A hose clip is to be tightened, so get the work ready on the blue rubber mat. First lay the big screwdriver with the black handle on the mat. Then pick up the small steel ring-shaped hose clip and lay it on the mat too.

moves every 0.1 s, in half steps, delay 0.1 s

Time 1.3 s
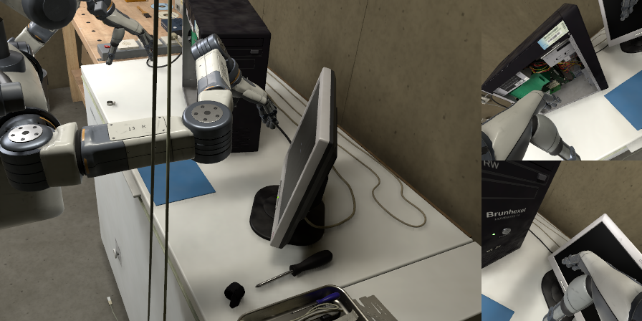C534 R515641504500600501590500544096t515488623i521606624m504606625r487607622l472604602e496601424 L436634568499600500410499456096t515512623i521394624m504394625r487393622l472396602e366629548

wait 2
R496504501503502503500
R490510501506502511500
R484514501510504518500e503502491
R477518501514508523500e505502482
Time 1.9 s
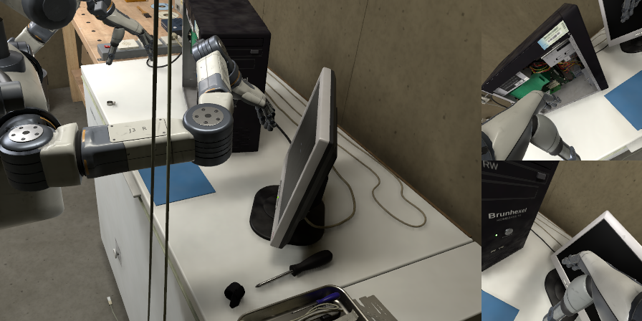C534 R513642504495600504590503543096t515488623i521606624m504606625r487607622l472604602e496602424 L436634568499600500410499456096t515512623i521394624m504394625r487393622l472396602e366629548

R470520499518510530500e506508479
R460522500521512540500e506508473
R456520499521518548500e506508467
R449514499523522553500e506514467
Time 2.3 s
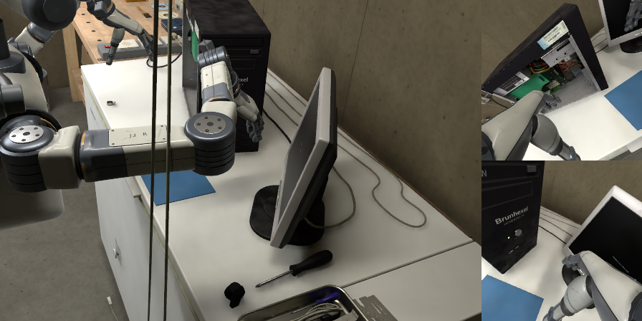C534 R503647505467592521590525535096t515488623i521606624m504606625r487607622l472604602e498603417 L436634568499600500410499456096t515512623i521394624m504394625r487393622l472396602e366630548

R445510499526528561500e506514460 Le497498499
R442504497526534567500e506516458
R444492497524538574500e504514453
R451482497522542583500e501512451
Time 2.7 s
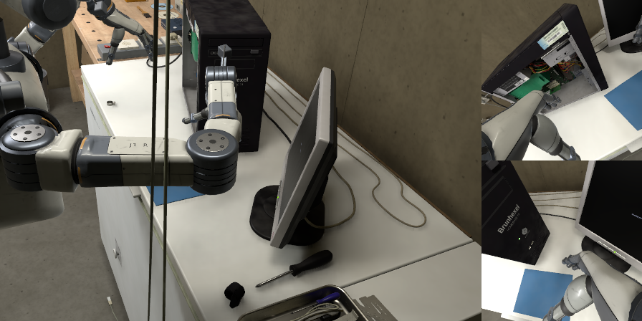C534 R490646506436560549575562522096t515488623i521606624m504606625r487607622l472604602e499607408 L436634568499600500410499456096t515512623i521394624m504394625r487393622l472396602e366629548

R460472494520548588500e499516450
R470464491515554594500e496520447
R484458488512558599500e493518446
R502458487510560604500e491514444
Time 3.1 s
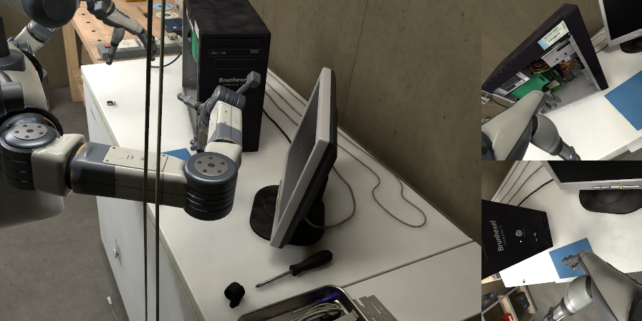C534 R483636505440505580524596512096t515488623i521606624m504606625r487607622l472604602e498610396 L436634568499600500410499456096t515512623i521394624m504394625r487393622l472396602e366629547

R519460481506564611500e487514439
R536466474502564613500e484512442
R549478468501564615500e481510441
R559492460499564616500
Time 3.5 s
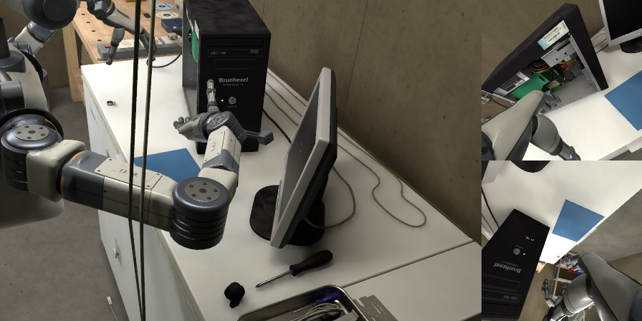C534 R493628501498473596449583522096t515488623i521606624m504606625r487607622l472604602e495612383 L436634568499600500410499456096t515512623i521394624m504394625r487393622l472396602e366629548

R563506453496562614500
R562520445496562614500
R558536438496562613500
R548548432497560608500
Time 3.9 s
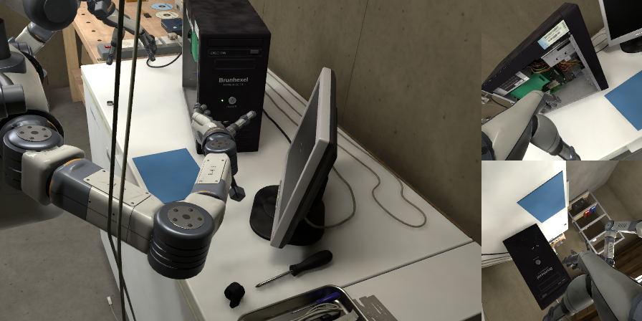C534 R509633489556501583419522555096t515488623i521606624m504606625r487607622l472604602e489614371 L436634568499600500410499456096t515512623i521394624m504394625r487393622l472396602e366629548

R538558427498560606500
R528564422497558602500
R513564422496554594500
R502562426498552585500
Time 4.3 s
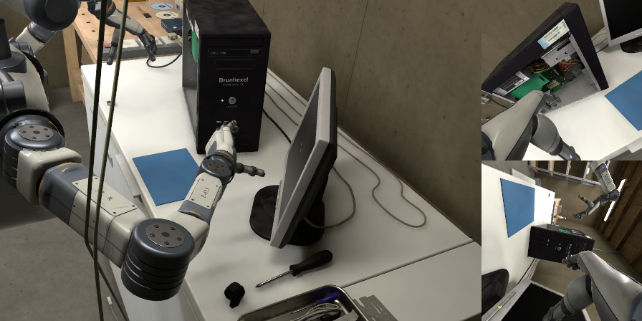C534 R515649472566552554454472584096t515488623i521606624m504606625r487607622l472604602e482613362 L436634569499600499410499456096t515512623i521394624m504394625r487393622l472396602e366629548

R492560429495550577500
R484554436495544569500e473502473
R477546442496540560500e476500476
R475540447497534551500e479494479
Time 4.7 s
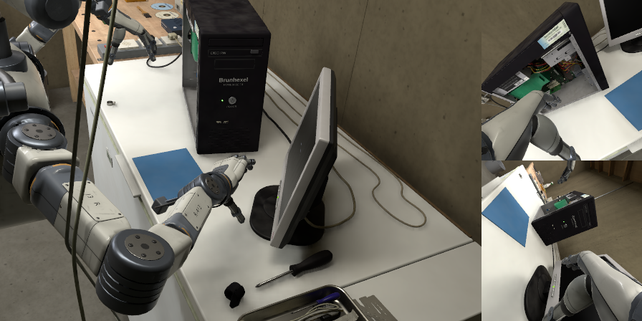C534 R513661460546582534498463593096t515488623i521606624m504606625r487607622l472604602e478613357 L437634569499600499410499456096t515512623i521394624m504394625r487393622l472396602e366629548

R477530455497530543500
R477524461496524535500
R480516471498518526500
R485510480499512515500
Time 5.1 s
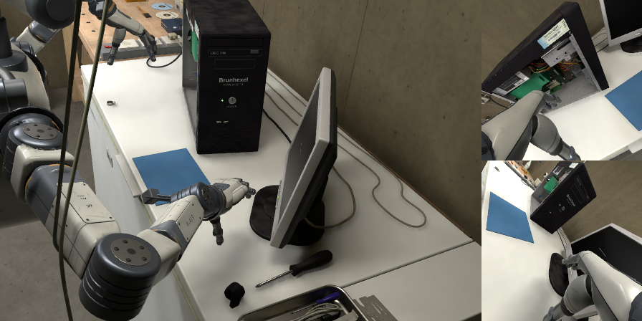C534 R508669451525594524528469591096t515488623i521606624m504606625r487607622l472604602e474612354 L437634569499600499410499456096t515512623i521394624m504394625r487393622l472396602e366629548

R492504488500506506500
hold
hold
hold
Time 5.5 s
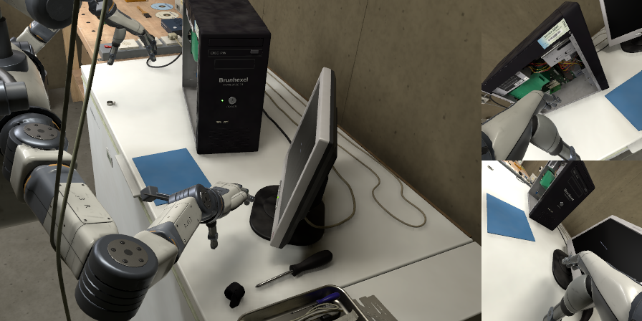C534 R506670450521595523534471590096t515488623i521606624m504606625r487607622l472604602e473611353 L437634569499600499410499456096t515512623i521394624m504394625r487393622l472396602e366629548

hold
R493496492
R493496490
hold
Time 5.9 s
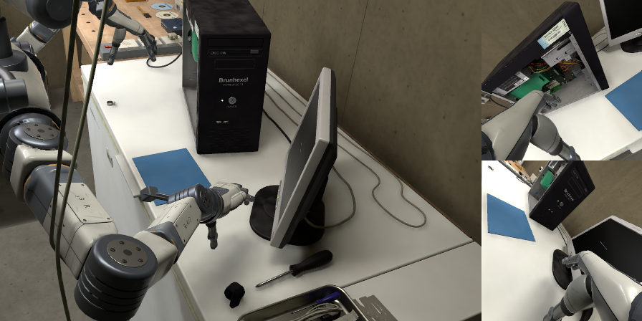C534 R506670449521595523533471590096t515488623i521606624m504606625r487607622l472604602e473611353 L437634569499600499410499456096t515512623i521394624m504394625r487393622l472396602e366629548

hold
hold
R496496493
hold
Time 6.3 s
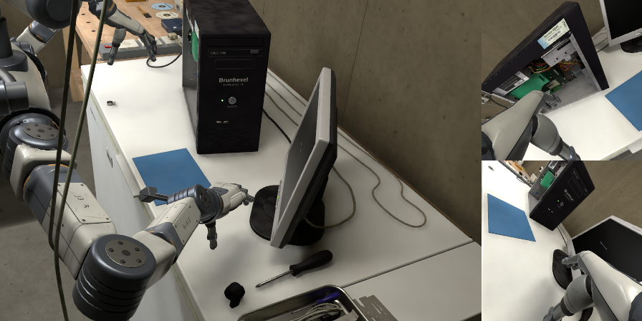C534 R506669449521595523533471590096t515488623i521606624m504606625r487607622l472604602e472611352 L437634569499600499410499456096t515512623i521394624m504394625r487393622l472396602e366629548

hold
hold
hold
hold
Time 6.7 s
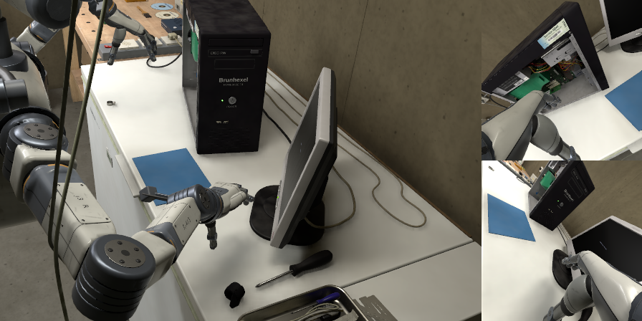C534 R506669449521595523533471590096t515488623i521606624m504606625r487607622l472604602e472611352 L437634569499600499410499456096t515512623i521394624m504394625r487393622l472396602e366629548

hold
hold
hold
R496498493500500500500t500501500i500499500m500499500r500499500l500499500
R495502485494498502500t500503501i500498501r500498500l500499501
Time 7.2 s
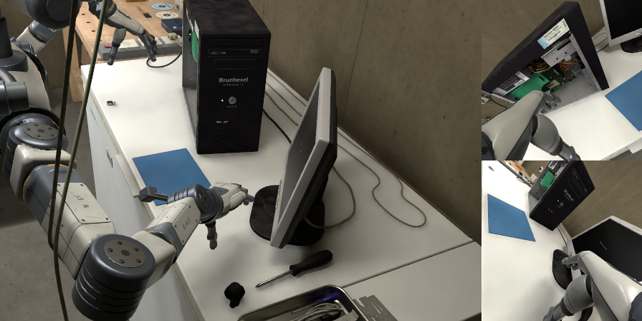C534 R506669449521595523533471590096t515488623i521606624m504606625r487607622l472604602e472611352 L437634569499600499410499456096t515512623i521394624m504394625r487393622l472396602e366629548

R497508476485496507500t500511503i500495502m500496501r500495500l500497502
R499512465478492509500t500506501m500499500
R500516454473490513500t500512502i500492502m500498500r500494500l500495503
R503516444469490516500t500501499i500499499m500497499l500498501
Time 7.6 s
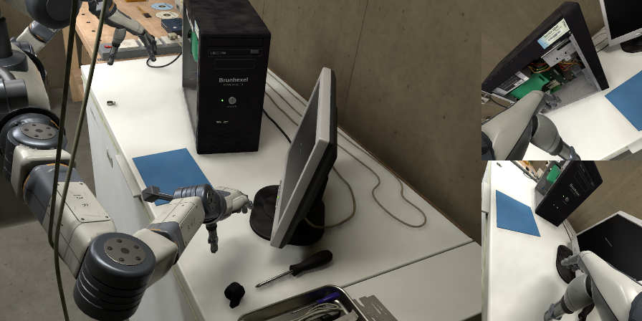C534 R506671445516598514532482593092t515496625i521601626m504604626r488602622l472602604e473610353 L437634569499600499410499456096t515512623i521394624m504394625r487393622l472396602e366629548

R509514436470490518500t500501499i500495499m500490500r500495500l501492503
R524508423473492519500t500499499i500498498m500488500r500495500l501496502
R539502412478494522500t500503499m500488500r500490500l500495502
R556492413487498519500t500504500i500495499m500495500r500495500l499497501
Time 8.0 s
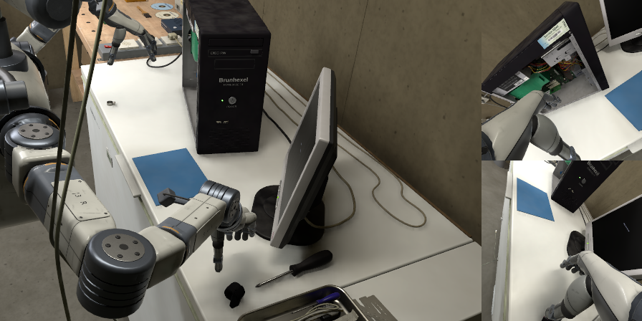C534 R510675429501599490525510596079t515499625i521592626m504593625r488595622l473593608e473609353 L437634569499600499410499456096t515512623i521394624m504394625r487393622l472396602e366629548

R571484425496502514500t500505500i500497500m500495500r500495500
R586480446t500506500i500496500m500496500r500495500l500496501
R596480472502498499500i500496500m500496500
R601480495504496492500t500505500l500498500
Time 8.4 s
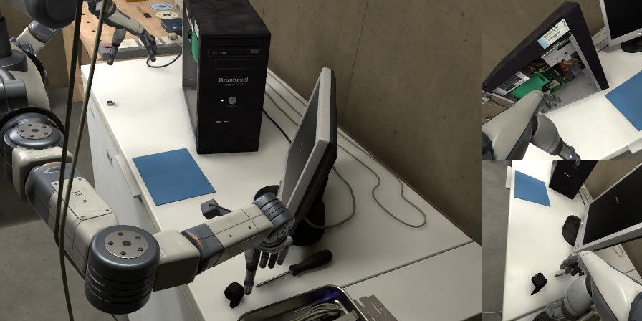C534 R524673416491599486524516596069t515504624i521589626m504587625r488589622l472590609e476609355 L437634569499600499410499456096t515512623i521394624m504394625r487393622l472396602e366629548

R603484514507492487500t500508500i500497500m500497500l500499500e558500563
R596490532508488485500t501517499i500492500m500494499r500499500e551504570
R585498544509484482500t500504500i500498500m500498500
R563514552513478481500t500495500i500501500m500501500
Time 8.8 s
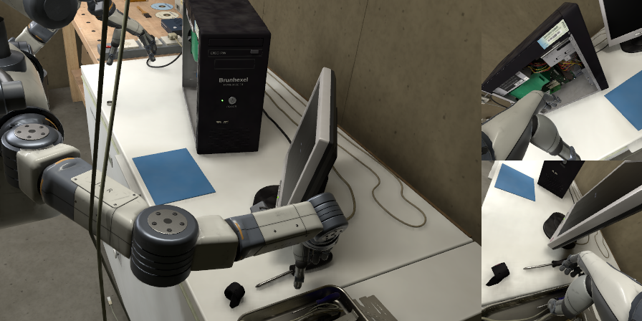C534 R548669420500600492518508598050t516517624i521582626m504582625r488585622l472587609e490611372 L436634568499600500410499456096t515512623i521394624m504394625r487393622l472396602e366629548

R545524557515472483500
R527532559515470483500
R514536556516470484500m500501500
R506534546515474487500
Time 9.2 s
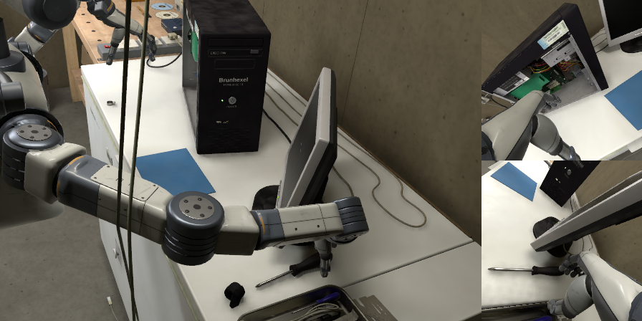C534 R557674432511599503500497600060t515510624i521584626m504584625r488585622l472587609e494616383 L436634568499600500410499456096t515512623i521394624m504394625r487393622l472396602e366629548

R501528535512480490500
R498516520506488494500
hold
hold
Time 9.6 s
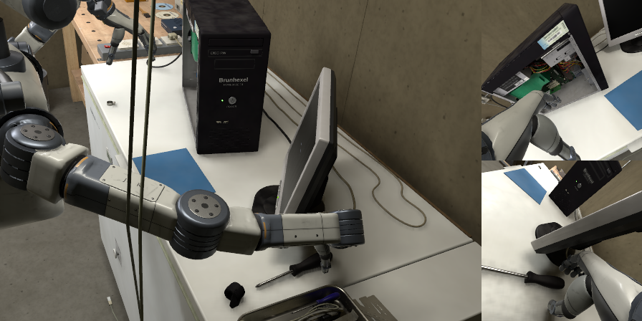C534 R558679440517598513485489598061t515509624i521584626m504584625r488585622l472587609e496621391 L436634568499600500410499456096t515512623i521394624m504394625r487393622l472396602e366629548

hold
hold
R502500499
R504500501
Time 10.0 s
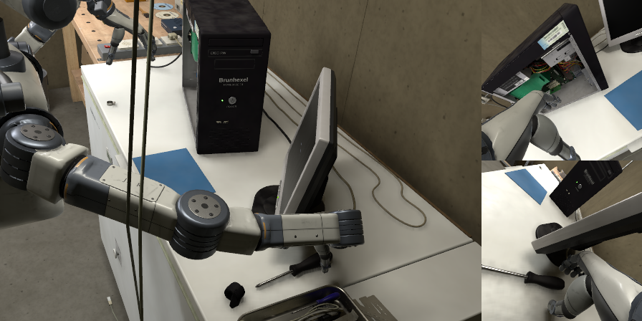C534 R558679440517598513484489598061t515509624i521584626m504584625r488585622l472587609e495621391 L436634568499600500410499456096t515512623i521394624m504394625r487393622l472396602e366629548

R503500503
hold
hold
hold
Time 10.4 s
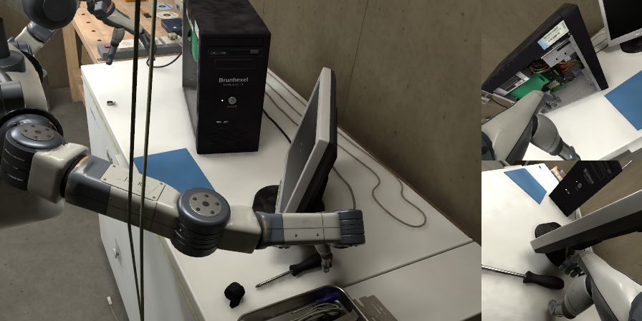C534 R558679440517598513485489598061t515509624i521584626m504584625r488585622l472587609e496621392 L436634568499600500410499456096t515512623i521394624m504394625r487393622l472396602e366629548

hold
hold
hold
hold
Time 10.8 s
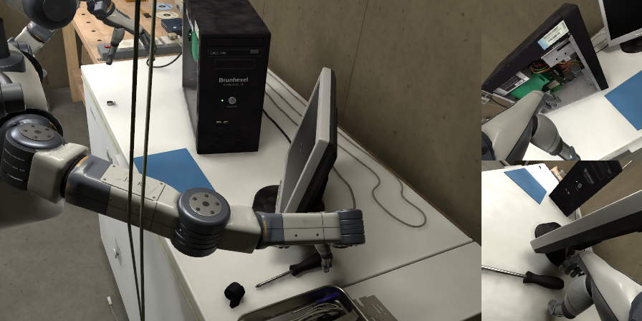C534 R558679440517598513485489598061t515509624i521584626m504584625r488585622l472587609e496621392 L436634568499600500410499456096t515512623i521394624m504394625r487393622l472396602e366629548

hold
hold
hold
hold
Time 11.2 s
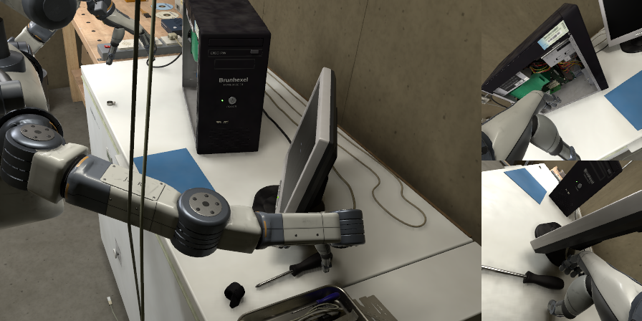C534 R558679440517598513485489598061t515509624i521584626m504584625r488585622l472587609e496621392 L436634568499600500410499456096t515512623i521394624m504394625r487393622l472396602e366629548

hold
hold
hold
hold
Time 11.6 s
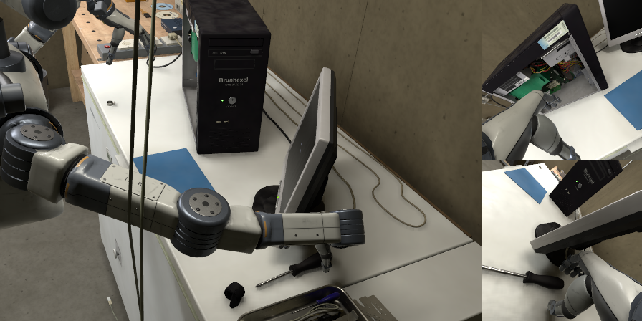C534 R558679440517598513485489598061t515509624i521584626m504584625r488585622l472587609e496621392 L436634568499600500410499456096t515512623i521394624m504394625r487393622l472396602e366629548

Re499516504
hold
R500502500e495520506
Re496522508
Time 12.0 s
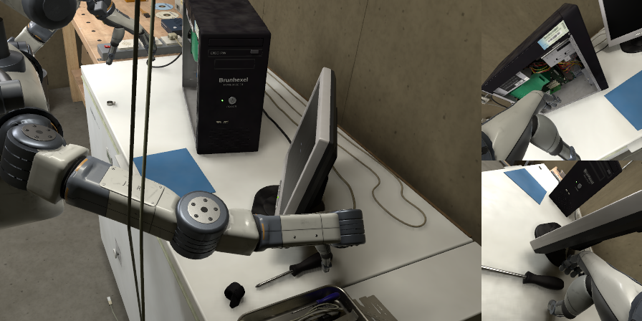C534 R558680440517598513485489598061t515509624i521584626m504584625r488585622l472587609e495623393 L436634568499600500410499456096t515512623i521394624m504394625r487393622l472396602e366629548

R500502500
Re496516508
Re495520510
Re495520512
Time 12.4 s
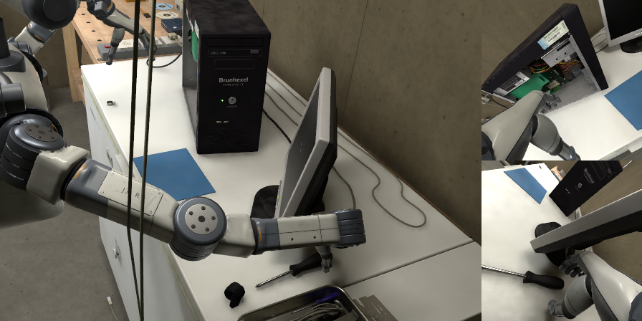C534 R558679440517598513485489598061t515509624i521584626m504584625r488585622l472587609e495627394 L436634568499600500410499456096t515512623i521394624m504394625r487393622l472396602e366629548

Re495516512
Re496514514
hold
Re497512516
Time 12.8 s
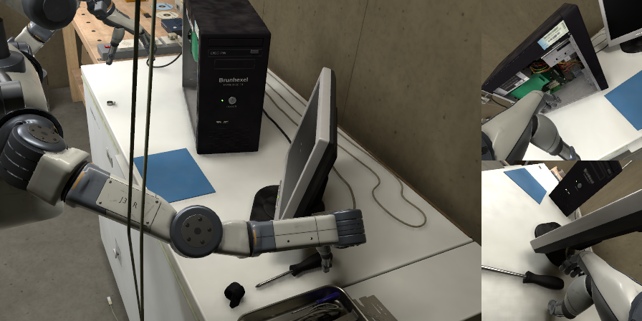C534 R558680440517598513485489598061t515509624i521584626m504584625r488585622l472587609e494631397 L436634568499600500410499456096t515512623i521394624m504394625r487393622l472396602e366629548

hold
Re497512518
hold
hold
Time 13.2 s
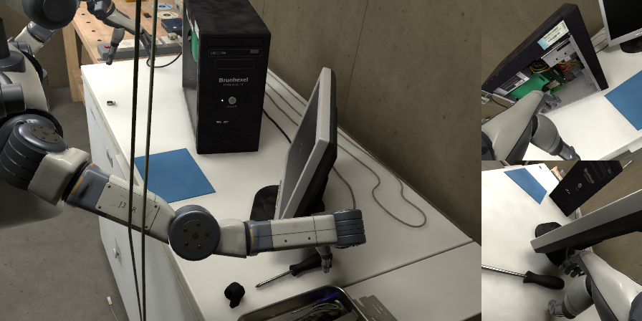C534 R558680440517598513485489598061t515509624i521584626m504584625r488585622l472587609e493634400 L436634568499600500410499456096t515512623i521394624m504394625r487393622l472396602e366629548

hold
hold
hold
hold
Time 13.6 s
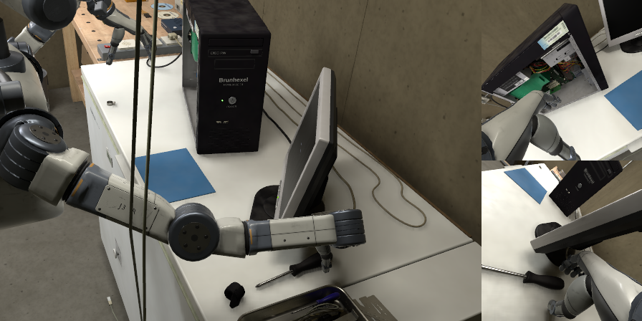C534 R558680440517598513485489598061t515509624i521584626m504584625r488585622l472587609e493634400 L436634568499600500410499456096t515512623i521394624m504394625r487393622l472396602e366629548

hold
hold
hold
hold
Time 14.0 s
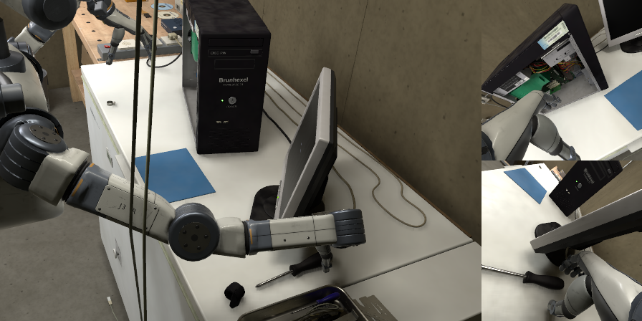C534 R558680440517598513485489598061t515509624i521584626m504584625r488585622l472587609e493634400 L436634568499600500410499456096t515512623i521394624m504394625r487393622l472396602e366629548

hold
hold
hold
R499504503
R497508505
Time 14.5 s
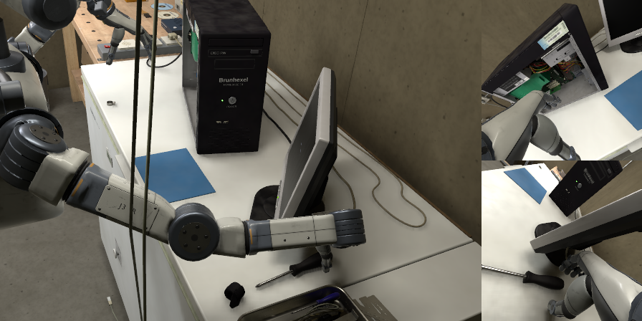C534 R558680440517598513485489598061t515509624i521584626m504584625r488585622l472587609e493634400 L436634568499600500410499456096t515512623i521394624m504394625r487393622l472396602e366629548

R496510508
R496510508
R496508508t500501500l500499500
R498508507
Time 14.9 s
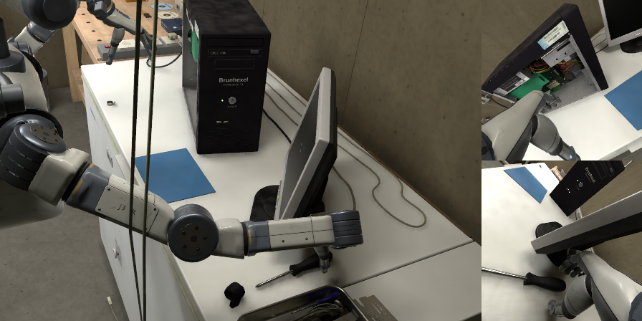C534 R558682442517598513485490598061t515509624i521584626m504584625r488585622l472587609e492635401 L436634568499600500410499456096t515512623i521394624m504394625r487393622l472396602e366629548

R498508507r500499500
R499510504i500499500m500499500
R500510500
R500510500
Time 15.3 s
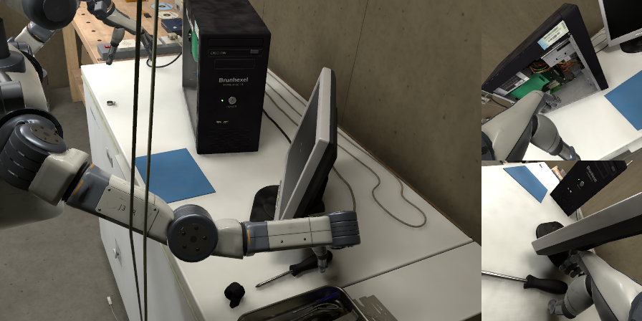C534 R557684443517598513485489598060t515510624i521584626m504584625r488584622l472586609e492636402 L436634568499600500410499456096t515512623i521394624m504394625r487393622l472396602e366629548

R500510500i500501500
R500510500i500499500
R500510500
R500510500i500499500
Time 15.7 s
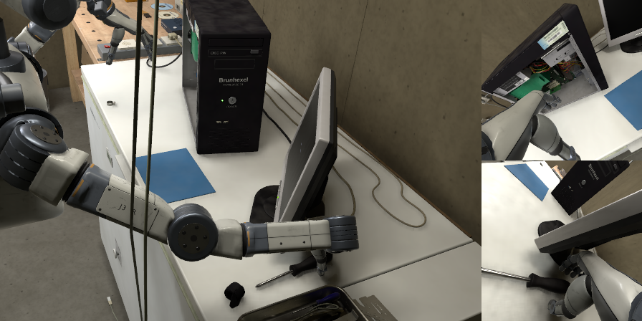C534 R557686443517598513485489598059t515510624i521584626m504584625r488584622l472586609e492636403 L436634568499600500410499456096t515512623i521394624m504394625r487393622l472396602e366629548

R500510500
R500510500
R500500500
Rt499501500
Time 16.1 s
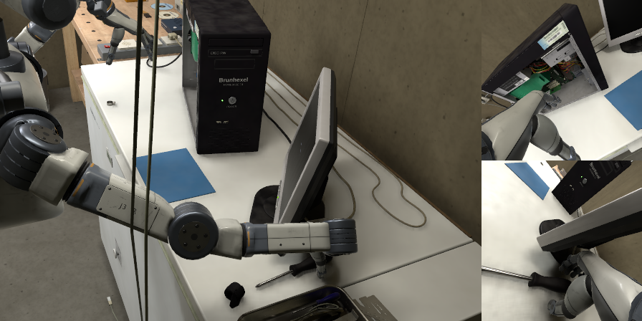C534 R557687443517598513485490598059t515509624i521583626m504584625r488584622l472586609e492635403 L436634568499600500410499456096t515512623i521394624m504394625r487393622l472396602e366629548

hold
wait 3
Rt500503500i500498500m500498500r500498500l500497500
R500498500t500512500i500488500m500488500r500488500l500488500
Rt500512500l500488500
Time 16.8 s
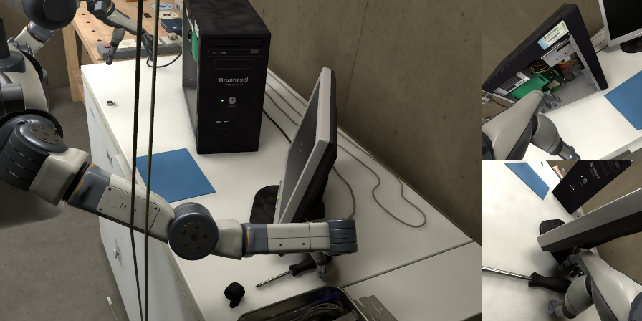C534 R557687443517598513485489598058t515511624i521583626m504583625r488584622l472586609e492636403 L436634568499600500410499456096t515512623i521394624m504394625r487393622l472396602e366629548

Rt500511500i500488500m500488500r500488500l500488500
Rt500510500i500488500m500488500r500488500l500488500
Rt500509500i500494500m500490500r500493500l500495500
Rt500497500i500494500m500501500r500500499l500495500
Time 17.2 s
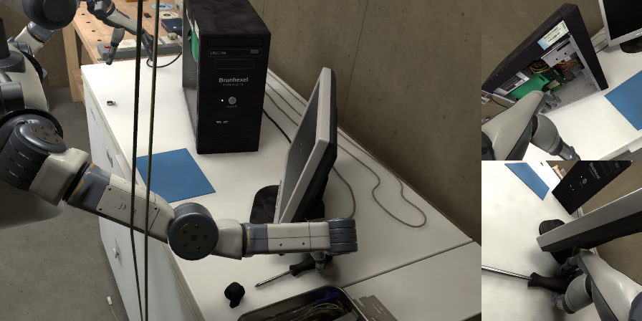C534 R557687443517598513485489598031t515523624i521568626m504569625r488570622l472570609e492636403 L436634568499600500410499456096t515512623i521394624m504394625r487393622l472396602e366629548

Rt501511497i500494498m500498498r500498499l500496500
Rt502524492i500488496m500494497r500497499
Rt503530490i500487495m500491497r500497499
Rt501522493i499489496m500493498r500497499
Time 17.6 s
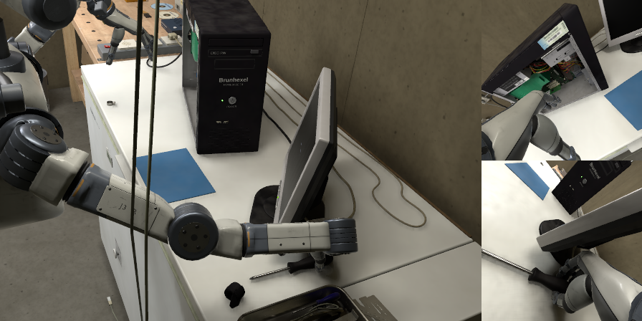C534 R557687443517598513485490598023t516527624i521563625m504567625r487567621l472563609e492636403 L436634568499600500410499456096t515512623i521394624m504394625r487393622l472396602e366629548

Rt500522493i499486495m501491497l500498500
hold
hold
hold
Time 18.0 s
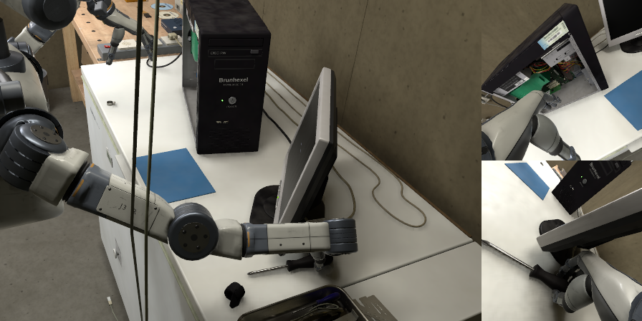C534 R557687443517598513485489598023t516527624i521563625m504567625r487566621l472561609e492636403 L436634568499600500410499456096t515512623i521394624m504394625r487393622l472396602e366629548

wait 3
R504484486501508504500
R507468470501516510500t499522493m500492498r501498500
R508450451502520514500
R500438441502518518500t498524492i499485495
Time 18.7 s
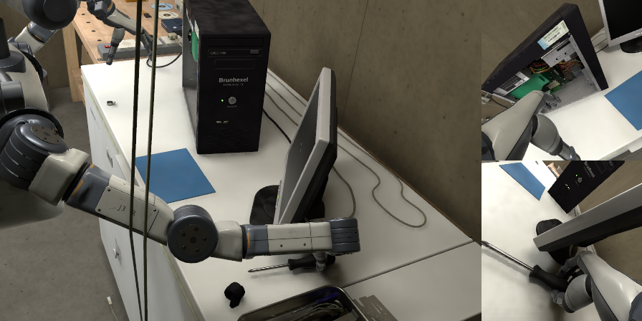C534 R558682439513598513493488599023t516527624i521563625m504567625r487566621l472561609e492634399 L436634568499600500410499456096t515512623i521394624m504394625r487393622l472396602e366629548

R481438439502506520500t499527490i499484494m500490496r500496499
R460440441502494520500t500530488i499482493m500489496
R439446442502482518500t501532488i500481493r501495499
R427452450502474518500m501489496
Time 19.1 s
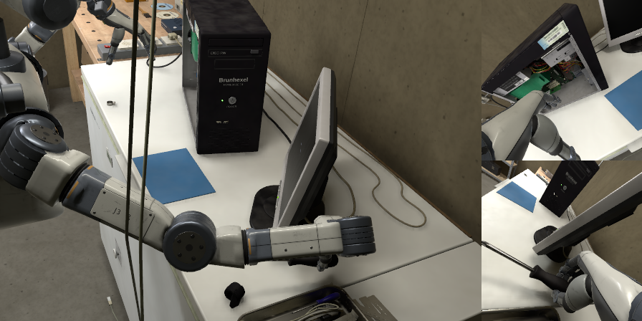C534 R554671427502599514498486599022t515527624i520563625m504566625r487566621l472561609e492632392 L436634568499600500410499456096t515512623i521394624m504394625r487393622l472396602e366629548

R419458463502472518500t500531488e482508457
R411462476502476518500t500530488i498484494m501490496e476510445
R406476501499484517500t500529489i498485494e465514438
R405488526497492516500t500527490i498486495m500491497e461510437
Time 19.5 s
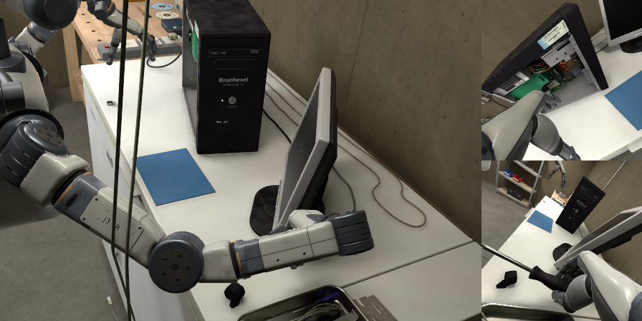C534 R534660419485598513481484597022t515527624i522562625m504566625r488566621l472561609e486635378 L436634568499600500410499456096t515512623i521394624m504394625r487393622l472396602e366629548

R408500548494502514500r500496499e462512447
R414508561495508510500t499526491e466518465
R419512570495514506500t499525491
R425514574495520504500
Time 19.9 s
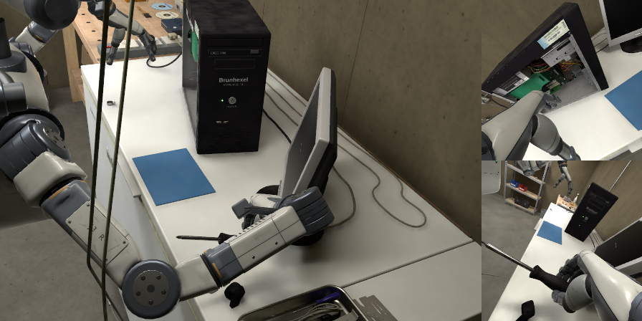C534 R517660429479597509482487598022t515527624i521562625m504566625r488566621l472561609e480637371 L436634569499600499410499456096t515512623i521394624m504394625r487393622l472396602e366629548

R436514575494526502500
R441514579493530498500t499524492i499487495m501492497
R450514575494534494500
R460512567495534491500
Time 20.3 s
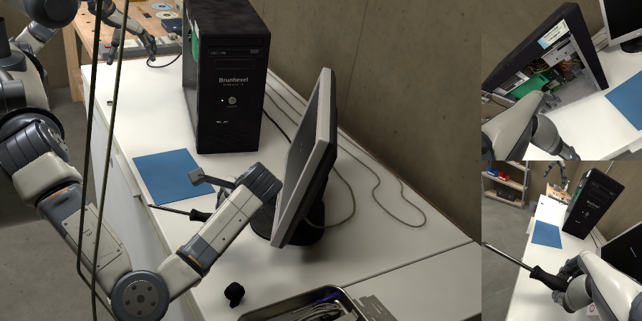C534 R503664446480598506501494600022t515527624i521562625m504566625r487566622l472561609e476642370 L436634569499600500410499456096t515512623i521394624m504394625r487393622l472396602e366629548

R469508560497534490500
R474506558497534490500
R480506555495532491500t500525491i500486495
R482506554494534489500
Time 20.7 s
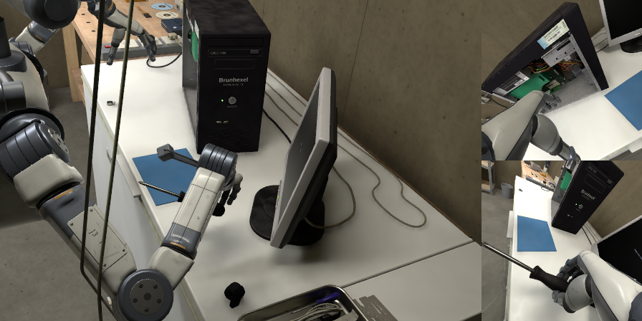C534 R497666460489599506526497597023t515527624i520562625m504566625r487566622l472561609e476646375 L436634569499600500410499456096t515512623i521394624m504394625r487393622l472396602e366629548

R485506551494534489500
R484506549494534489500t500526491m500491497
R485506551494534489500
R485508553496534489500
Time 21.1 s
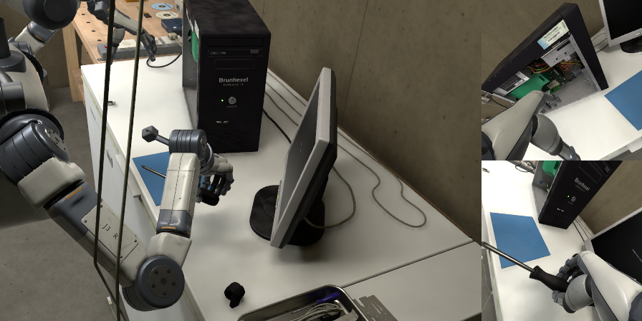C534 R493668472497600503549499587022t515527624i521562625m504566625r487566622l472561609e478652388 L436634568499600500410499456096t515512623i521394624m504394625r487393622l472396602e366629548

R485508553494534489500
R487506552494534489500
R485506553495532491500
R486508555495532491500
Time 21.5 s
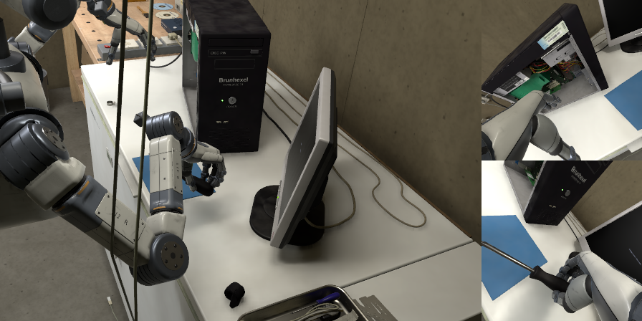C534 R491670483506600499570497572022t515527624i521562625m504566626r487566621l472561609e478655407 L436634568499600500410499456096t515512623i521394624m504394625r487393622l472396602e366629548

R486508555494534489500
R486508555494534489500
R484512555495534491500e476486583
R485520557495534491500e483474579
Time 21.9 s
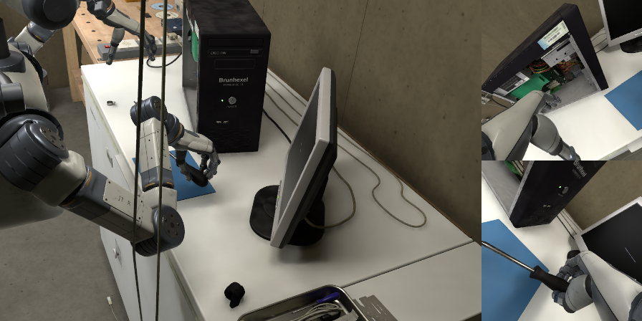C534 R488672495511599492585494552022t515527624i521562625m504566626r487565621l472561609e474655425 L436634568499600500410499456096t515512623i521394624m504394625r487393622l472396602e366629548

R484532555495530491500e487468571
R485544553496526493500e485470564
R489546537499516496500e488478542
R493538519499508498500t501525491r501495498e495488518
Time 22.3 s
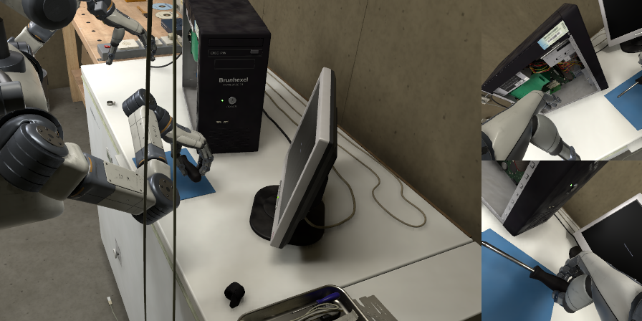C534 R484679507515598485594490531022t515527624i521562625m504566626r487565621l472561609e470649441 L436634568499600500410499456096t515512623i521394624m504394625r487393622l472396602e366629548

R496522508e500496506
hold
hold
hold
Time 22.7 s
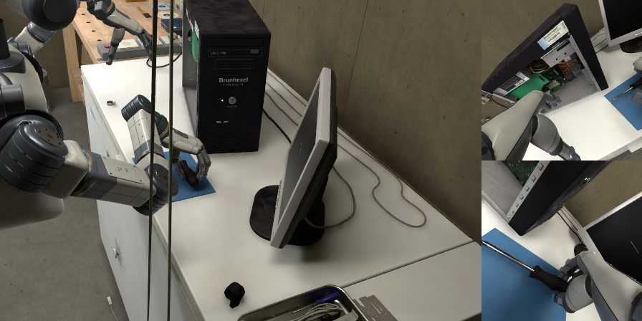C534 R483684509516598484595489528022t515527624i521562625m504566625r488565621l472561609e469648444 L436634568499600500410499456096t515512623i521394624m504394625r487393622l472396602e366629548

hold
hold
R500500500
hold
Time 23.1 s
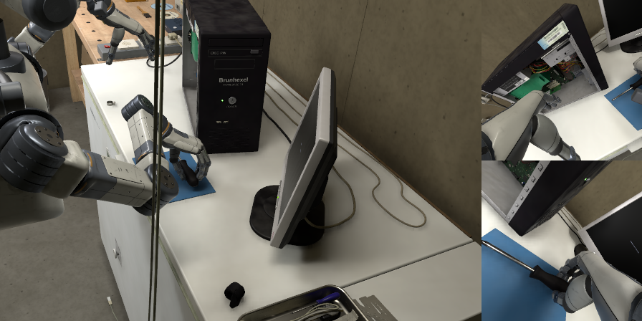C534 R483684509515598484595489528022t515527624i521562625m504566625r488565621l472561609e469648444 L436634568499600500410499456096t515512623i521394624m504394625r487393622l472396602e366629548

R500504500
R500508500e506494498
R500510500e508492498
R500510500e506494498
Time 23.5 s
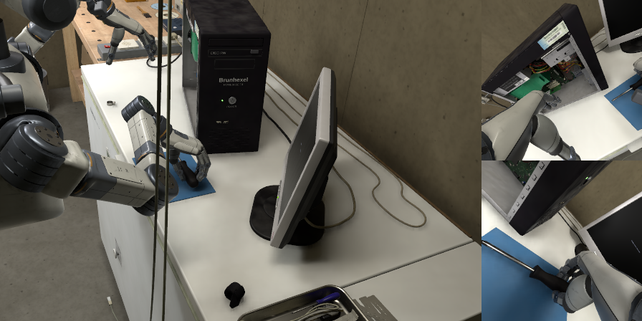C534 R483685509515598484595490528022t515527624i521562625m504566625r488565621l472561609e470647444 L436634568499600500410499456096t515512623i521394624m504394625r487393622l472396602e366629548

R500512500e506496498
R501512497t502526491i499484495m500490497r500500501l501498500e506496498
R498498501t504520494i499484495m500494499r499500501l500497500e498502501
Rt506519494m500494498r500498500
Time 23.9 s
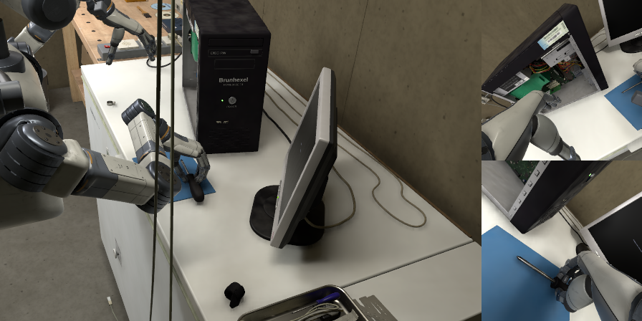C534 R484687509516598484595489528014t511533622i520561625m504562625r488563621l472560609e471646444 L436634568499600500410499456096t515512623i521394624m504394625r487393622l472396602e366629548

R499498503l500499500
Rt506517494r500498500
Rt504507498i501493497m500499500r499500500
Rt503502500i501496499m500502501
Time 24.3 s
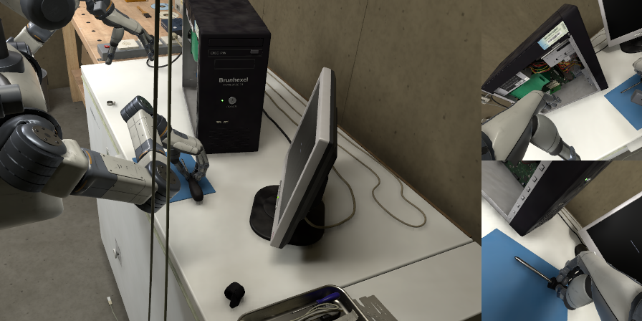C534 R483684510516598485595489528004t513538621i520556624m504557623r488561621l472559609e471646444 L436634568499600500410499456096t515512623i521394624m504394625r487393622l472396602e366629548

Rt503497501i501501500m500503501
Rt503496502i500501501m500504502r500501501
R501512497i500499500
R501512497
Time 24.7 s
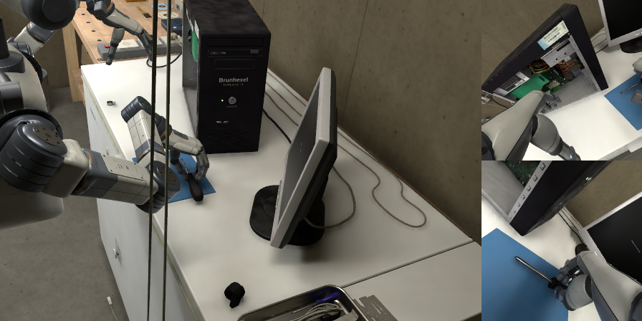C534 R483685510516598485595489528012t514533623i521560625m504560624r487562621l472559609e470646444 L436634568499600500410499456096t515512623i521394624m504394625r487393622l472396602e366629548

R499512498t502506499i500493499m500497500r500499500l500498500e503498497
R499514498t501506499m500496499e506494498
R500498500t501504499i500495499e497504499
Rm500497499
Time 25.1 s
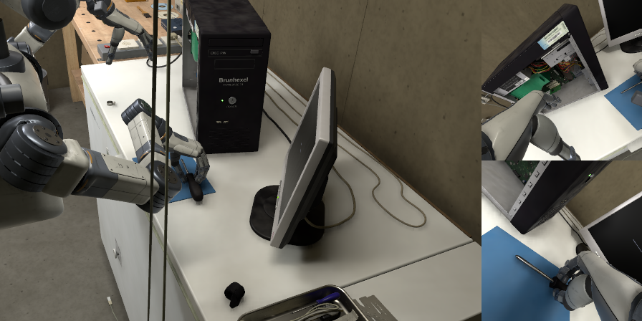C534 R484686510516598485595489528016t514530624i521561626m504561625r487562622l472557609e471646444 L436634568499600500410499456096t515512623i521394624m504394625r487393622l472396602e366629548

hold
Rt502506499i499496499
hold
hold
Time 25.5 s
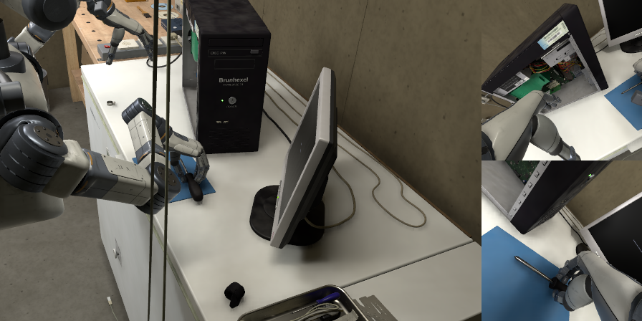C534 R483686509515598484595490528017t515529624i521560626m504561625r487561621l472557609e470647444 L436634568499600500410499456096t515512623i521394624m504394625r487393622l472396602e366629548

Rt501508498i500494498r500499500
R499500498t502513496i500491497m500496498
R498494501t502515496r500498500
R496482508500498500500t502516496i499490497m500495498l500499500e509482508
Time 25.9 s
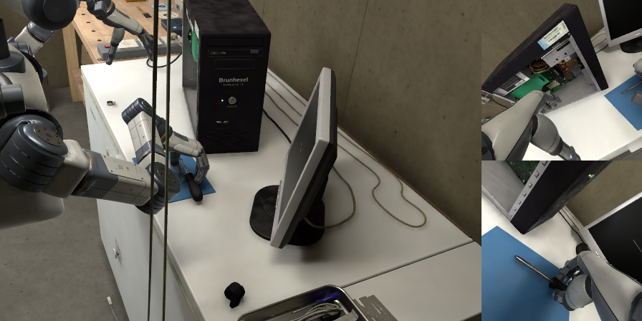C534 R483686509515598484595489528016t515530624i521560626m504560625r487561622l472557609e470647444 L436634568499600500410499456096t515512623i521394624m504394625r487393622l472396602e366629548

R491474519500494500500t502517495i499489496m500495498e512468517
R485482532500490500500t502516495r500498499e506466525
R481494540500488500500t502513496i499490497e497470530
R482506537500490500500t502512497i499491497m500497499e494474527
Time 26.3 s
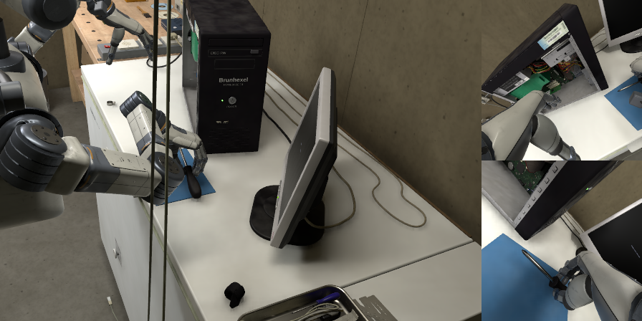C534 R482682513516598485594489532014t515531624i521560626m504559624r487559621l472556609e472641447 L436634568499600500410499456096t515512623i521394624m504394625r487393622l472396602e366629548

R486512530501492502500e492480521
R493518517t501511497i500490496m500498499
R496516508500498500500t501510497i500491497r500501501
R499510503m500499500
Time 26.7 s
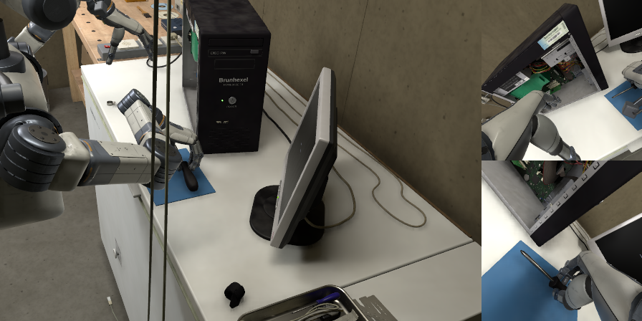C534 R479685520516598486592490538014t515530624i521560626m504558624r487558621l472556609e470638452 L436634568499600500410499456096t515512623i521394624m504394625r487393622l472396602e366629548

R500504500t501512497i499490497
Rt501514496r500499500
Ri499489496
Rt501508498i500493498
Rt500501500i500499500m500499500r501500500
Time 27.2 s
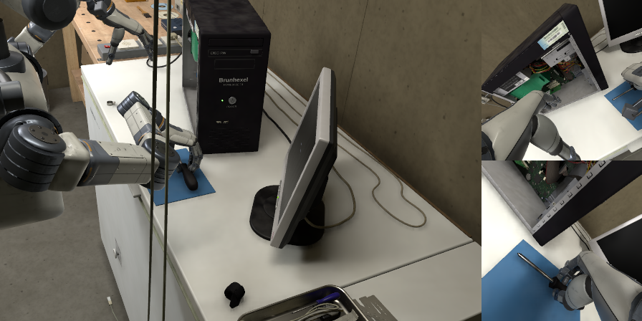C534 R479686520517598486592490538014t515530624i521560626m504558624r487559622l472556609e469638452 L436634568499600500410499456096t515512623i521394624m504394625r487393622l472396602e366629548

Rt500498500i500502500m500502500r500502500l500502500
Rt500496500i500504500m500504500r500504500l500504500
Rt500493499i500511499m500509500r500509500l500511500
Rt500485499i500518499m500519501r500514500l499519501
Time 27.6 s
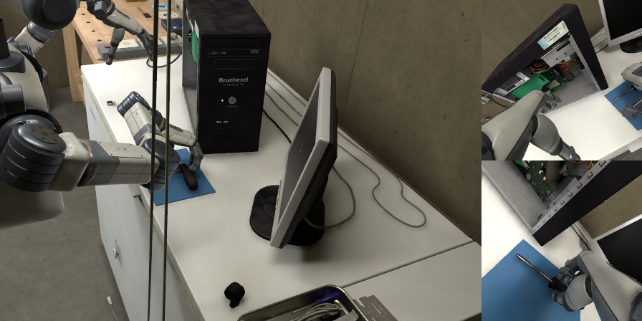C534 R479686520517598486592490538020t515527625i521563626m504561624r487561622l472558609e470638452 L436634568499600500410499456096t515512623i521394624m504394625r487393622l472396602e366629548

Rt500489500i500514499m500516501
Rr500511500l500512500
Rt500499500l501507499
Rr500504500l501505499
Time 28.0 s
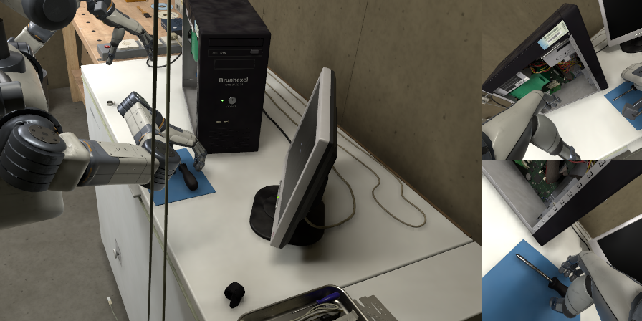C534 R479686520517598486592490538049t515515624i521578625m504578625r487577622l472578610e470638452 L436634568499600500410499456096t515512623i521394624m504394625r487393622l472396602e366629548

hold
hold
R500492500
R500474500
R503452495e519474500
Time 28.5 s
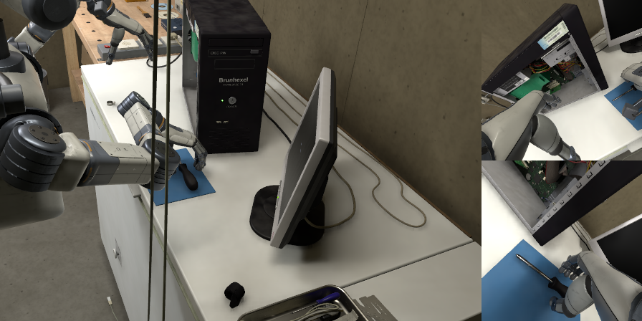C534 R479685520517598486592490538048t515515624i521579625m504578625r487578622l472581609e470637452 L436634568499600500410499456096t515512623i521394624m504394625r487393622l472396602e366629548

R509432482501498502500e543452491
R520432462503494501500e564438471
R530452436503490503500e575448440
R538472415502488506500e575470413
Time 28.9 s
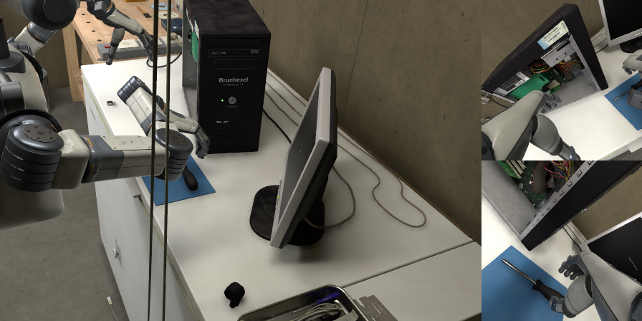C534 R482671514517598488591489541048t515515624i521579625m504578625r487579622l472581609e483626445 L436634568499600500410499456096t515512623i521394624m504394625r487393622l472396602e366629548

R544484406502488506500e564490398
R546488406502486506500e554494386
R543490404502486506500e542490382
R543488404502486506500
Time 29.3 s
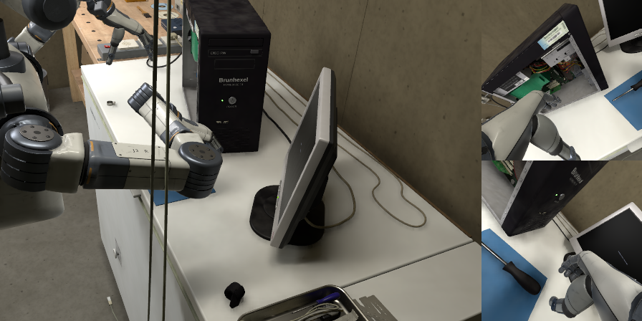C534 R489668497514599492587492549048t515515624i521579625m504578625r487579622l472581609e493625428 L436634568499600500410499456096t515512623i521394624m504394625r487393622l472396602e366629548

R542488409502488506500
R536490421502490506500
R526494443501492504500
R518496463499494503500
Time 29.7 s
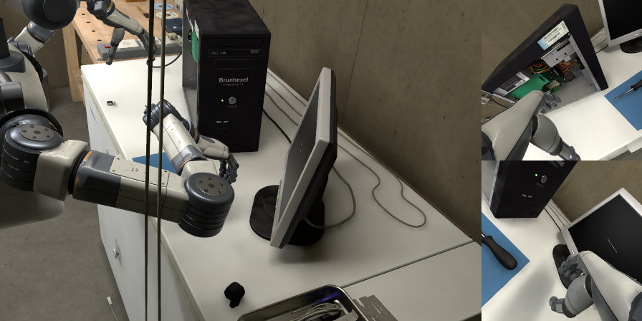C534 R499665476511599495582494557048t515515624i521579625m504578625r487579622l472581609e497622398 L436634568499600500410499456096t515512623i521394624m504394625r487393622l472396602e366629548

hold
R503498495500500500500
R500500500
hold
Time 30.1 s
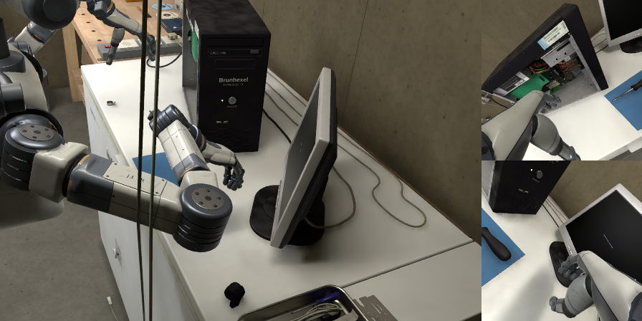C534 R500665473510599495581495559048t515515624i521579625m504578625r487579622l472581609e496621395 L436634568499600500410499456096t515512623i521394624m504394625r487393622l472396602e366629548

hold
hold
hold
hold
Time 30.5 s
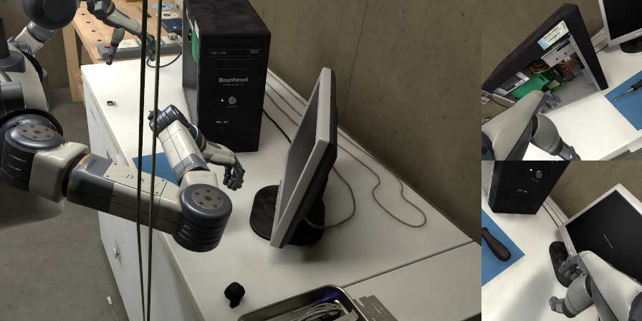C534 R500665473510599495581495559048t515515624i521579625m504578625r487579622l472581609e496621395 L436634568499600500410499456096t515512623i521394624m504394625r487393622l472396602e366629548

hold
hold
hold
hold
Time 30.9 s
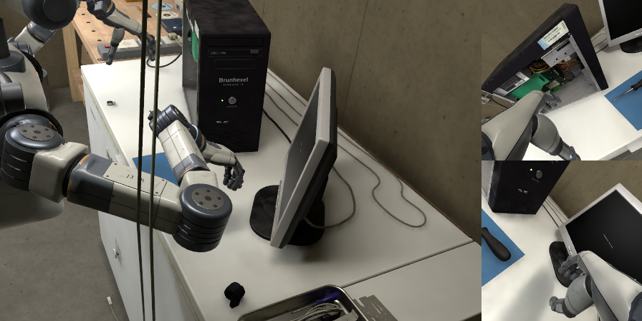C534 R500665473510599495581495559048t515515624i521579625m504578625r487579622l472581609e496621395 L436634568499600500410499456096t515512623i521394624m504394625r487393622l472396602e366629548

hold
hold
hold
hold
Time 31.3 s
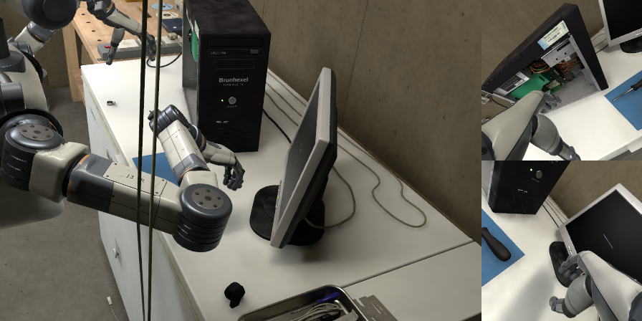C534 R500665473510599495581495559048t515515624i521579625m504578625r487579622l472581609e496621395 L436634568499600500410499456096t515512623i521394624m504394625r487393622l472396602e366629548

hold
hold
hold
hold
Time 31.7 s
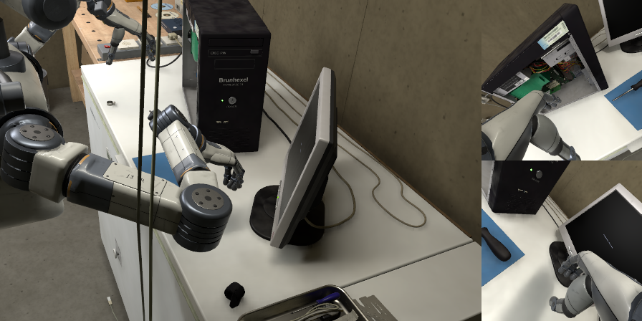C534 R500665473510599495581495559048t515515624i521579625m504578625r487579622l472581609e496621395 L436634568499600500410499456096t515512623i521394624m504394625r487393622l472396602e366629548

hold
hold
hold
hold
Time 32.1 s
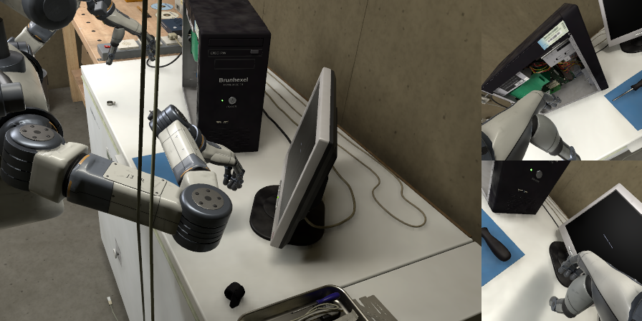C534 R500665473510599495581495559048t515515624i521579625m504578625r487579622l472581609e496621395 L436634568499600500410499456096t515512623i521394624m504394625r487393622l472396602e366629548

hold
hold
hold
hold
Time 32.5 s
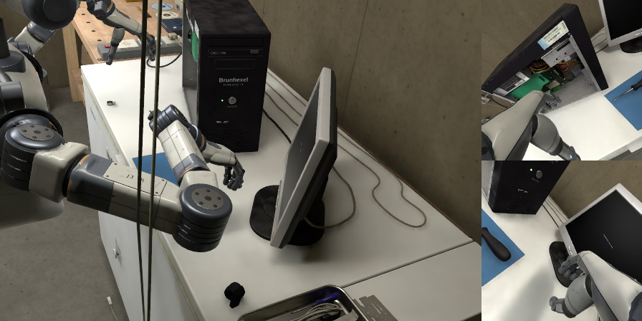C534 R500665473510599495581495559048t515515624i521579625m504578625r487579622l472581609e496621395 L436634568499600500410499456096t515512623i521394624m504394625r487393622l472396602e366629548

hold
hold
hold
hold
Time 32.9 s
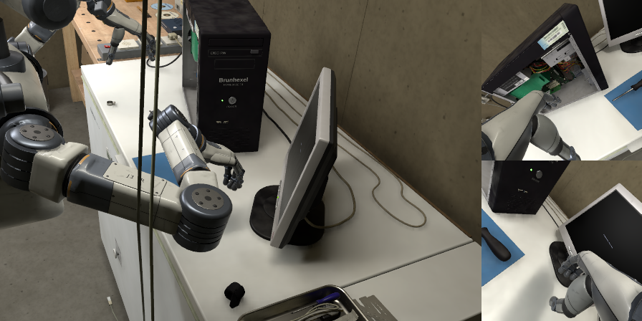C534 R500665473510599495581495559048t515515624i521579625m504578625r487579622l472581609e496621395 L436634568499600500410499456096t515512623i521394624m504394625r487393622l472396602e366629548

hold
hold
hold
hold
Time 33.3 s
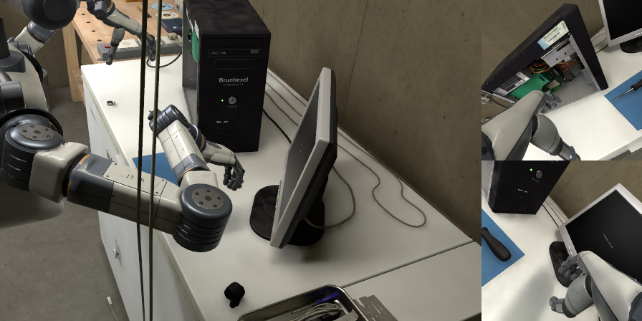C534 R500665473510599495581495559048t515515624i521579625m504578625r487579622l472581609e496621395 L436634568499600500410499456096t515512623i521394624m504394625r487393622l472396602e366629548

hold
hold
hold
hold
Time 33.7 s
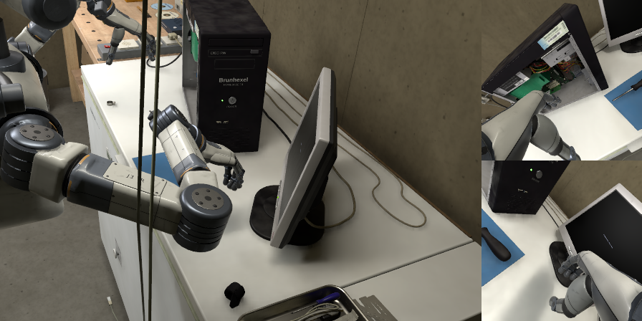C534 R500665473510599495581495559048t515515624i521579625m504578625r487579622l472581609e496621395 L436634568499600500410499456096t515512623i521394624m504394625r487393622l472396602e366629548

hold
hold
hold
hold
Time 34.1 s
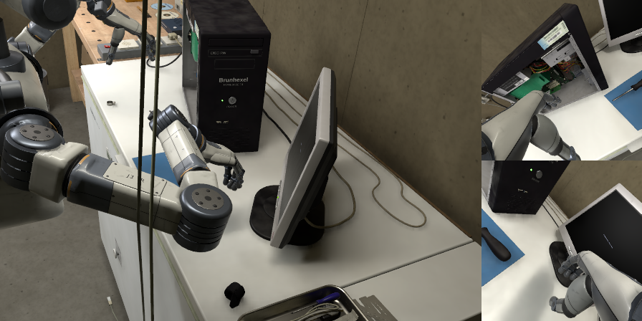C534 R500665473510599495581495559048t515515624i521579625m504578625r487579622l472581609e496621395 L436634568499600500410499456096t515512623i521394624m504394625r487393622l472396602e366629548

Li498500500m500512501r500507501l500501500
Li496500500m500543488r500533498l502518507
Li495500500m501559464r502562474l505549500
Lm502545454r502556453l507563475
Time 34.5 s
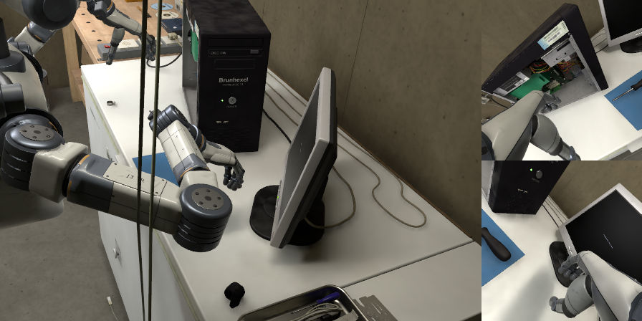C534 R500665473510599495581495559048t515515624i521579625m504578625r487579622l472581609e496621395 L436634568499600500410499456088t515512623i518395624m504423621r487414622l473406607e366629548

Li498500500m502521464r503532451l505545455
Lm501505484l503517458
Lm501502493r500501490l500501479
Lm500500496l501500496
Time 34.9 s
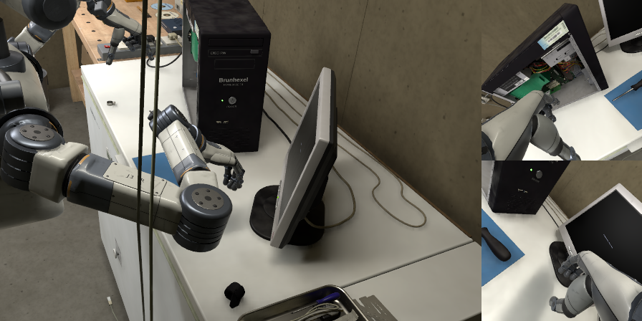C534 R500665473510599495581495559048t515515624i521579625m504578625r487579622l472581609e496621395 L436634568499600500410499456071t515512623i516395624m506456578r490460570l478461564e366629548

Lm500500497r500500498l501500498
hold
Lt500498501i500502501r500499497l500499497
R507492510501502502500 L494510508500494500500t500494502i500505502m500500499r500500497
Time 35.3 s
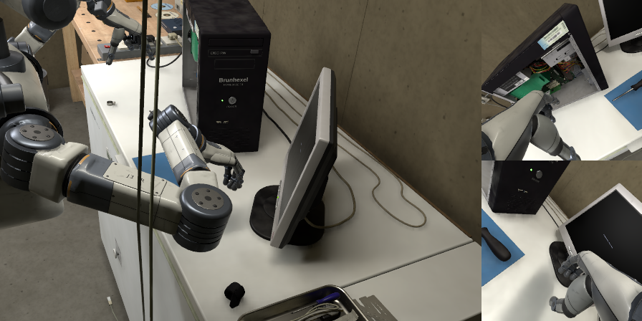C534 R500665473510599495581495559048t515515624i521579625m504578625r487579622l472581609e496621395 L436634568499600500410499456072t515512623i516395624m506456575r490460568l479461561e366629548

R515482527500506506500 L485522519500486500500t500498501i500502501r500500498
R520478538501510508500 L476534531500478500500t500496501i500503501
R523476541501510510500 L471544541500470500500t500490502i500509502m500500499r500499499l500500499
R523474541501510510500 L466552546500466500500t500498500i500502500m500500501r500499500l500500501
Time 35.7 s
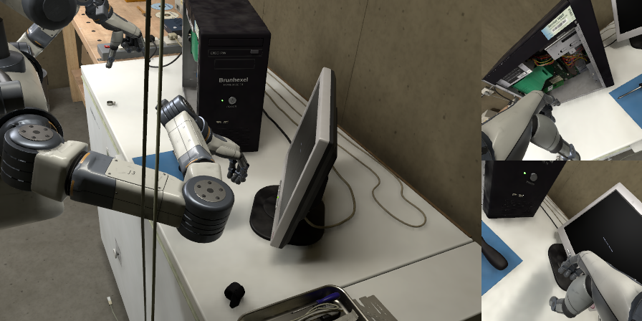C534 R504661479505600495584499554048t515515624i521579625m504578625r487579622l472581609e498620402 L432639573499600500416499445065t515508624i516399625m506456574r490460566l479461559e365636544

R522472541501510510500 L465554549500464500500t500494500i499506500m500500501l500500501
R522474541501510508500 L463556549500464500500t500498501i500502501m500500501l501500500
R523474541501510508500 L464556551500464500500t500487502i500514502m500500497r500500497l501500498
R520476538501510508500 L466554551501464502500t500499499i500505499m500500499r500501500l501500500
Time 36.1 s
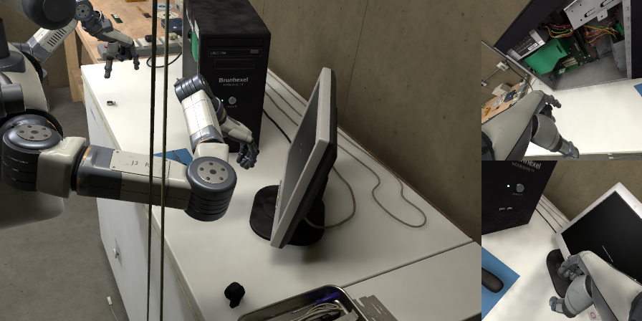C534 R508656487498600495587504549048t515515624i521579625m504578625r487579622l472581609e498617410 L425650583500600499432499427055t515501626i515405626m506456574r490459566l478461560e363642539

R519480534502508508500 L465554549501464502500t500497498m500500501l500500501
R511488522 L463556549502464499500t500500496m500500502
R504494507501502502500 L463556549502464499500t500495492i500504489
L463560549500464500500t500491486i501511482
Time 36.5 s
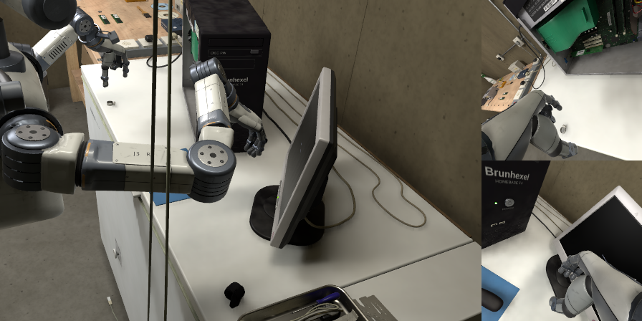C534 R511652494492600496589509544048t515515624i521579625m504578625r487579622l472581609e498615417 L418662594500600499454499411047t515496625i515411626m506456574r490460566l479461560e362647535

R500500500 L466568551500466500500t500490484i501510483
L467576548502470499500t501490488i501507491
L471580541502476499500t500493497i500504499m500500499r500499499l500500499
R500502500 L480568529503486501500t500499498i500502500m500500499r500499500l500501500e504512492
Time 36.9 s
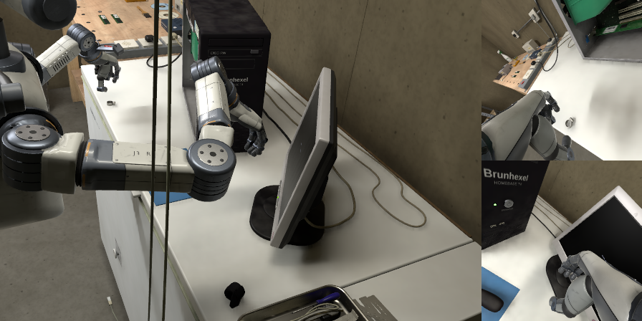C534 R511652494492600496590509543048t515515624i521579625m504578625r487579622l472581609e497615417 L409679606500600499480499402028t516483608i516424608m506456574r490460566l479461560e364652531

L490550516501494502500t500499499m500501500e501506496
L496528508m500500501l501500500
L501508502
hold
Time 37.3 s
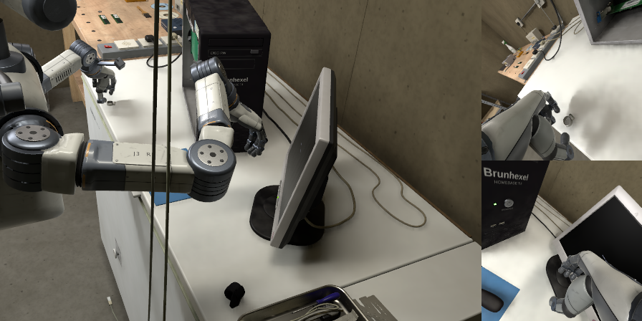C534 R511652494492600496590509543048t515515624i521579625m504578625r487579622l472581609e497615417 L406688609500600499484499401025t516481607i516425608m506457574r490459566l478461560e364652531

hold
hold
Lt500499500i500501500
L503502501t500498499i500503499m500500499
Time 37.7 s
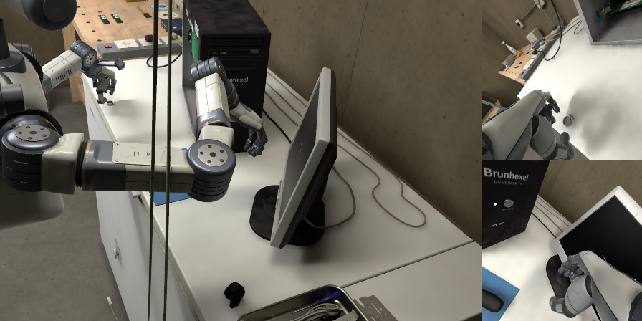C534 R511652494492600496590509543048t515515624i521579625m504578625r487579622l472581609e497615417 L407688609500600500484500401025t516481607i516425608m506456575r490459566l479461559e364652531

L505506503t500499500i500501500
L504510505t500498499i500503499
L501510504t500499500i500501500
L501512502t500498500i500503499
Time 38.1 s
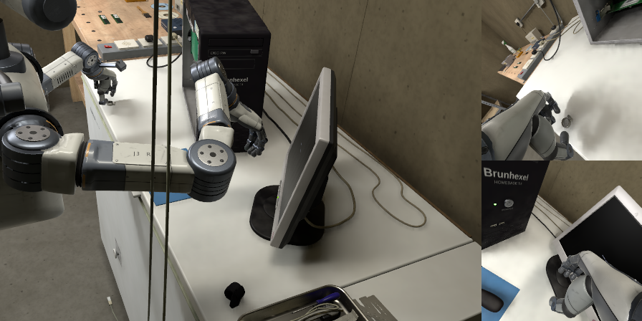C534 R511652494492600496590509543048t515515624i521579625m504578625r487579622l472581609e497615417 L407690609500600500484500401021t516479606i517428607m506456574r490459566l479461559e365653531

L502512499i500501501
L500512500t500497500i500503500r500500499
L500510500t501499500i500500501r500501500
L500512500i500499500
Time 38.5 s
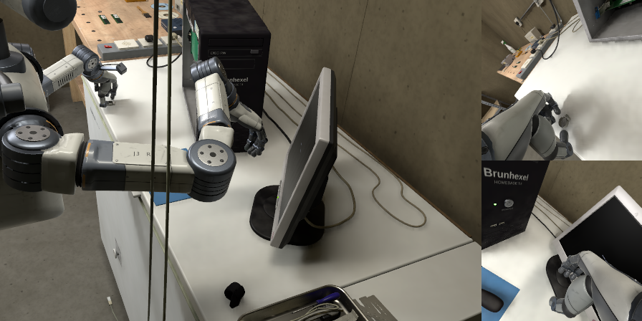C534 R511652494492600496590509543048t515515624i521579625m504578625r487579622l472581609e497615417 L407692609499600500484500401018t516477606i517430607m506456574r490460566l479461559e365653531

L500512500
L500512500
L500510500
L500512500
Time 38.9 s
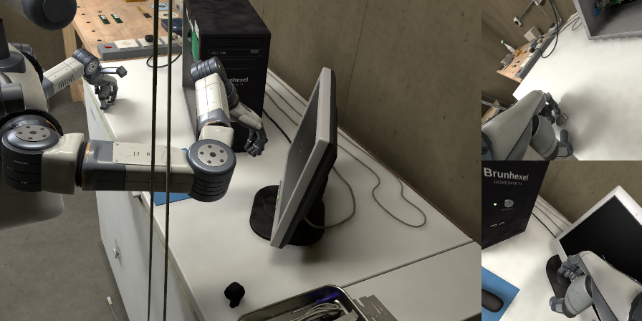C534 R511652494492600496590509543048t515515624i521579625m504578625r487579622l472581609e497615417 L407694610500600500484500401019t517477606i517429607m506456574r490460566l479461559e365654530

L500500500
hold
L500500500500500500500
Li500499501
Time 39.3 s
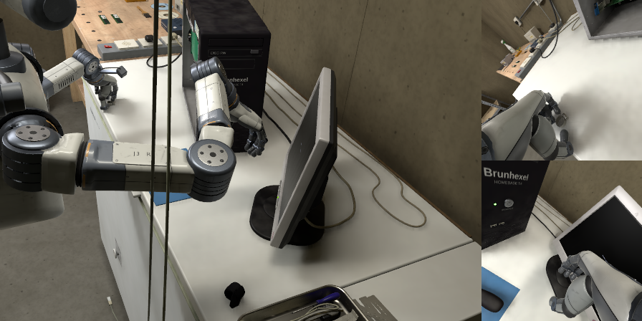C534 R511652494492600496590509543048t515515624i521579625m504578625r487579622l472581609e497615417 L407694610500600500484500401019t517477606i517429607m506456574r490460566l479461559e366654530

hold
hold
L500502500
hold
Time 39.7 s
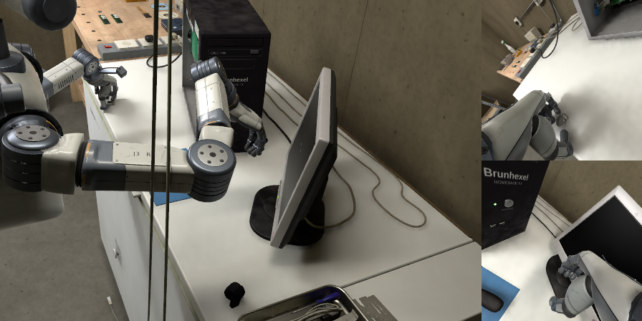C534 R511652494492600496590509543048t515515624i521579625m504578625r487579622l472581609e497615417 L407694609500600500484500401019t517477606i517429607m506456574r490460566l479461559e365654530

hold
hold
Li499500501
Lt500495500i500505500
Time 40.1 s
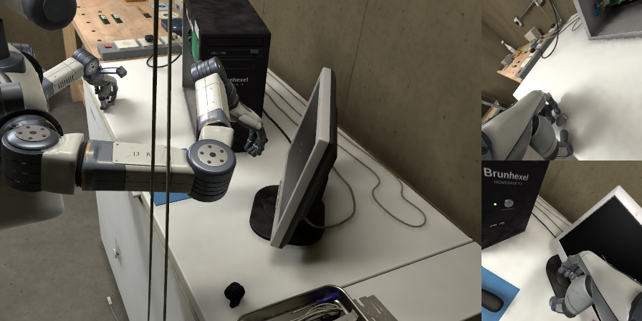C534 R511652494492600496590509543048t515515624i521579625m504578625r487579622l472581609e497615417 L407694609500600500484500401019t517477606i517429607m506456574r490460566l479461559e365654530

hold
hold
Li500505500
hold
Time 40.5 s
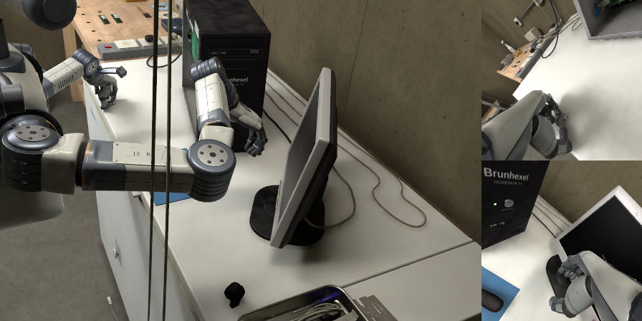C534 R511652494492600496590509543048t515515624i521579625m504578625r487579622l472581609e497615417 L407694609500600500484500401012t517472606i517433607m506456574r490460566l479461559e365654530

Lt500503500i501504500
Lt500504500i501504500
Li501504501
Li500504501
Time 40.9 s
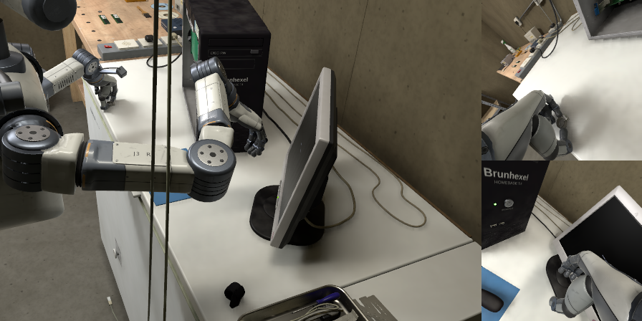C534 R511652494492600496590509543048t515515624i521579625m504578625r487579622l472581609e497615417 L407694609500600500484500401012t517475606i519439607m506456574r490460566l479461559e365654530

Li500504501
Li500505500
Li500505500
Lt500498500i500501499
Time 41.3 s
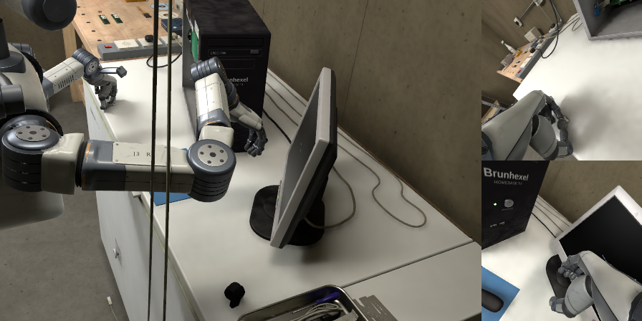C534 R511652494492600496590509543048t515515624i521579625m504578625r487579622l472581609e497615417 L407694610500600500484500401011t517476606i518443608m506456574r490460566l479461559e365654530

Lt500495499i500502498m500500497r500499498l500500498
Lr500500497
Lt500496499i501504499m500500497l500500497
L500502500m500500497r500500497
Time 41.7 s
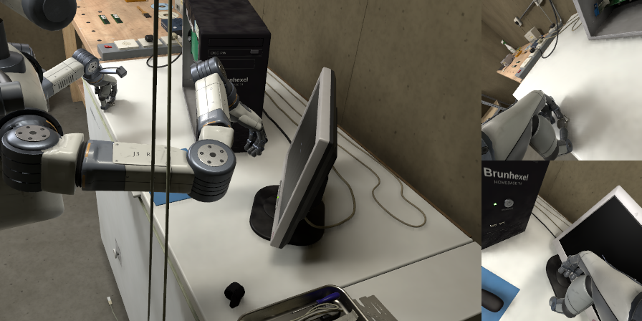C534 R511652494492600496590509543048t515515624i521579625m504578625r487579622l472581609e497615417 L407694609500600500484500401009t517473607i518441608m506456571r490460564l479461558e365654530

L501490497i501505498m500500497r500500497l501499498
L504470492m500500497r500500497l501499498
L512448479500506500500
L525438459500516500500m500500497r500499497l500500498
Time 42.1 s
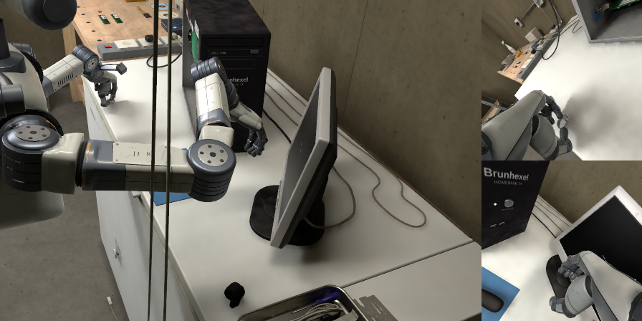C534 R511652494492600496590509543048t515515624i521579625m504578625r487579622l472581609e497615417 L408689608500600500483500401009t517473607i518441609m506456568r490460561l479460555e365654530

L534448441500524500500
L542468428500532500500
L546488420500536500500m500499499r500499499l500499499
L546498420498538501500
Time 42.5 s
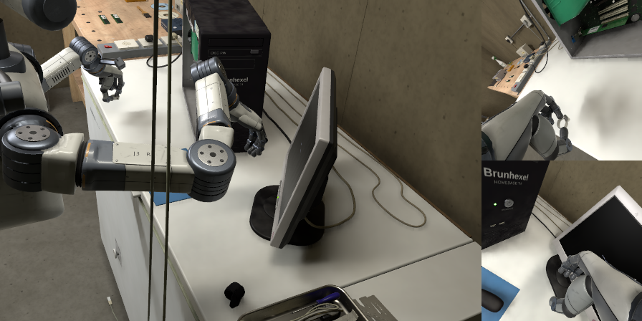C534 R511652494492600496590509543048t515515624i521579625m504578625r487579622l472581609e497615417 L416680595500600501465501406009t517473607i518441609m506456565r490459558l479460553e361653528

L548500420498538501500
L547500422499538498500r499499499
L546502420499538498500
L547500422500536500500
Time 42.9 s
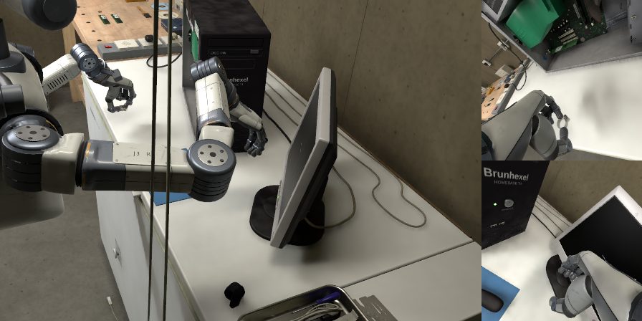C534 R511652494492600496590509543048t515515624i521579625m504578625r487579622l472581609e497615417 L427680575500600501437501422009t517473607i518441609m506455565r490458557l478459553e358655523

L545500425498536501500e494496500
L545500423498538501500e495494504
L546500420500538500500e500496506
L546500420499538498500
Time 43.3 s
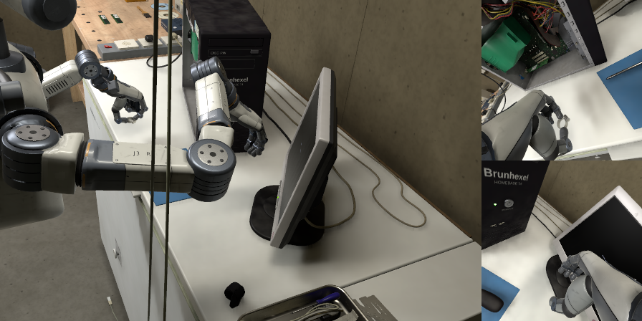C534 R511652494492600496590509543048t515515624i521579625m504578625r487579622l472581609e497615417 L437680558499600501418500443009t517473607i518441609m506455565r490458557l478459553e358655523

L547500422499538498500
L547500422500538500500
L545500425500536500500
L547502422498536501500
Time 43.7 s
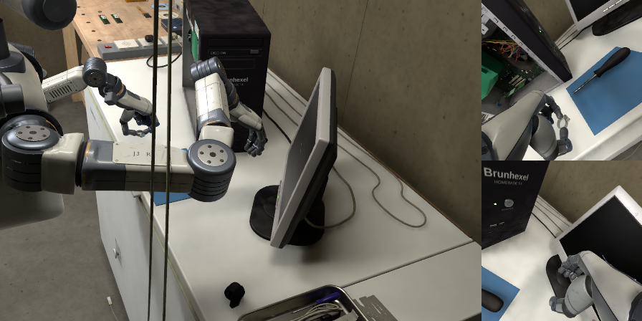C534 R511652494492600496590509543048t515515624i521579625m504578625r487579622l472581609e497615417 L446680543500600501406500465009t517473607i518441609m506455565r490458557l478459553e360654526

L545514425497534499500
L540534433499528498500
L530544450500518500500
L518544469500510500500
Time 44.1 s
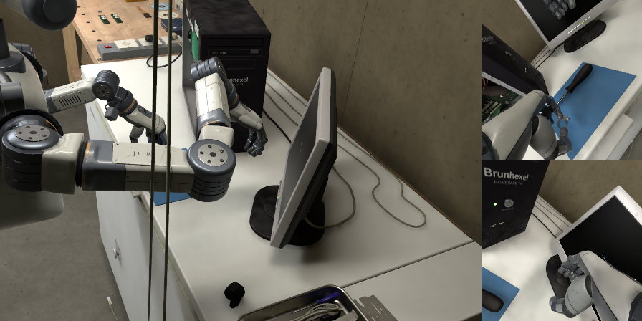C534 R511652494492600496590509543048t515515624i521579625m504578625r487579622l472581609e497615417 L455685527500600500401500487009t517473607i518441609m506455565r490458557l478459553e367656528

L508534485
hold
L500502500
hold
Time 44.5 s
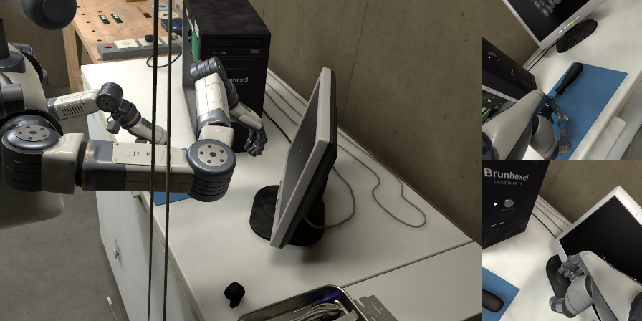C534 R511652494492600496590509543048t515515624i521579625m504578625r487579622l472581609e497615417 L457691524500600500400500490009t517473607i518441609m506455565r490458557l478459553e368659525

hold
L500502500
L500508500
L500512500
L500512500
L500510500
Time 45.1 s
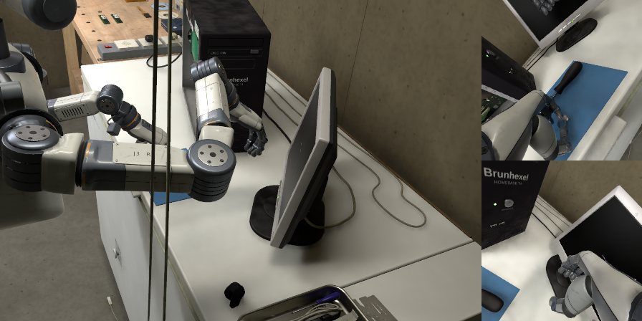C534 R511652494492600496590509543048t515515624i521579625m504578625r487579622l472581609e497615417 L457693524500600500400500490009t517473607i518441609m506455565r490458557l478459553e367659525

L500510500
L500512500
L500500500
hold
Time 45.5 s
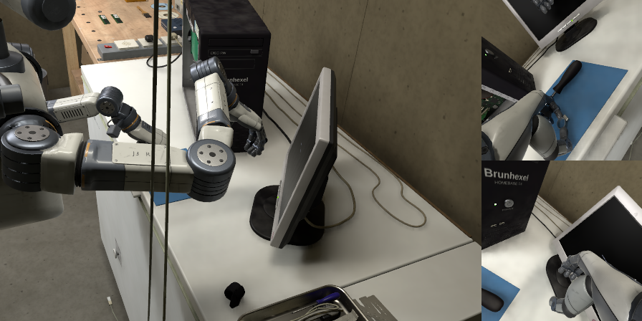C534 R511652494492600496590509543048t515515624i521579625m504578625r487579622l472581609e497615417 L457693524501600500400501490010t517473607i518441608m506455565r490458557l478459553e367659524

hold
hold
hold
hold
Lt499499499i500503499
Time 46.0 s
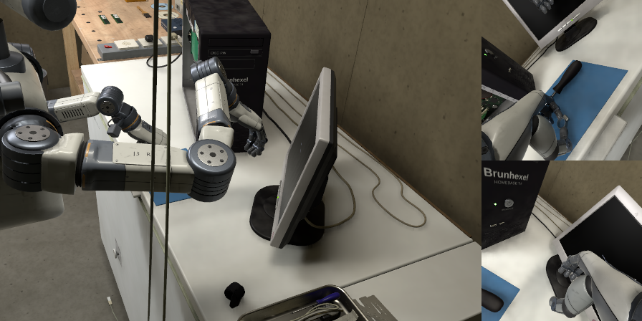C534 R511652494492600496590509543048t515515624i521579625m504578625r487579622l472581609e497615417 L457693524500600500401500490009t517473607i518441608m506455565r490458557l478459553e367659525

Lt500499500i500501500
Lt500502500i500498500
Lt500504500i500496500
Lt499509500i499487499m500500502r500501502l500501501
Lt499508501i498486499m500501505r500501504l500501504
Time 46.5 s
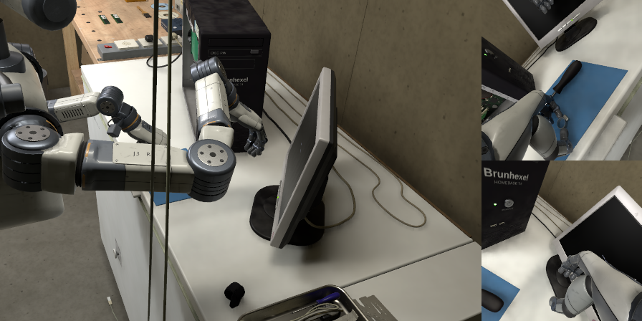C534 R511652494492600496590509543048t515515624i521579625m504578625r487579622l472581609e497615417 L457693524500600500401500490016t517477607i518436608m506455565r490458558l478459553e367659525

Lt499502500i498488499m500500506l500501503
Lt500497499i499497500m500500506l500500503
L500492500t500496499i500502500m500500505r500500502
L500474500r500500502l500500502
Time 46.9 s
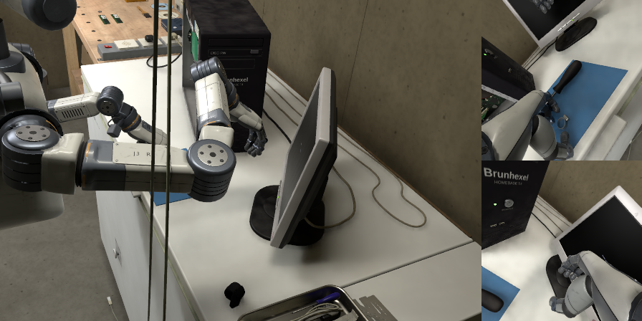C534 R511652494492600496590509543048t515515624i521579625m504578625r487579622l472581609e497615417 L457693524500600500401500490023t516479607i516426607m506456572r490459561l478460556e367659525

L497452503i500502500
L489432506r500500502
L479424513r500500502l501500501
L467424521r500500502
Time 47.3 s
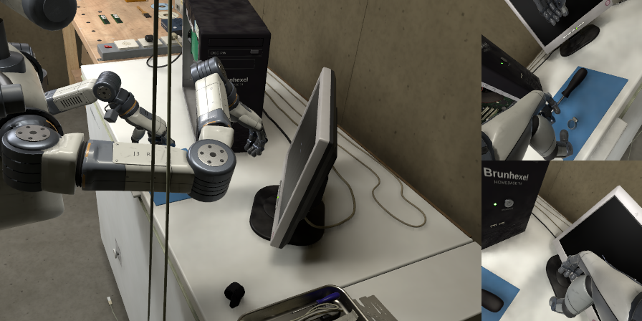C534 R511652494492600496590509543048t515515624i521579625m504578625r487579622l472581609e497615417 L454679526500600500401500490019t517477606i517428607m506456574r490459564l478460558e368655530

L457428528r500500502
L453436530498500501500l500501501
L457448528r500501501
L465460522
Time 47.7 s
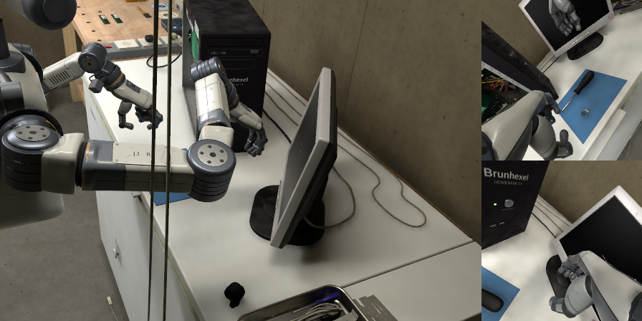C534 R511652494492600496590509543048t515515624i521579625m504578625r487579622l472581609e497615417 L445665532500600500401500490019t516477606i517429607m506456574r490459566l478461559e362649533

L479476513l501500500
L492492507
L499498503
hold
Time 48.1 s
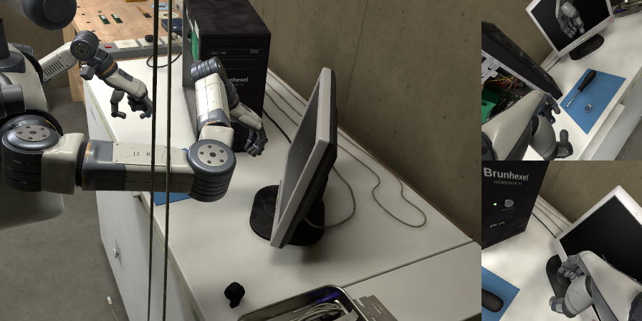C534 R511652494492600496590509543048t515515624i521579625m504578625r487579622l472581609e497615417 L442662534500600500401500490019t516477606i517429607m506456574r490460566l479461559e361648533

hold
hold
hold
hold
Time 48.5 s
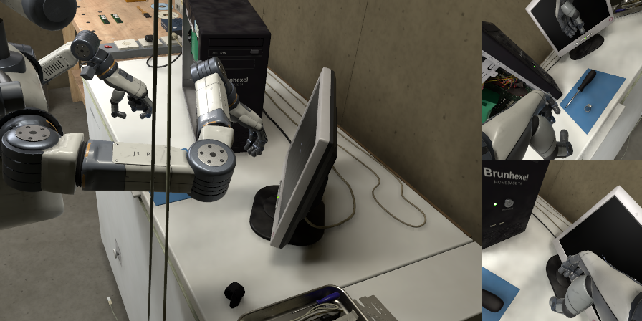C534 R511652494492600496590509543048t515515624i521579625m504578625r487579622l472581609e497615417 L442662534500600500401500490019t516477606i517429607m506456574r490460566l479461559e361648534

hold
hold
hold
hold
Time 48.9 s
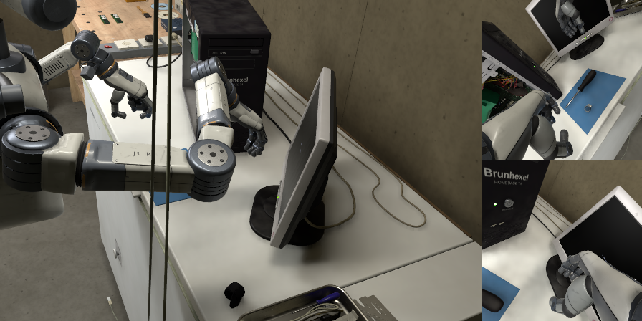C534 R511652494492600496590509543048t515515624i521579625m504578625r487579622l472581609e497615417 L442662534500600500401500490019t516477606i517429607m506456574r490460566l479461559e361648534

done
